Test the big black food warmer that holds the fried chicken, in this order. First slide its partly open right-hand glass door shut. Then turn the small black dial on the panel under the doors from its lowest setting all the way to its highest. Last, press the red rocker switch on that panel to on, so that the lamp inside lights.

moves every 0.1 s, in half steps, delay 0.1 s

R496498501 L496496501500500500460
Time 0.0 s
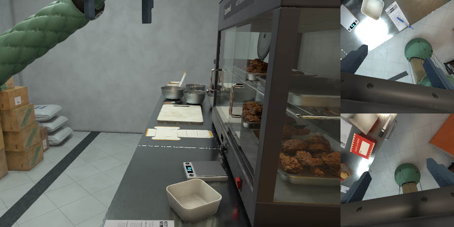C515 R433500224499600498425498433110e320496220 L478491379499600498426498433110e428466491

L500502511499498497460
L508508524498494495460
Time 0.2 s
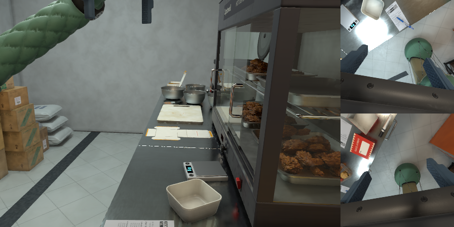C515 R433500224499600498425498433110e320496220 L478491379499600498426498433109e428466491

L518520545496488492460
L529530561497484490460
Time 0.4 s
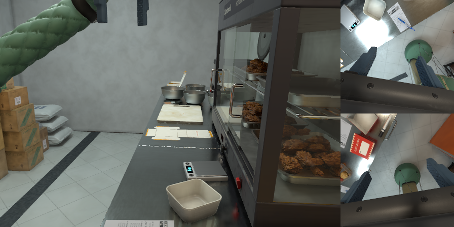C515 R433500224499600498425498433110e320497220 L480493382502600497428499431067e428469493

L538538573495480490460e487540544
L541542580494478487461e466528549
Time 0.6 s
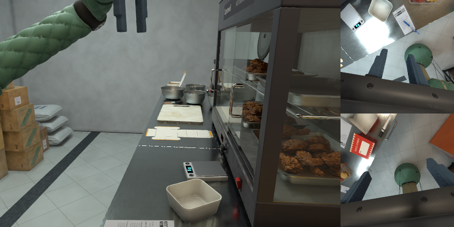C515 R433500224499600498425498433110e320497220 L483496388505600496432500427028e428475498

L539542586495476485500e464534553
L537542587495478485500e473550552
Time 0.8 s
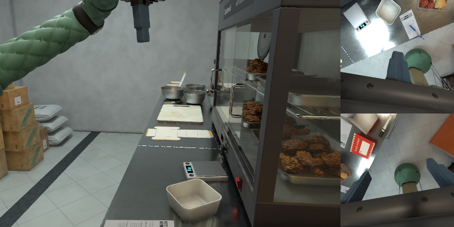C515 R433500225499600498425498433110e320497220 L488501397510599494438501421000e423478504

L539544586495478485500e473546548
L541548589495476485500e462538546
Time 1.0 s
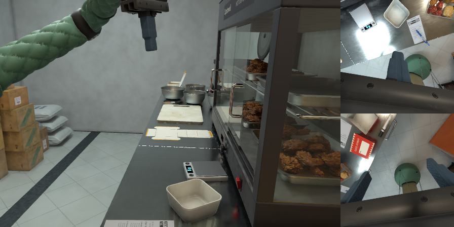C515 R433500224499600498425498434110e319496219 L491505403514599493443502418000e420483510

L539546588495476485500e456524540
L539546588495476485500e453518536
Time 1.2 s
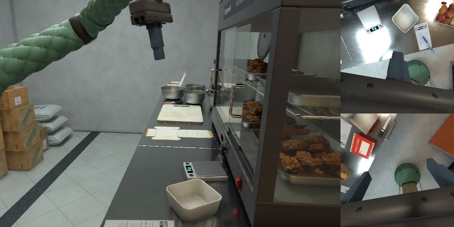C515 R433500224499600498425498433110e320497220 L497511414521598492452503412000e415487516

L539544588495478485500
L540544584495478485500
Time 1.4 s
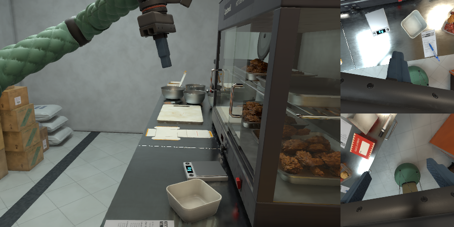C515 R433500224499600498425498433110e320497220 L500515421525597491458503409000e408489521

L541546587495476485500
L543548589495476485500
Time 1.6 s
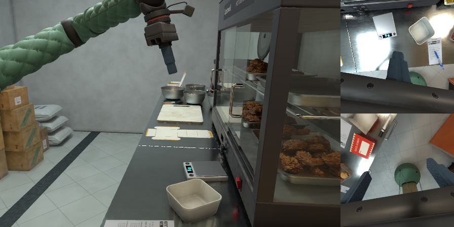C515 R433500224499600498425498433110e320497220 L506522432531595491467502406000e402491524

L543546589494478487500
R496496501 L544544586494478487500
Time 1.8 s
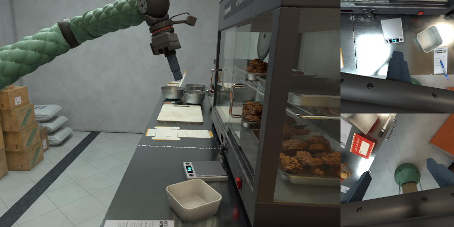C515 R433500224499600498425498433110e320497220 L510527441536593492475502403000e397492527

L538540579494480487500e488526515
L532536573496480488500e493530514
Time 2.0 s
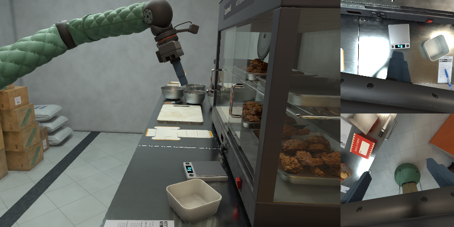C515 R433500224499600498425498433110e320497220 L515532450541591493482500402000e393493529

L524526557497484490500
L518518545498488493500
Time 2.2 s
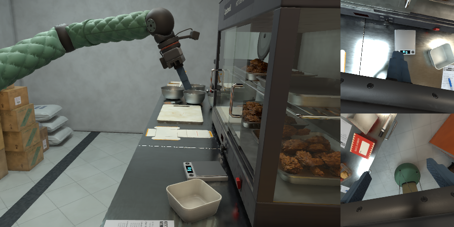C515 R433500224499600498425498433110e320497220 L518535455544590493487499401000e391496531

L510508527498494493500
hold
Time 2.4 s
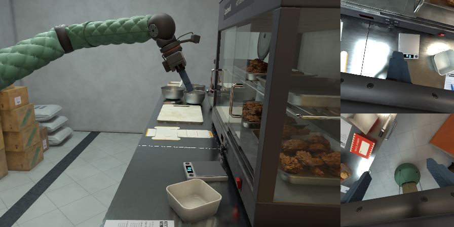C515 R433500224499600498425498433110e320497220 L520538461547588495492498400000e389497532

hold
hold
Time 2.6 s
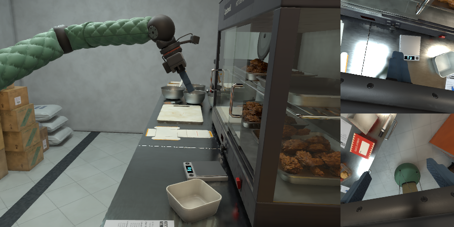C515 R433500224499600498425498433110e320497220 L521538462548588495493498400000e388497533

hold
hold
L496496501
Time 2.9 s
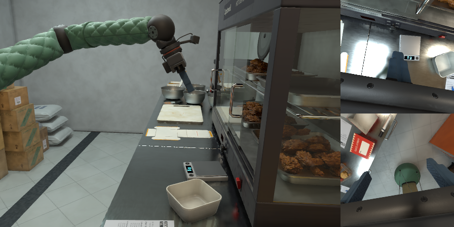C515 R433500224499600498425498433110e320497220 L521538462548588495493498400000e388497533

L494492500
hold
hold
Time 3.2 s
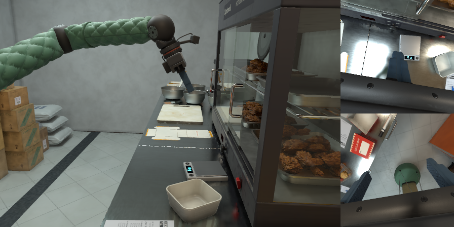C515 R433500224499600498425498433110e320497220 L520538462548588495493498400000e388497533

hold
hold
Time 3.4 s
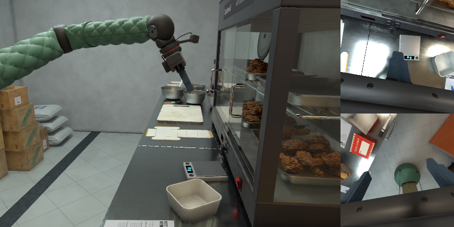C515 R433500224499600498425498433110e320497220 L520538462548588495493498400000e388497533

L523500500499498491500
L554502498498498482500
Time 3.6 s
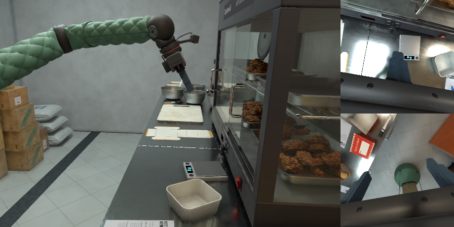C515 R433500224499600498425498433110e320497220 L521538462548587495493498400000e388497533

L583508493497500471500
L597512490497500465500
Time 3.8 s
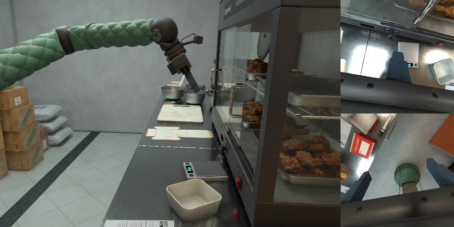C515 R433500224499600498425498434110e320497220 L528538461555584495493498400000e391498532

L597514490498498463500
L589510489497498465500
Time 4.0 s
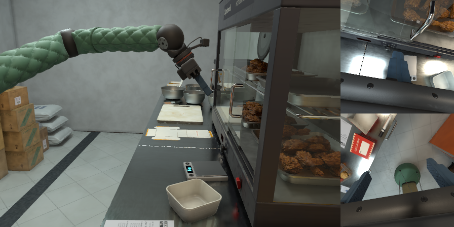C515 R433500224499600498425498433110e320497220 L539540460564576494493498400000e395501531

L569506486497500471500
L545502480498500480500
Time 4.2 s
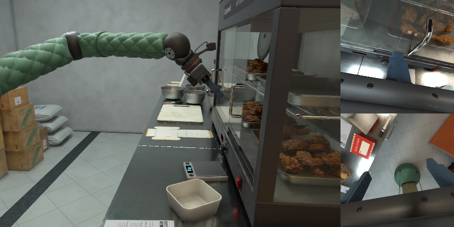C515 R433500224499600498425498433110e320497220 L548542459572569494494498400000e400504530

L522500468
L507498456
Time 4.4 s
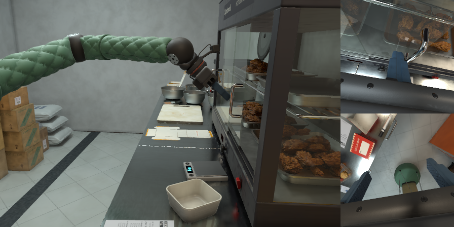C515 R433500224499600498425498433110e320497219 L552543457576565494493498400000e403505529

L499498444501500498500
L496496439
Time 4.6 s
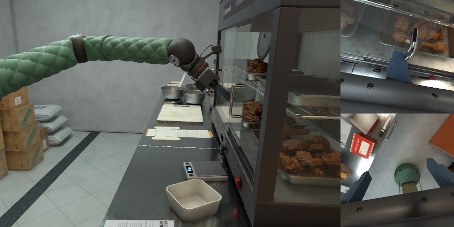C515 R433500224499600498425498433110e319497219 L553543452576564494494498400000e406506528

L494496421e560528475
L492496404
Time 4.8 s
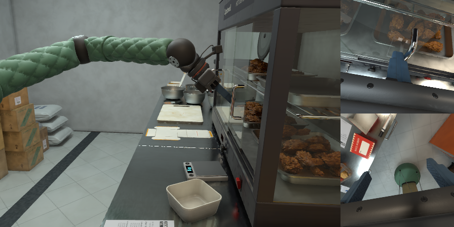C515 R433500224499600498425498433110e320497220 L552543446577564494494498400000e409507527

L492494395
L494494392
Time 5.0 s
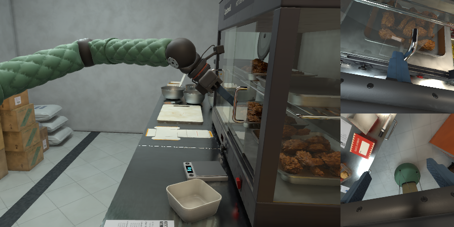C515 R433500224499600498425498434110e320497219 L552543436577564494494498400000e414510525

L495496394
L494498392
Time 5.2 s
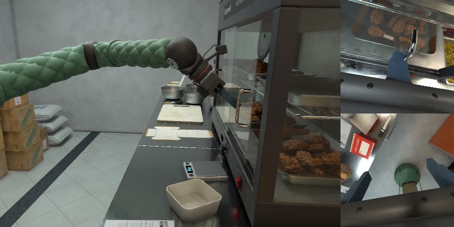C515 R433500224499600498425498433110e320497219 L551542426577564494494498400000e421512521

L493500394
L494500396
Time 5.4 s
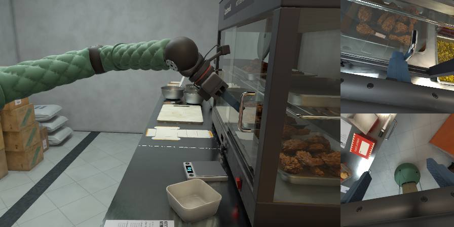C515 R433500224499600498425498433110e320497219 L551542415577564494494498400000e428516517

L494498404
L491496416
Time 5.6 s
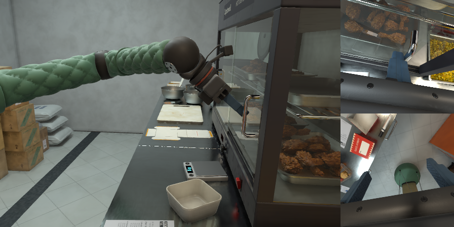C515 R433500224499600498425498433110e320497219 L550543405577564494494498400000e435521512

L492496438
L493496453
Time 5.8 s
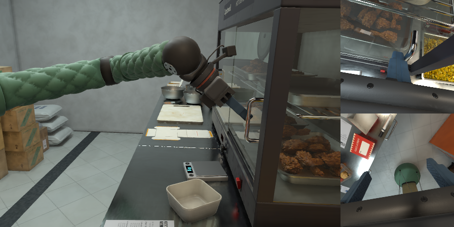C515 R433500224499600498425498433110e320497220 L550543397577564494494498400000e442526507

L493496472
L493496485
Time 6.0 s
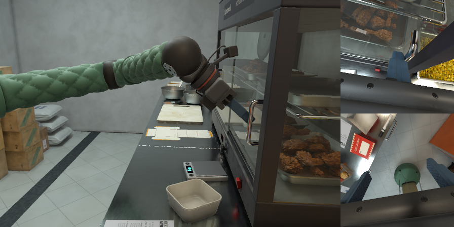C515 R433500224499600498425498433110e319497219 L550543393577564494494498400000e445529504

L494496492
hold
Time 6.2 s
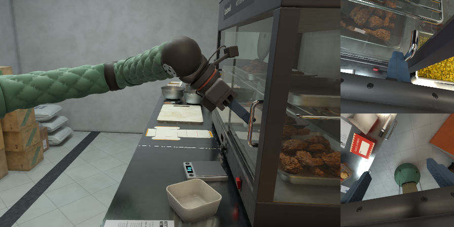C515 R433500224499600498425498433110e319496219 L550543392577564494494498400000e447530503

L495494496
L495494496
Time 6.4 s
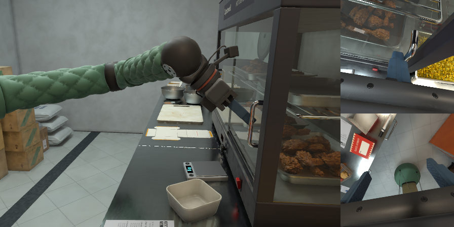C515 R433500224499600498425498433110e319496219 L550543391577564494494498400000e447530502

L495494496
L495494496
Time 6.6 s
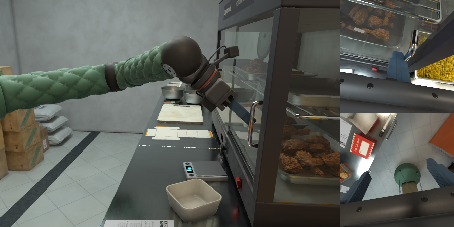C515 R433500224499600498425498433110e319497219 L550543391577564494494498400000e447531502

L494494494
hold
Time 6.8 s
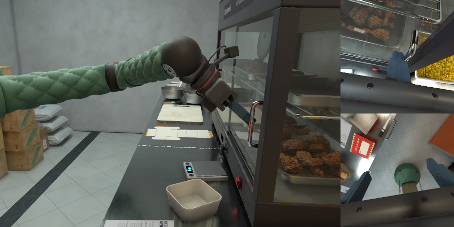C515 R433500224499600498425498433110e319497219 L550543391577564494494498400000e448531502

hold
hold
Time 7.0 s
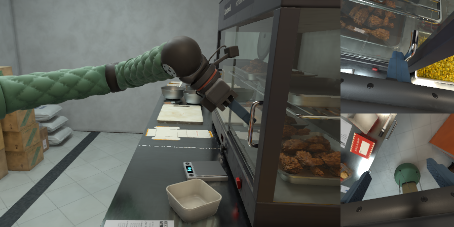C515 R433500225499600498425498433110e319497219 L550543391577564495494498400000e448531502

L472502518500502500540
R496498501 L450510544498502499540
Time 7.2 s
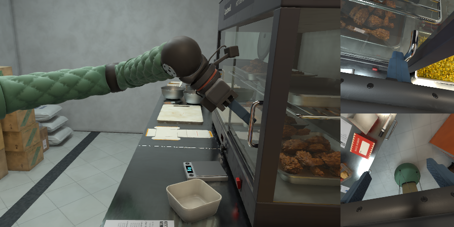C515 R433500224499600498425498433110e319497219 L549543391577564494494498400000e448531502

L444516574496502501540e423440566
L456522588490502503540
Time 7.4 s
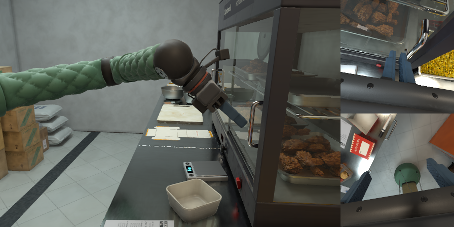C515 R433500224499600498425498434110e319497219 L544545396577564494494498400019e442526507

L473532588480502508522
R500498500 L489538579473504511500
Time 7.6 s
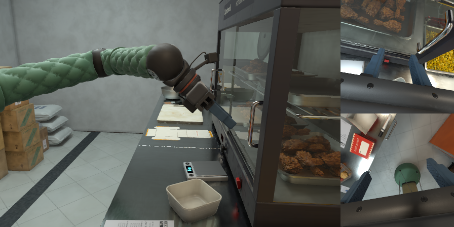C515 R432500224499600498425498434110e319497219 L540548405576564491493494400052e432519514

L498540578467506514500
L502540585467506514500
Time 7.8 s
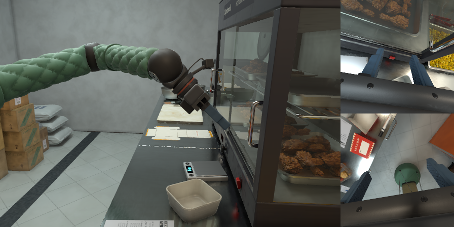C515 R433500224499600498425498434110e320497220 L539552413573566483492483402052e423514520

R496498501 L500538591470504513500
L496538594471504511500e442500532
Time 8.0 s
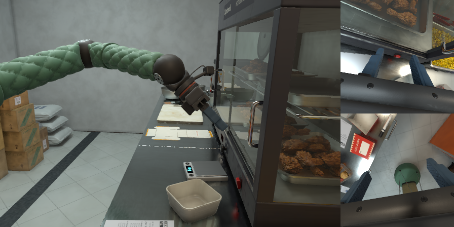C515 R433500224499600498425498433110e320497220 L540557422569567474491471405052e415511525

L498538595471504511500e451514529
L501540598469504510500e459526526
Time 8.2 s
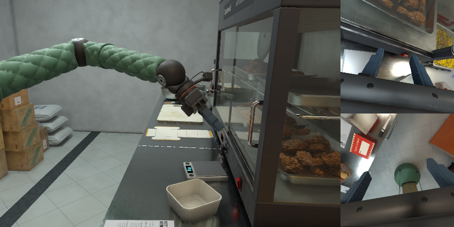C515 R433500224499600498425498433110e320497219 L540561431567566466491461408052e407510529

L503538599470504513500e465546526
L502538596470504513500e472570526
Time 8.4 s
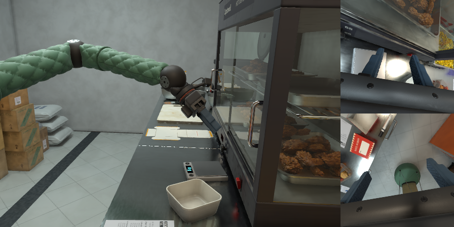C515 R433500224499600498425498433110e320497219 L540566441564564458492451413052e401512532

L501538594470504513500e476590525
L501540587471504511500
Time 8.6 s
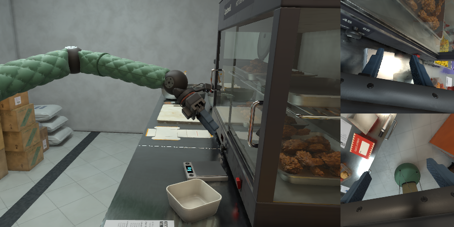C515 R433500224499600498425498433110e320497220 L541570451560562450493442419052e396518535

R496496501 L503536575473504510500
L507530558476504508500
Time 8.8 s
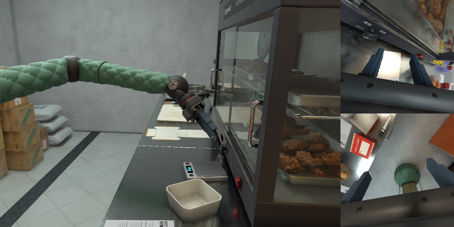C515 R433500224499600498425498433110e320497219 L541574460557559443494433426052e393528538

L514534539485502505500
L520542526
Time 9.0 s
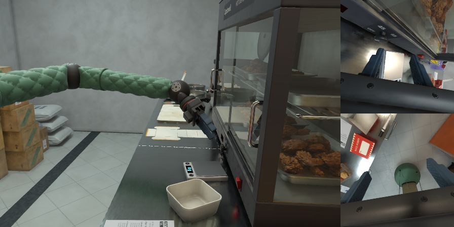C515 R433500224499600498425498434110e320497219 L542578465554556437495427432052e392536539

L526544511
R496498501 L528540499
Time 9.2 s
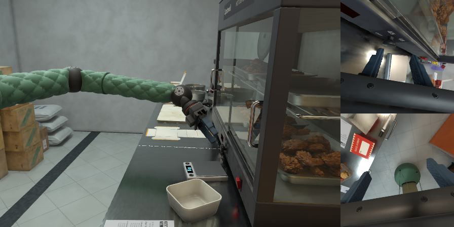C515 R433500224499600498425498434110e320497219 L545583467554555437496427432052e393540539

L523528489500500500500
L515518486
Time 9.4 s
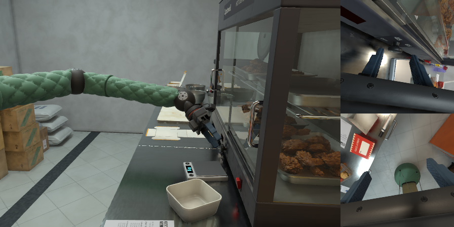C515 R433500224499600498425498433110e320497219 L548587467554555437496427432052e396541537

L512514485
L509508486
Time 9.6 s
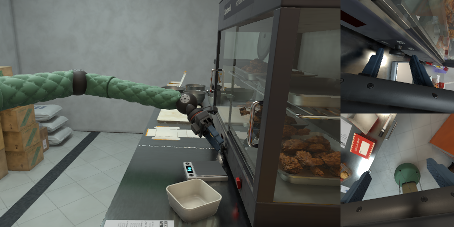C515 R433500224499600498425498433110e320497219 L550589465554555437496427432052e398542537

L505502491
hold
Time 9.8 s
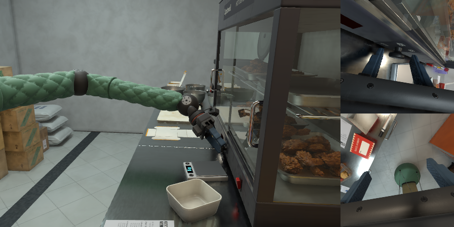C515 R433500224499600498425498433110e320497219 L551590464554555437496427432052e400542536

hold
L496496501
L496496501500500500474
L497498501
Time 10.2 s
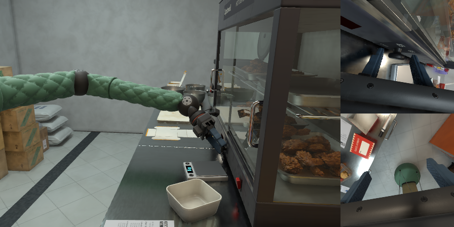C515 R433500224499600498425498433110e319497219 L551590464554555437496427432052e401542536

L499500502503500499500
L499500502517500500500
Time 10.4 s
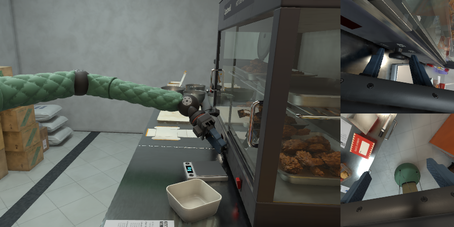C515 R433500224499600498425498433110e320497219 L551591464554556437496427432039e401542536

L497500501535500497500
L497502501552500497500e529444485
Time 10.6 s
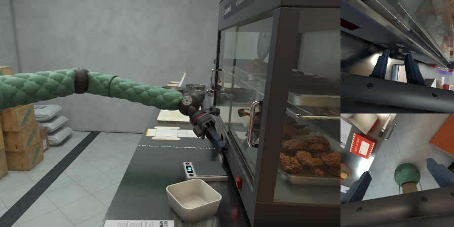C515 R433500224499600498425498434110e320497219 L551591464554560441496432427032e401540535

L497502501561500496500e535454480
L497500503567500496490e540452476
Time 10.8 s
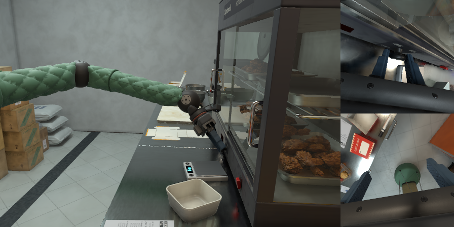C515 R433500224499600498425498434110e320497219 L551591464555570454495448415032e403533534

L499498504570502495500
L499498504572502496500
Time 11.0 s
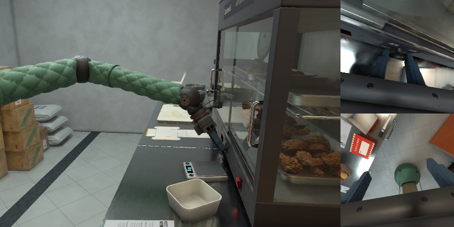C515 R433500224499600498425498434110e320497220 L551591465557578472495470405032e406528533

L499498504572502496500e557470465
L499498504572502496500
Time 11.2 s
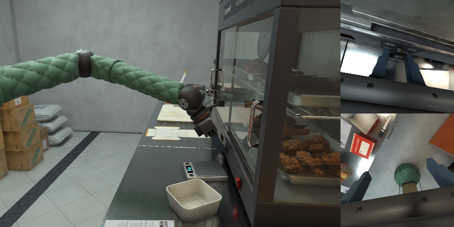C515 R433500224499600498425498433110e320497220 L551591465558581488495489401032e410521530

L499498504572502496500
L499498504571502498500
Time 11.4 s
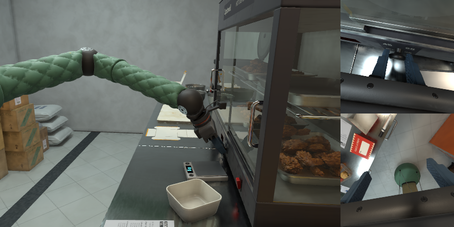C515 R433500224499600498425498433110e320497220 L552591466559579514495521402032e414519527

R494496500 L499498504571502498500
L499496504563502497500
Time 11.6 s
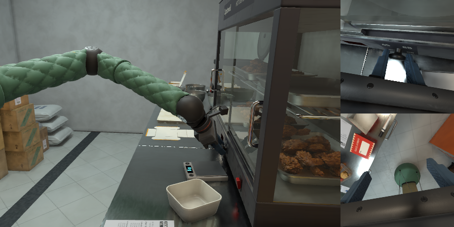C515 R433500224499600498425498433110e320497219 L552591466560572534495545411032e420518523

L499496504551500499500
L499496504532500501500
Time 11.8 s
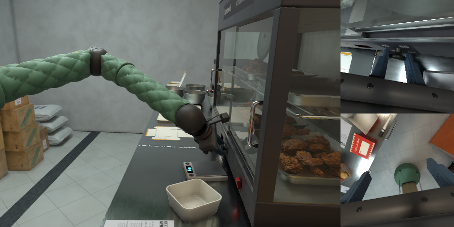C515 R433500224499600498425498433110e319497219 L552590467562562548496564423032e425518520

hold
hold
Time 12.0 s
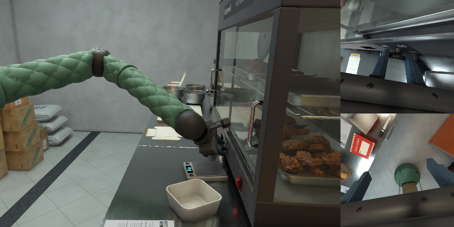C515 R433500224499600498425498433110e319496219 L552590467561558554496570429032e428518518

R497498501 L497498503
R497498501 L498496499500500500500
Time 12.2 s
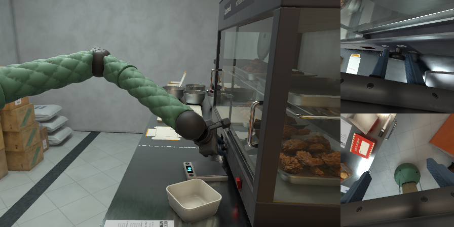C515 R433500224499600498425498433110e319496219 L552590467561558554496570429032e428519517

L498496499
hold
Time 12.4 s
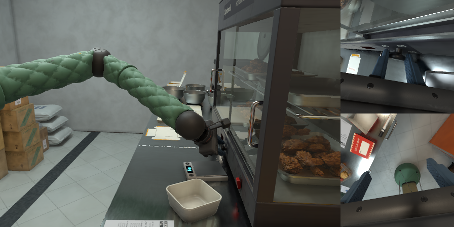C515 R433500224499600498425498434110e319497219 L552590467561558554496570429032e429519517

R496498499
L498496499500500500514
hold
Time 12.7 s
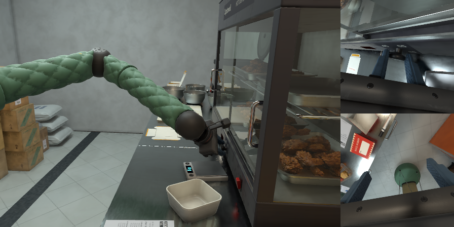C515 R433500224499600498425498433110e320497219 L552590467561558554496570429032e429519517

hold
hold
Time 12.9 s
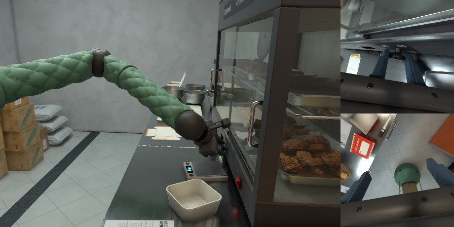C515 R433500224499600498425498433110e320497219 L552590467561558554496570429036e429519517

hold
L495496502489502500500
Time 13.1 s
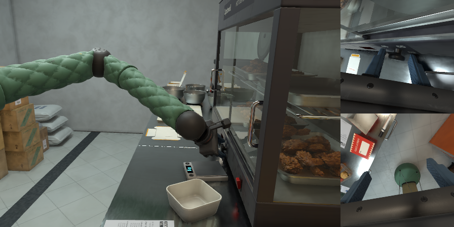C515 R433500224499600498425498434110e320497219 L552590466561558554496570429046e429519517

L495498502474502501500
L495498502454500503500
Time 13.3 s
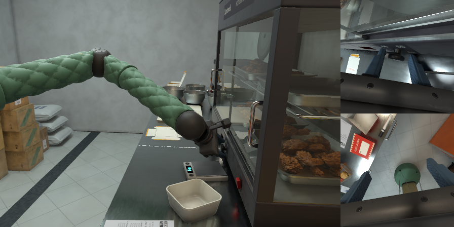C515 R433500224499600498425498433110e319497219 L552591466561559552496569427046e428518518

L497498501439500504500
L498496499430500505500
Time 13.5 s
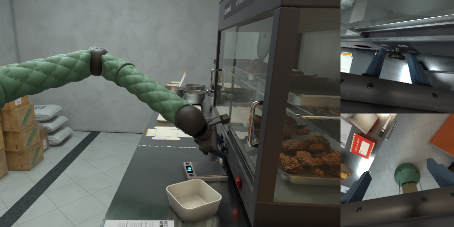C515 R433500224499600498425498433110e319497219 L551591467561567543495557418046e425517520

L496494499426500506500
L498496495427500504500e460522528
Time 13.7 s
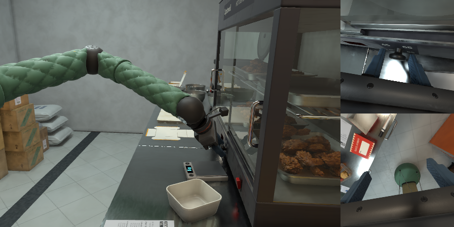C515 R433500224499600498425498433110e319497219 L552591467560576526495536407046e419517523

L499494497427500504500
L499496496427502504500
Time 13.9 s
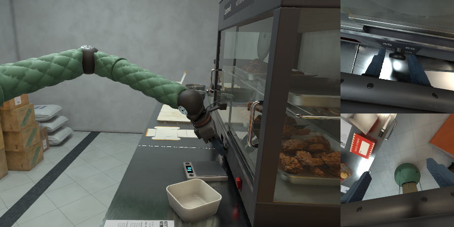C515 R433500224499600498425498434110e320497219 L551591466558581506495511401046e414518527

L499494497424502505500
L496494499428500504500e478566520
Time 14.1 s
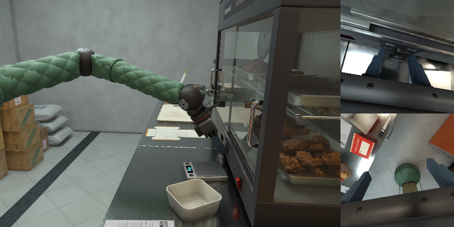C515 R433500224499600498425498433110e320497220 L552591465557581486494486401046e409521530

L496494499433500504500e484570516
L496496499437502503500e492568510
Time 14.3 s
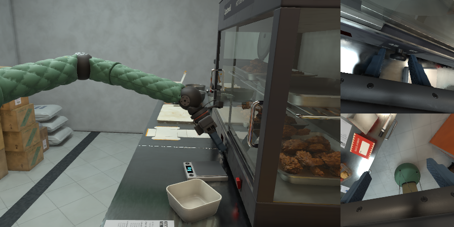C515 R433500224499600498425498433110e320497220 L552591465556576466495462408046e406526533

L498494499446500502500
L499494497460500500500
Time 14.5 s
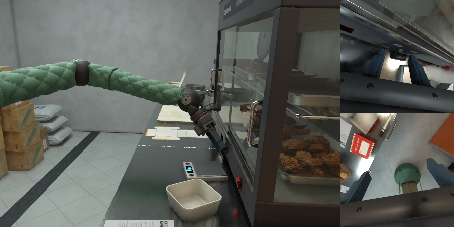C515 R433500224499600498425498433110e320497220 L551591465555567449495442419046e403533534

L497496497478500501500
L496496499
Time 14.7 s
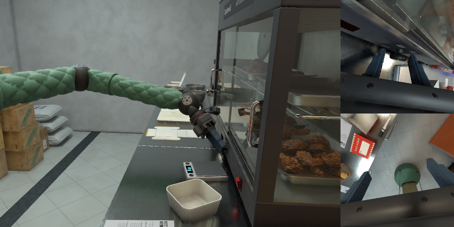C515 R433500224499600498425498433110e320497219 L552591464555559440496430428046e402539535

hold
hold
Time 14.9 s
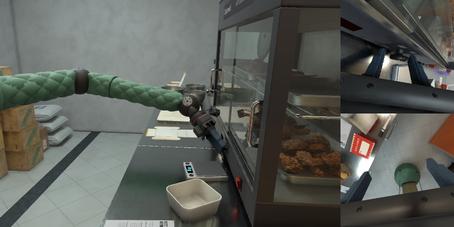C515 R433500224499600498425498433110e320497219 L552591464554557438496428431046e401541535

L497496501500500500480
L497496501
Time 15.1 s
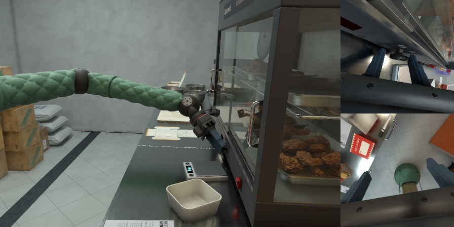C515 R433500224499600498425498433110e320497219 L552591464554557438496428431046e401541535

hold
hold
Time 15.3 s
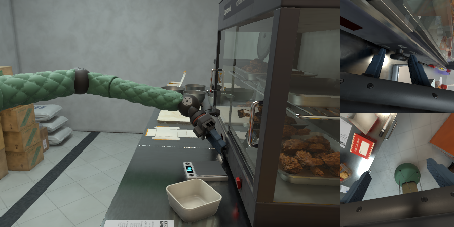C515 R433500224499600498425498433110e320497219 L552591464554557438496428431042e401541535

hold
L497498503500500500500
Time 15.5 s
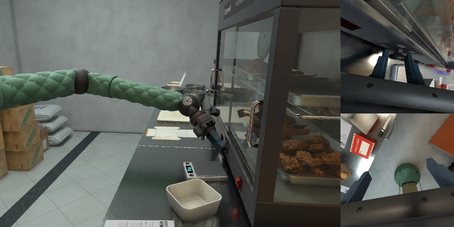C515 R433500224499600498425498433110e320497219 L552591464554557438496428431032e401541535

L497498503506500500500
L497498503522500497490
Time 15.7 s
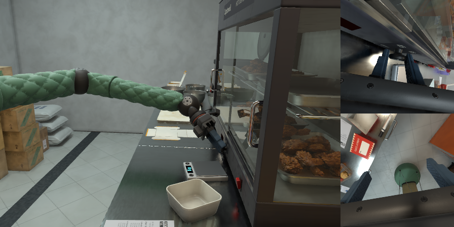C515 R433500224499600498425498433110e320497219 L552591464554557438496428431032e401541535

L497498501541500498500e529438485
L497498501554500496500e532446482
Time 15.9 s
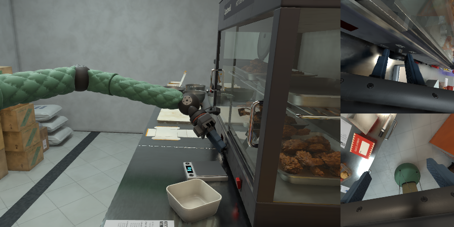C515 R433500224499600498425498433110e320497219 L552591464555562444496435424032e402537535

L497498501563500497500e537456479
L497498503565502496500
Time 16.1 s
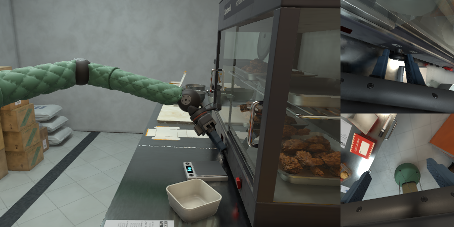C515 R433500224499600498425498433110e320497220 L552591465556572458495453412032e404530534

L497498503569502497500
L497498503569502497500
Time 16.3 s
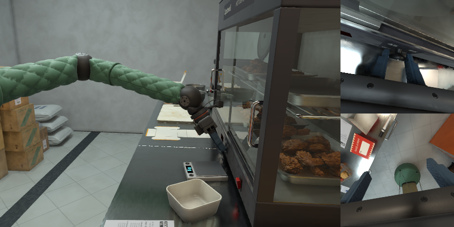C515 R433500224499600498425498433110e320496219 L552591465557579477495475403032e407525532

L497498503570502495500
L497498501570502495500e563492461
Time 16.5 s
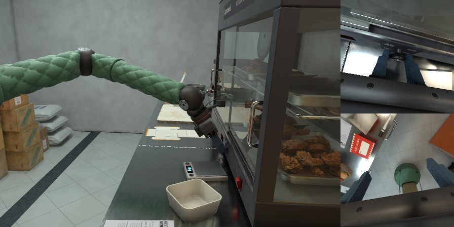C515 R433500224499600498425498433110e320496219 L552591466558581498495501400032e411519529

L497498503572502496500
L495498502571502498500
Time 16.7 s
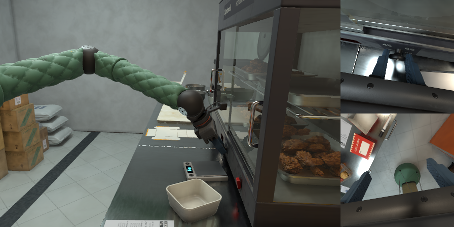C515 R433500224499600498425498433110e320496219 L552591466560578519495527404032e415517526

L495496502565502497500
L495496502558502499500
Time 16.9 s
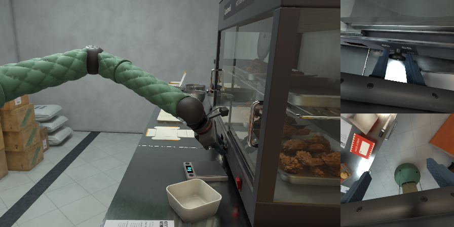C515 R433500224499600498425498433110e320497219 L552591466561570537496549413032e421517522

L495496502544500501500
L493496502525500500500
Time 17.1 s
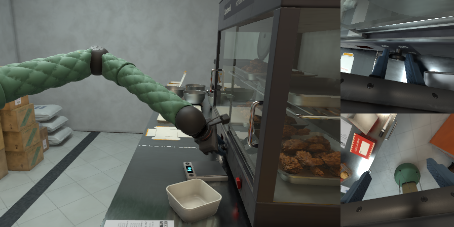C515 R433500224499600498425498433110e319497219 L552590467562561549496565424032e426517519

hold
hold
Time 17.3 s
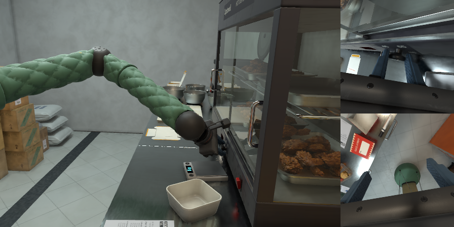C515 R433500224499600498425498433110e319497219 L552590467562557554497571430032e428517517

L496496501500500500500
hold
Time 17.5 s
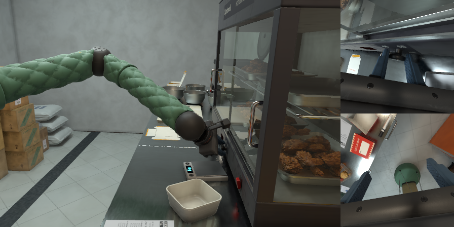C515 R433500224499600498425498433110e319497219 L552590467562557554497571429032e429518517

L496496499
hold
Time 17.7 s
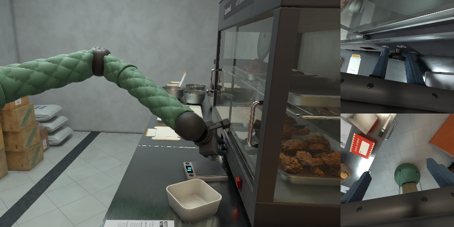C515 R433500224499600498425498434110e319497219 L552590467562557554497571430032e429518517

hold
hold
L497496501
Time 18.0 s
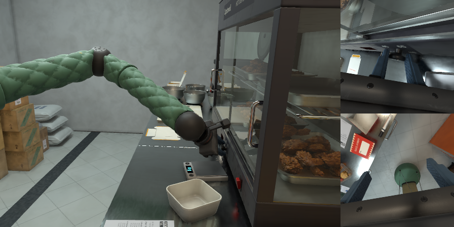C515 R433500224499600498425498433110e319497219 L552590467562557554497571430032e429518517

hold
hold
L498496499500500500514
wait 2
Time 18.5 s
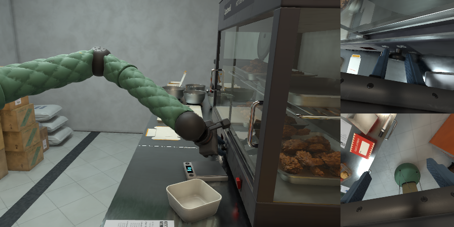C515 R433500224499600498425498433110e320497219 L552590467562557554497571430032e429518517

hold
L496496501494500500500
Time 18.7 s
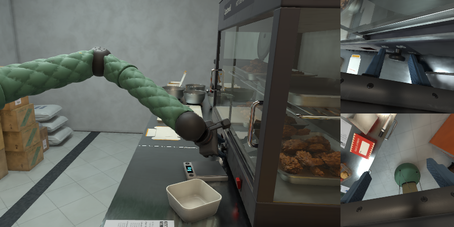C515 R433500224499600498425498433110e320497219 L552590467562557554497571430046e429518517

L494496500478500503500
L495496502460500505500
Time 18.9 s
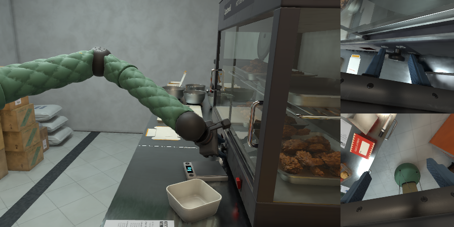C515 R433500224499600498425498433110e320497219 L552590467562557553496570429046e429518517

L497496503443500505500
L497496501428500504500
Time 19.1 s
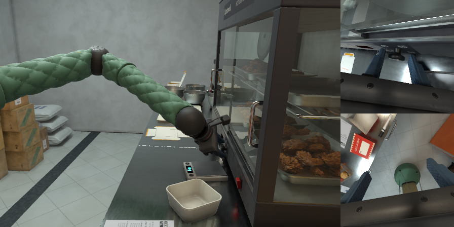C515 R433500224499600498425498433110e319497219 L552591467561565546495560420046e426517519

L496494499422500504500
L498494495424502505500
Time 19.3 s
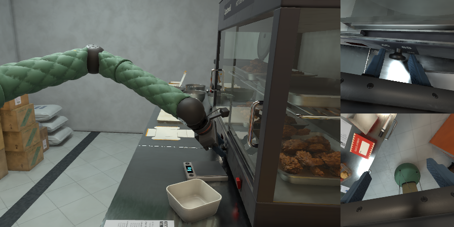C515 R433500224499600498425498433110e319497219 L552591467560575529495539408046e420516523

L497496497422502504500e462532529
L495498496424500505500
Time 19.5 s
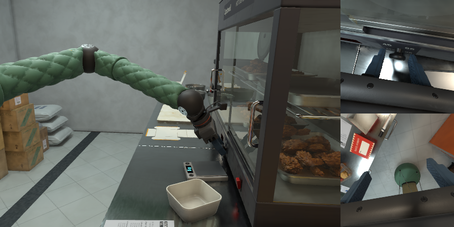C515 R433500224499600498425498434110e319497219 L552591466558581508494514401046e415516526

L497496497424500505500
L498496499428500504500
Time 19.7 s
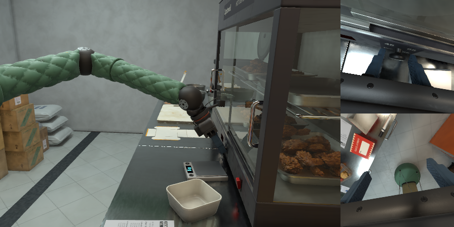C515 R433500224499600498425498433110e320497219 L551591465557581486494487401046e409520530

L497496497429502502500
L497494497433502504500e490568511
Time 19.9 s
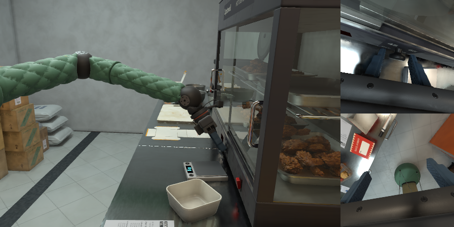C515 R433500224499600498425498433110e320497219 L552591465556576466495462407046e406525532

L499494497439500504500
L499494497448500503500
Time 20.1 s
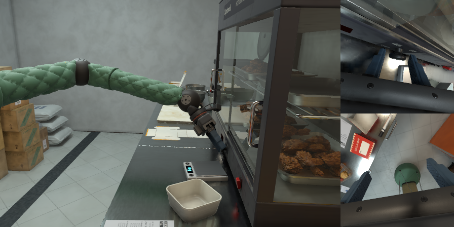C515 R433500224499600498425498433110e320497219 L551591464555566449495442419046e403532534

L497496497466500501500
hold
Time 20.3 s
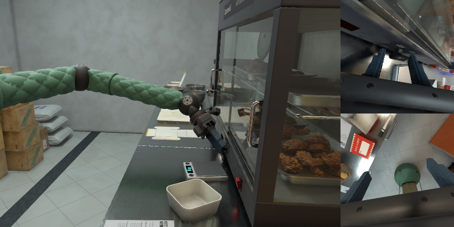C515 R433500224499600498425498433110e320497219 L552591464554556438496428431046e402539535

L496496499
hold
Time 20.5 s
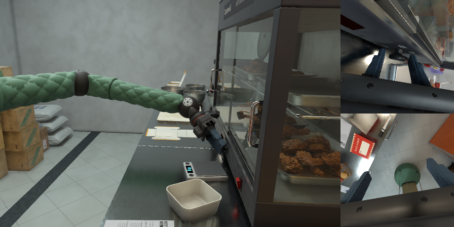C515 R433500224499600498425498433110e320497219 L552591464554552434496423436046e401543536

hold
hold
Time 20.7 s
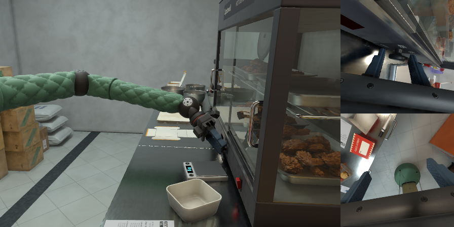C515 R433500224499600498425498433110e320497219 L552591464554552434496423436046e401543536

hold
L497496503
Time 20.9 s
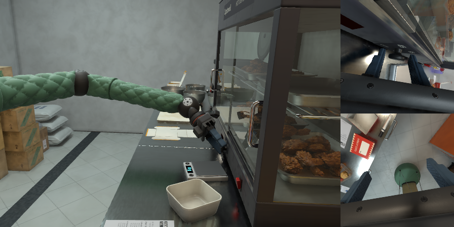C515 R433500224499600498425498433110e320497219 L552591464554552434496423436046e401543536

hold
hold
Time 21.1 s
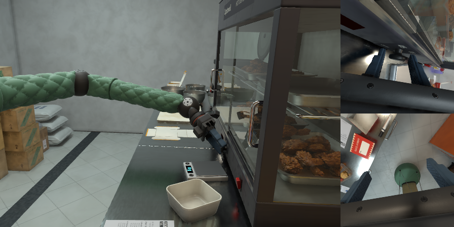C515 R433500224499600498425498433110e320497219 L552591464554553434496423436046e401543536

hold
L497496501500500500481
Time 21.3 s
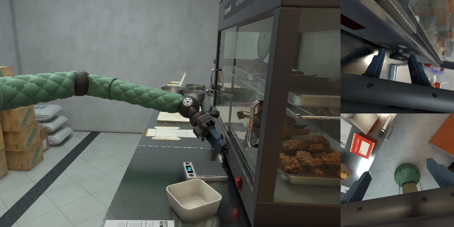C515 R433500224499600498425498433110e320497219 L552591464554552434496423436046e401543536

hold
hold
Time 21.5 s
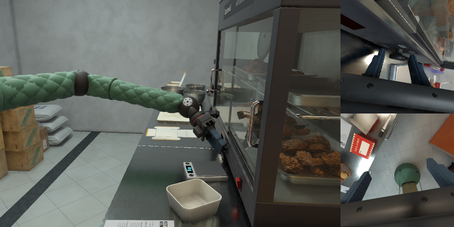C515 R433500224499600498425498433110e320497219 L552591464554553434496423436042e401543536

hold
hold
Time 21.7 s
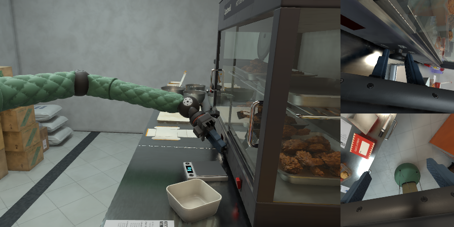C515 R433500224499600498425498433110e320497219 L552591464554552434496423436032e401543536

L496498501513500500493
L495498502529500497500
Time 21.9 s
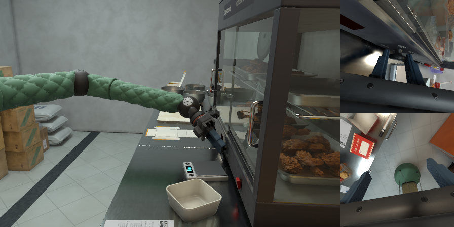C515 R433500224499600498425498434110e320497219 L552591464554553434496424435032e401543535

L496500501541500498500e524436487
L496500501550500497504e531450484
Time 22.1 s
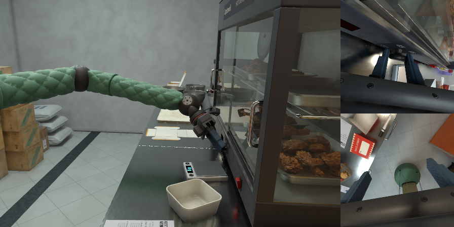C515 R433500224499600498425498433110e320497219 L552591464554558439496429429032e402538535

R496496501 L497500501554500498500
L497500503554502498500
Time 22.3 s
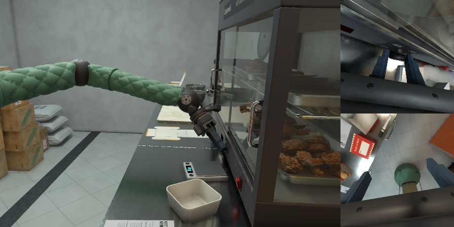C515 R433500224499600498425498433110e320497219 L552591465556569454495448415032e403531534

L497500503554502496500e542448472
L499500504561502496500
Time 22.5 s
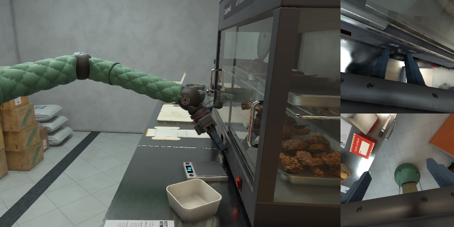C515 R433500224499600498425498433110e320496219 L552591465556576468495464407032e406524532

L499500504565502497500
L499500504563502497500
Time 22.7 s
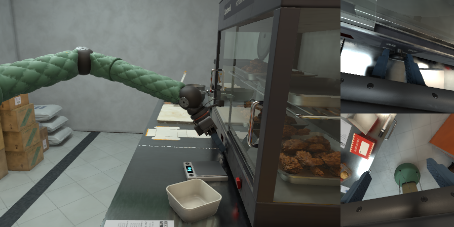C515 R433500224499600498425498434110e320497219 L552591465557581486495487401032e409519530

L498498506563502495500
L498498506565502496500
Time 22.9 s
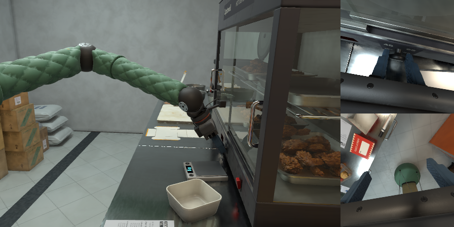C515 R433500224499600498425498433110e320496219 L552591466559581504495509401032e413515527

L498498506565502497500e565510459
L498498506565502497500
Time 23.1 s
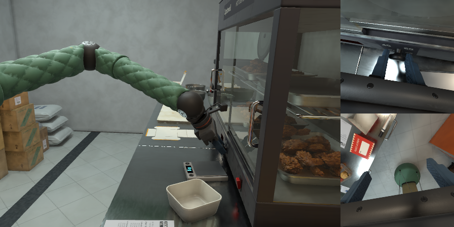C515 R433500224499600498425498433110e320496219 L552591466560576523495533406032e417513524

L498498506562500499500
L498500506554500498500
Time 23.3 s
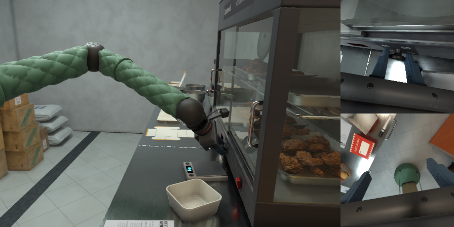C515 R433500224499600498425498433110e320497219 L552590466561568540495553416032e422514521

L496500505540500500500
L495500507523500500500
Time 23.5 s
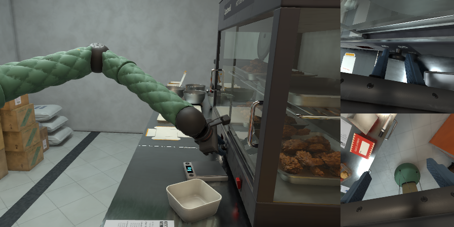C515 R433500224499600498425498433110e319496219 L552590467562560551496567426032e427514518

R497498501
L496500505504500501500
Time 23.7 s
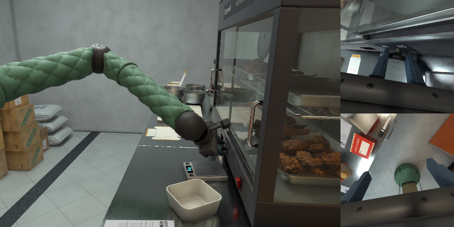C515 R433500224499600498425498433110e319496219 L552590467562557554496571430032e429515516

hold
L498496499500500500500
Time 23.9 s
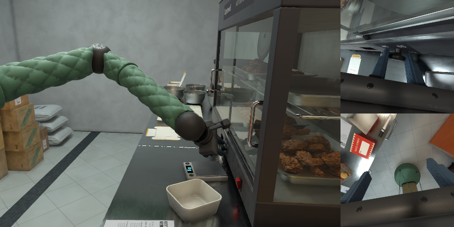C515 R433500224499600498425498434110e320497219 L552590467562557554496571430032e429515516

hold
hold
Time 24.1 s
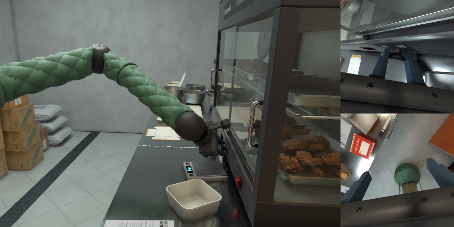C515 R433500224499600498425498433110e320497220 L552590467562557554496571430032e429515516

hold
L496496499
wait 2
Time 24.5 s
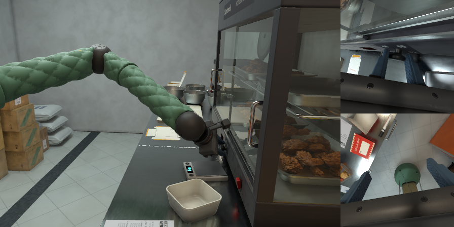C515 R433500224499600498425498433110e320497220 L552590467562557554496571430032e429515516

hold
L496496499500500500515
L496496499500500500510
hold
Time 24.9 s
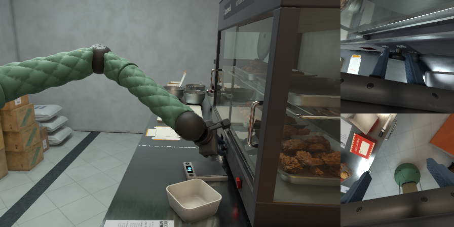C515 R433500224499600498425498433110e320497219 L552590467562557554496571430032e429515516

hold
hold
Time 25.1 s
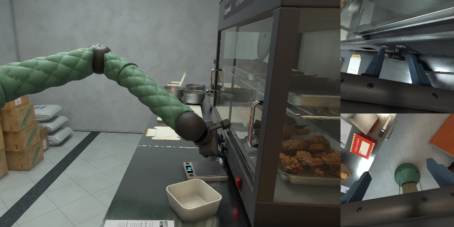C515 R433500224499600498425498434110e320497219 L552590466562557554496571430042e429515516

R495496502 L486486493502500501500
L471474479
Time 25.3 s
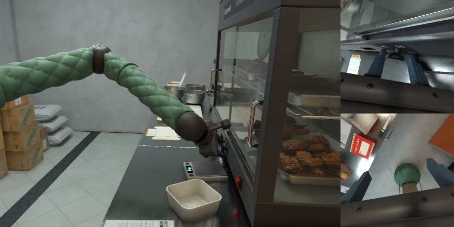C515 R433500224499600498425498434110e320497219 L552590466562557554496571430042e429515516

L462466463
L463464455
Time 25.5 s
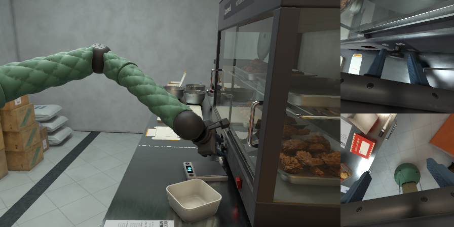C515 R433500224499600498425498433110e319497219 L549588464562557555495572431042e429515516

L467472448490500499500
L477482451477500500500
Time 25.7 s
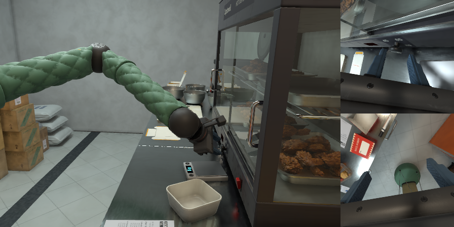C515 R433500224499600498425498433110e319497219 L546585460562557555496572431042e429514516

L484486450466500501500
L486486444461502501500
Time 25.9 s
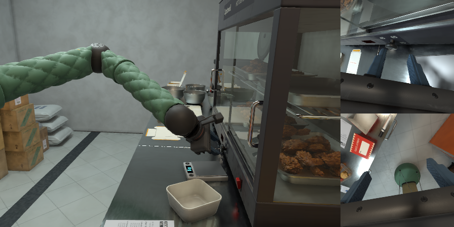C515 R433500224499600498425498433110e320497219 L543584455562560550496567426042e428515517

L488486438462502499500
L488486432462500499500
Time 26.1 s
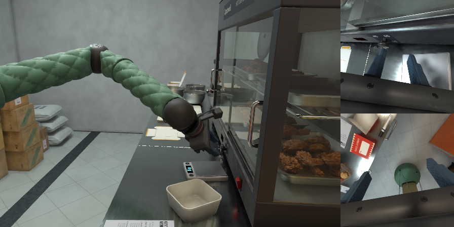C515 R433500224499600498425498433110e320497219 L543583451562565544495559419042e427515518

L487486428460502500500
L485484429460502500500
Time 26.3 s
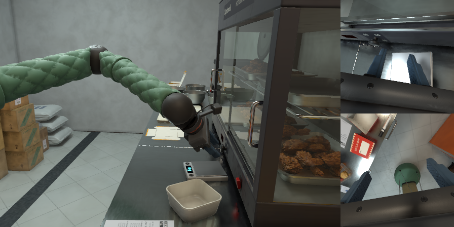C515 R433500224499600498425498433110e320497219 L541582442562571532495545411042e427517518

L485484433460502500500
L486484431460502499500e512528496
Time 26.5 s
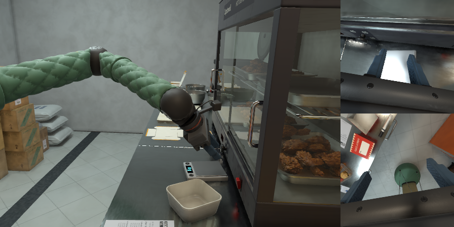C515 R433500224499600498425498433110e320497219 L540581435562575522495532405042e426518519

L490488439462502499500
L492490446462502499500
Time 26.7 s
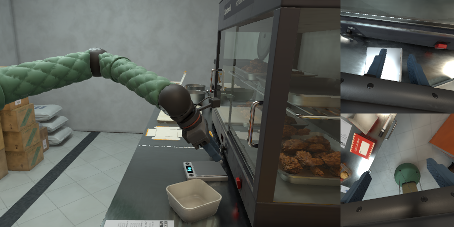C515 R433500224499600498425498433110e320497219 L539580428562578511494518402042e426520519

L497494444470502500500
L499496432
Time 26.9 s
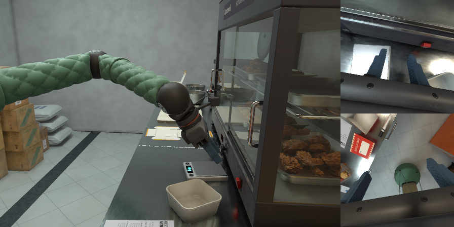C515 R433500224499600498425498433110e320497219 L539579423562578503494508401042e426521520

L501502430496500501500
L501502443
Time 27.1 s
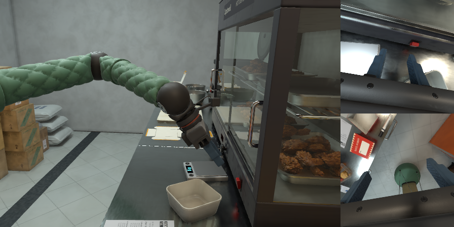C515 R433500224499600498425498434110e320497219 L539579415562578495493499400042e429523518

R496498501 L501500468
L498496489
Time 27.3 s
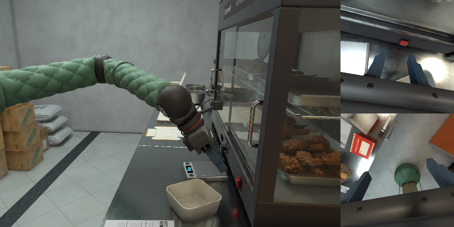C515 R433500224499600498425498433110e320497220 L539580409562578495494498400042e433525515

R493494502
hold
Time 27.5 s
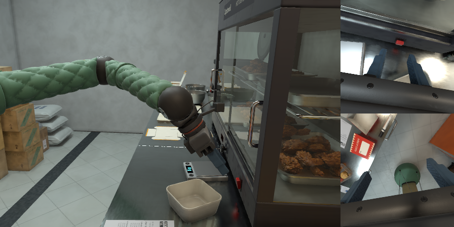C515 R433500224499600498425498433110e319497219 L539580407562578495494498400042e434526514

hold
hold
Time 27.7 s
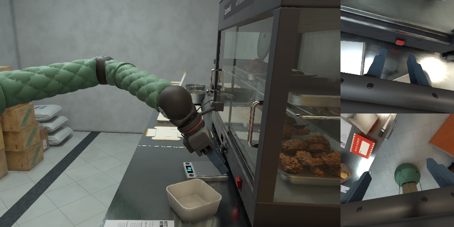C515 R433500224499600498425498433110e319497219 L539580407562578494494498400042e434526514

L498498499
R496498501 L499496497
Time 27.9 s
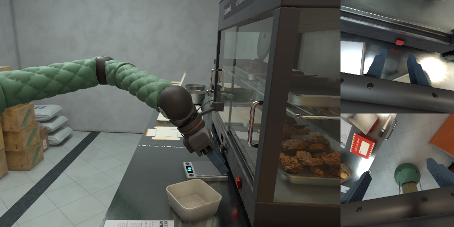C515 R433500224499600498425498434110e320497220 L539580407562578494493498400042e434526514

L498496499
hold
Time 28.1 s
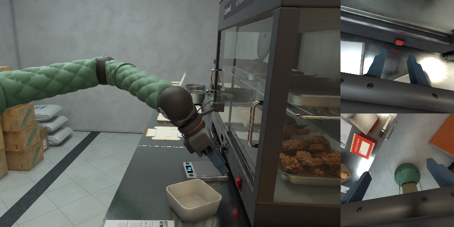C515 R433500224499600498425498434110e320497220 L539580407562578494494498400042e434526514

hold
R496496501
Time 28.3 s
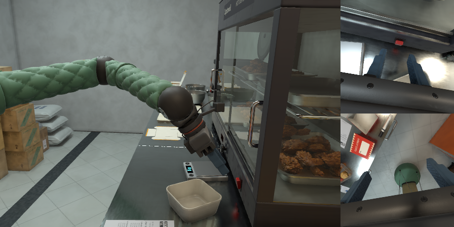C515 R433500224499600498425498433110e319497219 L540580407562578494494498400042e434526514

L498502499500500500460
L503516497500500500460
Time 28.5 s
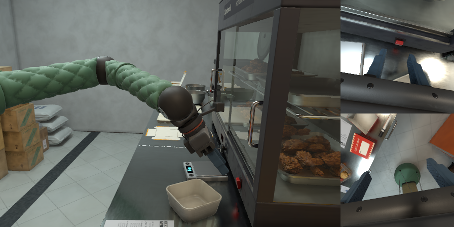C515 R433500224499600498425498433110e319497219 L540580407562578494494498400042e434526514

L508532494500500500460
L510538495500500500471
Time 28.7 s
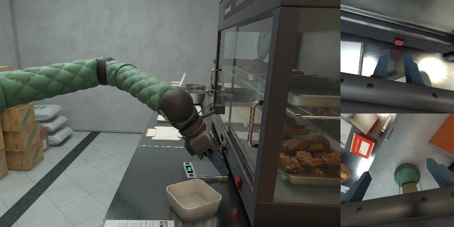C515 R433500224499600498425498433110e320497219 L540582407562578494494498400018e435526513

L511534498
L514520496
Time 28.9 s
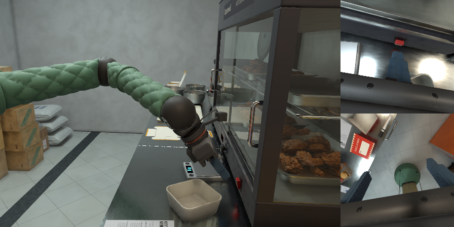C515 R433500224499600498425498433110e320497219 L542587406562578495494498400000e436527512

L516510497
L513502498
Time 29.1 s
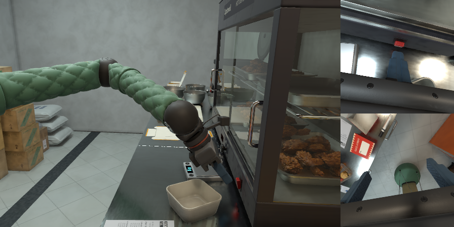C515 R433500224499600498425498433110e320497219 L544589406562578494494498400000e438528511

L511498500
L509494499
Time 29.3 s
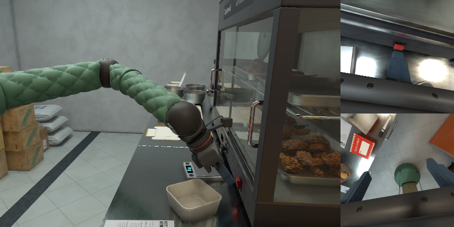C515 R433500224499600498425498433110e319497219 L545590406562578494494498400000e438528511

L506494500
L506494500
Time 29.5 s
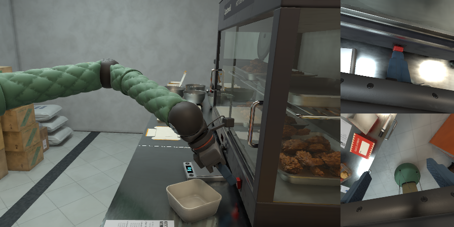C515 R433500224499600498425498433110e319497219 L546589405562578494493498400000e439529510

L506494500
hold
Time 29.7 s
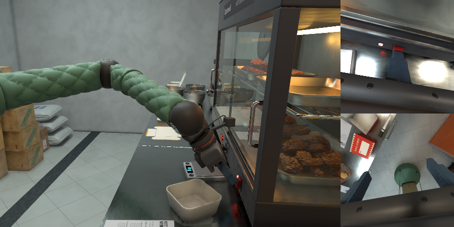C515 R433500224499600498425498433110e319497219 L547589406562578494494498400000e439529510

L502494501
L491494501
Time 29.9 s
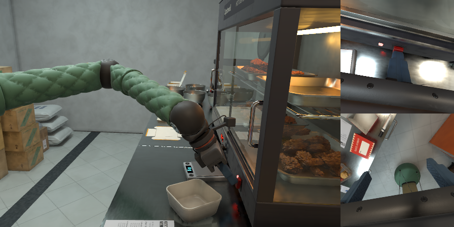C515 R433500224499600498425498433110e320497220 L547589406561579495494498400000e440529510

L480492502
L472490501
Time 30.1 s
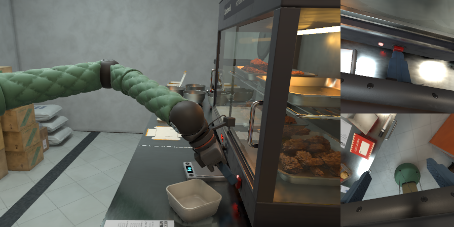C515 R433500224499600498425498433110e320497220 L546589406562579494493498400000e439529510

L473486503501500498500
L482490502
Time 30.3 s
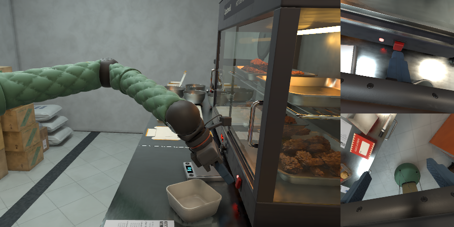C515 R433500224499600498425498433110e320497219 L544589406562578494494498400000e438528511

L491494501
hold
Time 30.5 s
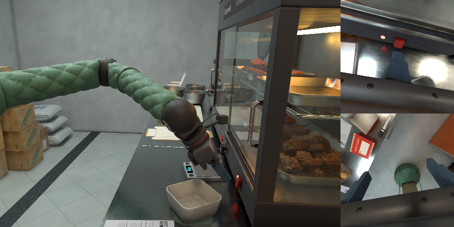C515 R433500224499600498425498433110e319497219 L542588406562578495493498400000e437527512

hold
L474478501500500500540
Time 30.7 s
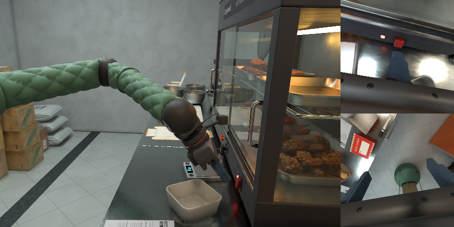C515 R433500224499600498425498433110e320497219 L542588406562578495493498400000e437527512

L446458502500500500540
L423442507500500500540e473490522
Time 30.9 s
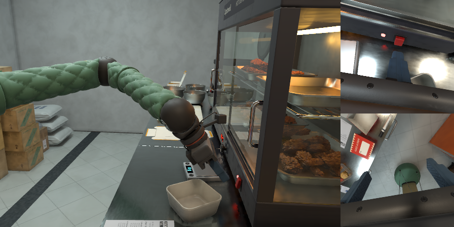C515 R434500224499600498425498433110e320497219 L539586406562578495493498400004e436527512

L413440512500500500540e465486528
L412438509500500500540e465486526
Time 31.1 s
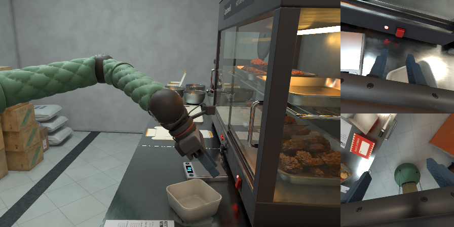C515 R433500224499600498425498433110e319497219 L531580407562578495493498400047e432524515

L418438505500500500525e472488520
L427446502
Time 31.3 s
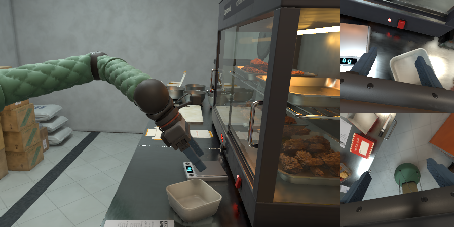C515 R433500224499600498425498434110e319497219 L522574408563578495493498400080e427522519

L437458503
L450468503
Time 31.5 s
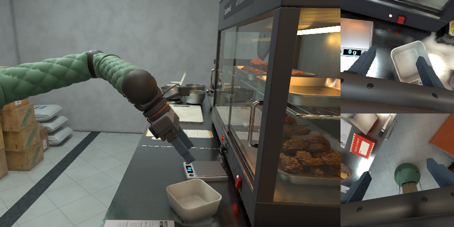C515 R433500224499600498425498434110e320497220 L516569408563578495493498400080e424521521

L465474503
L481484500
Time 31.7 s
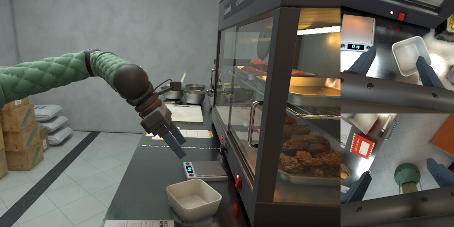C515 R433500224499600498425498433110e320497220 L511567408562578495493498400080e421520523

hold
hold
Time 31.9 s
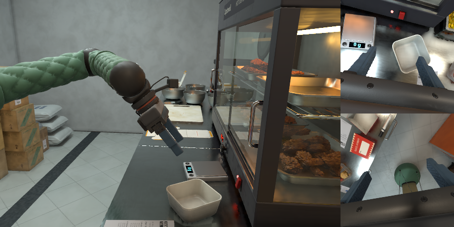C515 R433500224499600498425498433110e320497220 L510565408562578495493498400080e420519524

hold
L497496501
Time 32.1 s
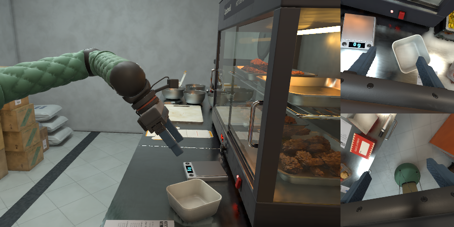C515 R433500224499600498425498433110e320497220 L510566408562578495493498400080e420519523

hold
hold
hold
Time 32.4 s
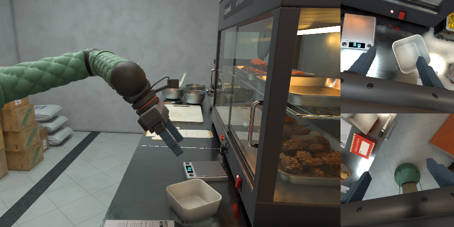C515 R433500224499600498425498433110e320497219 L510566408562578495493498400080e420519524

hold
hold
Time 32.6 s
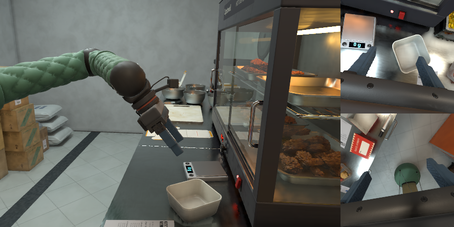C515 R433500224499600498425498433110e320497219 L510565408562578495493498400080e420519524

hold
hold
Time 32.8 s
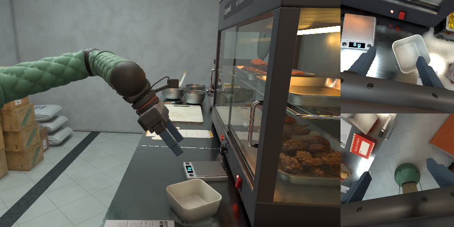C515 R433500224499600498425498433110e320497220 L510565408562578495493498400080e420519524

hold
hold
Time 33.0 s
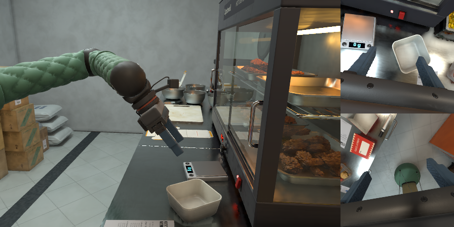C515 R433500224499600498425498433110e320497220 L510566408562578495493498400080e420519524

hold
hold
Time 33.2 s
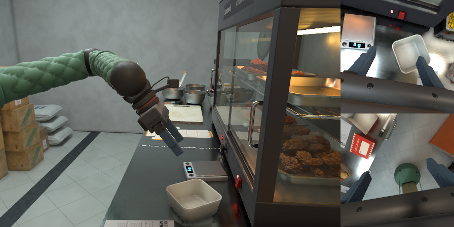C515 R433500224499600498425498433110e320497220 L510566408562578495493498400080e420519524

done
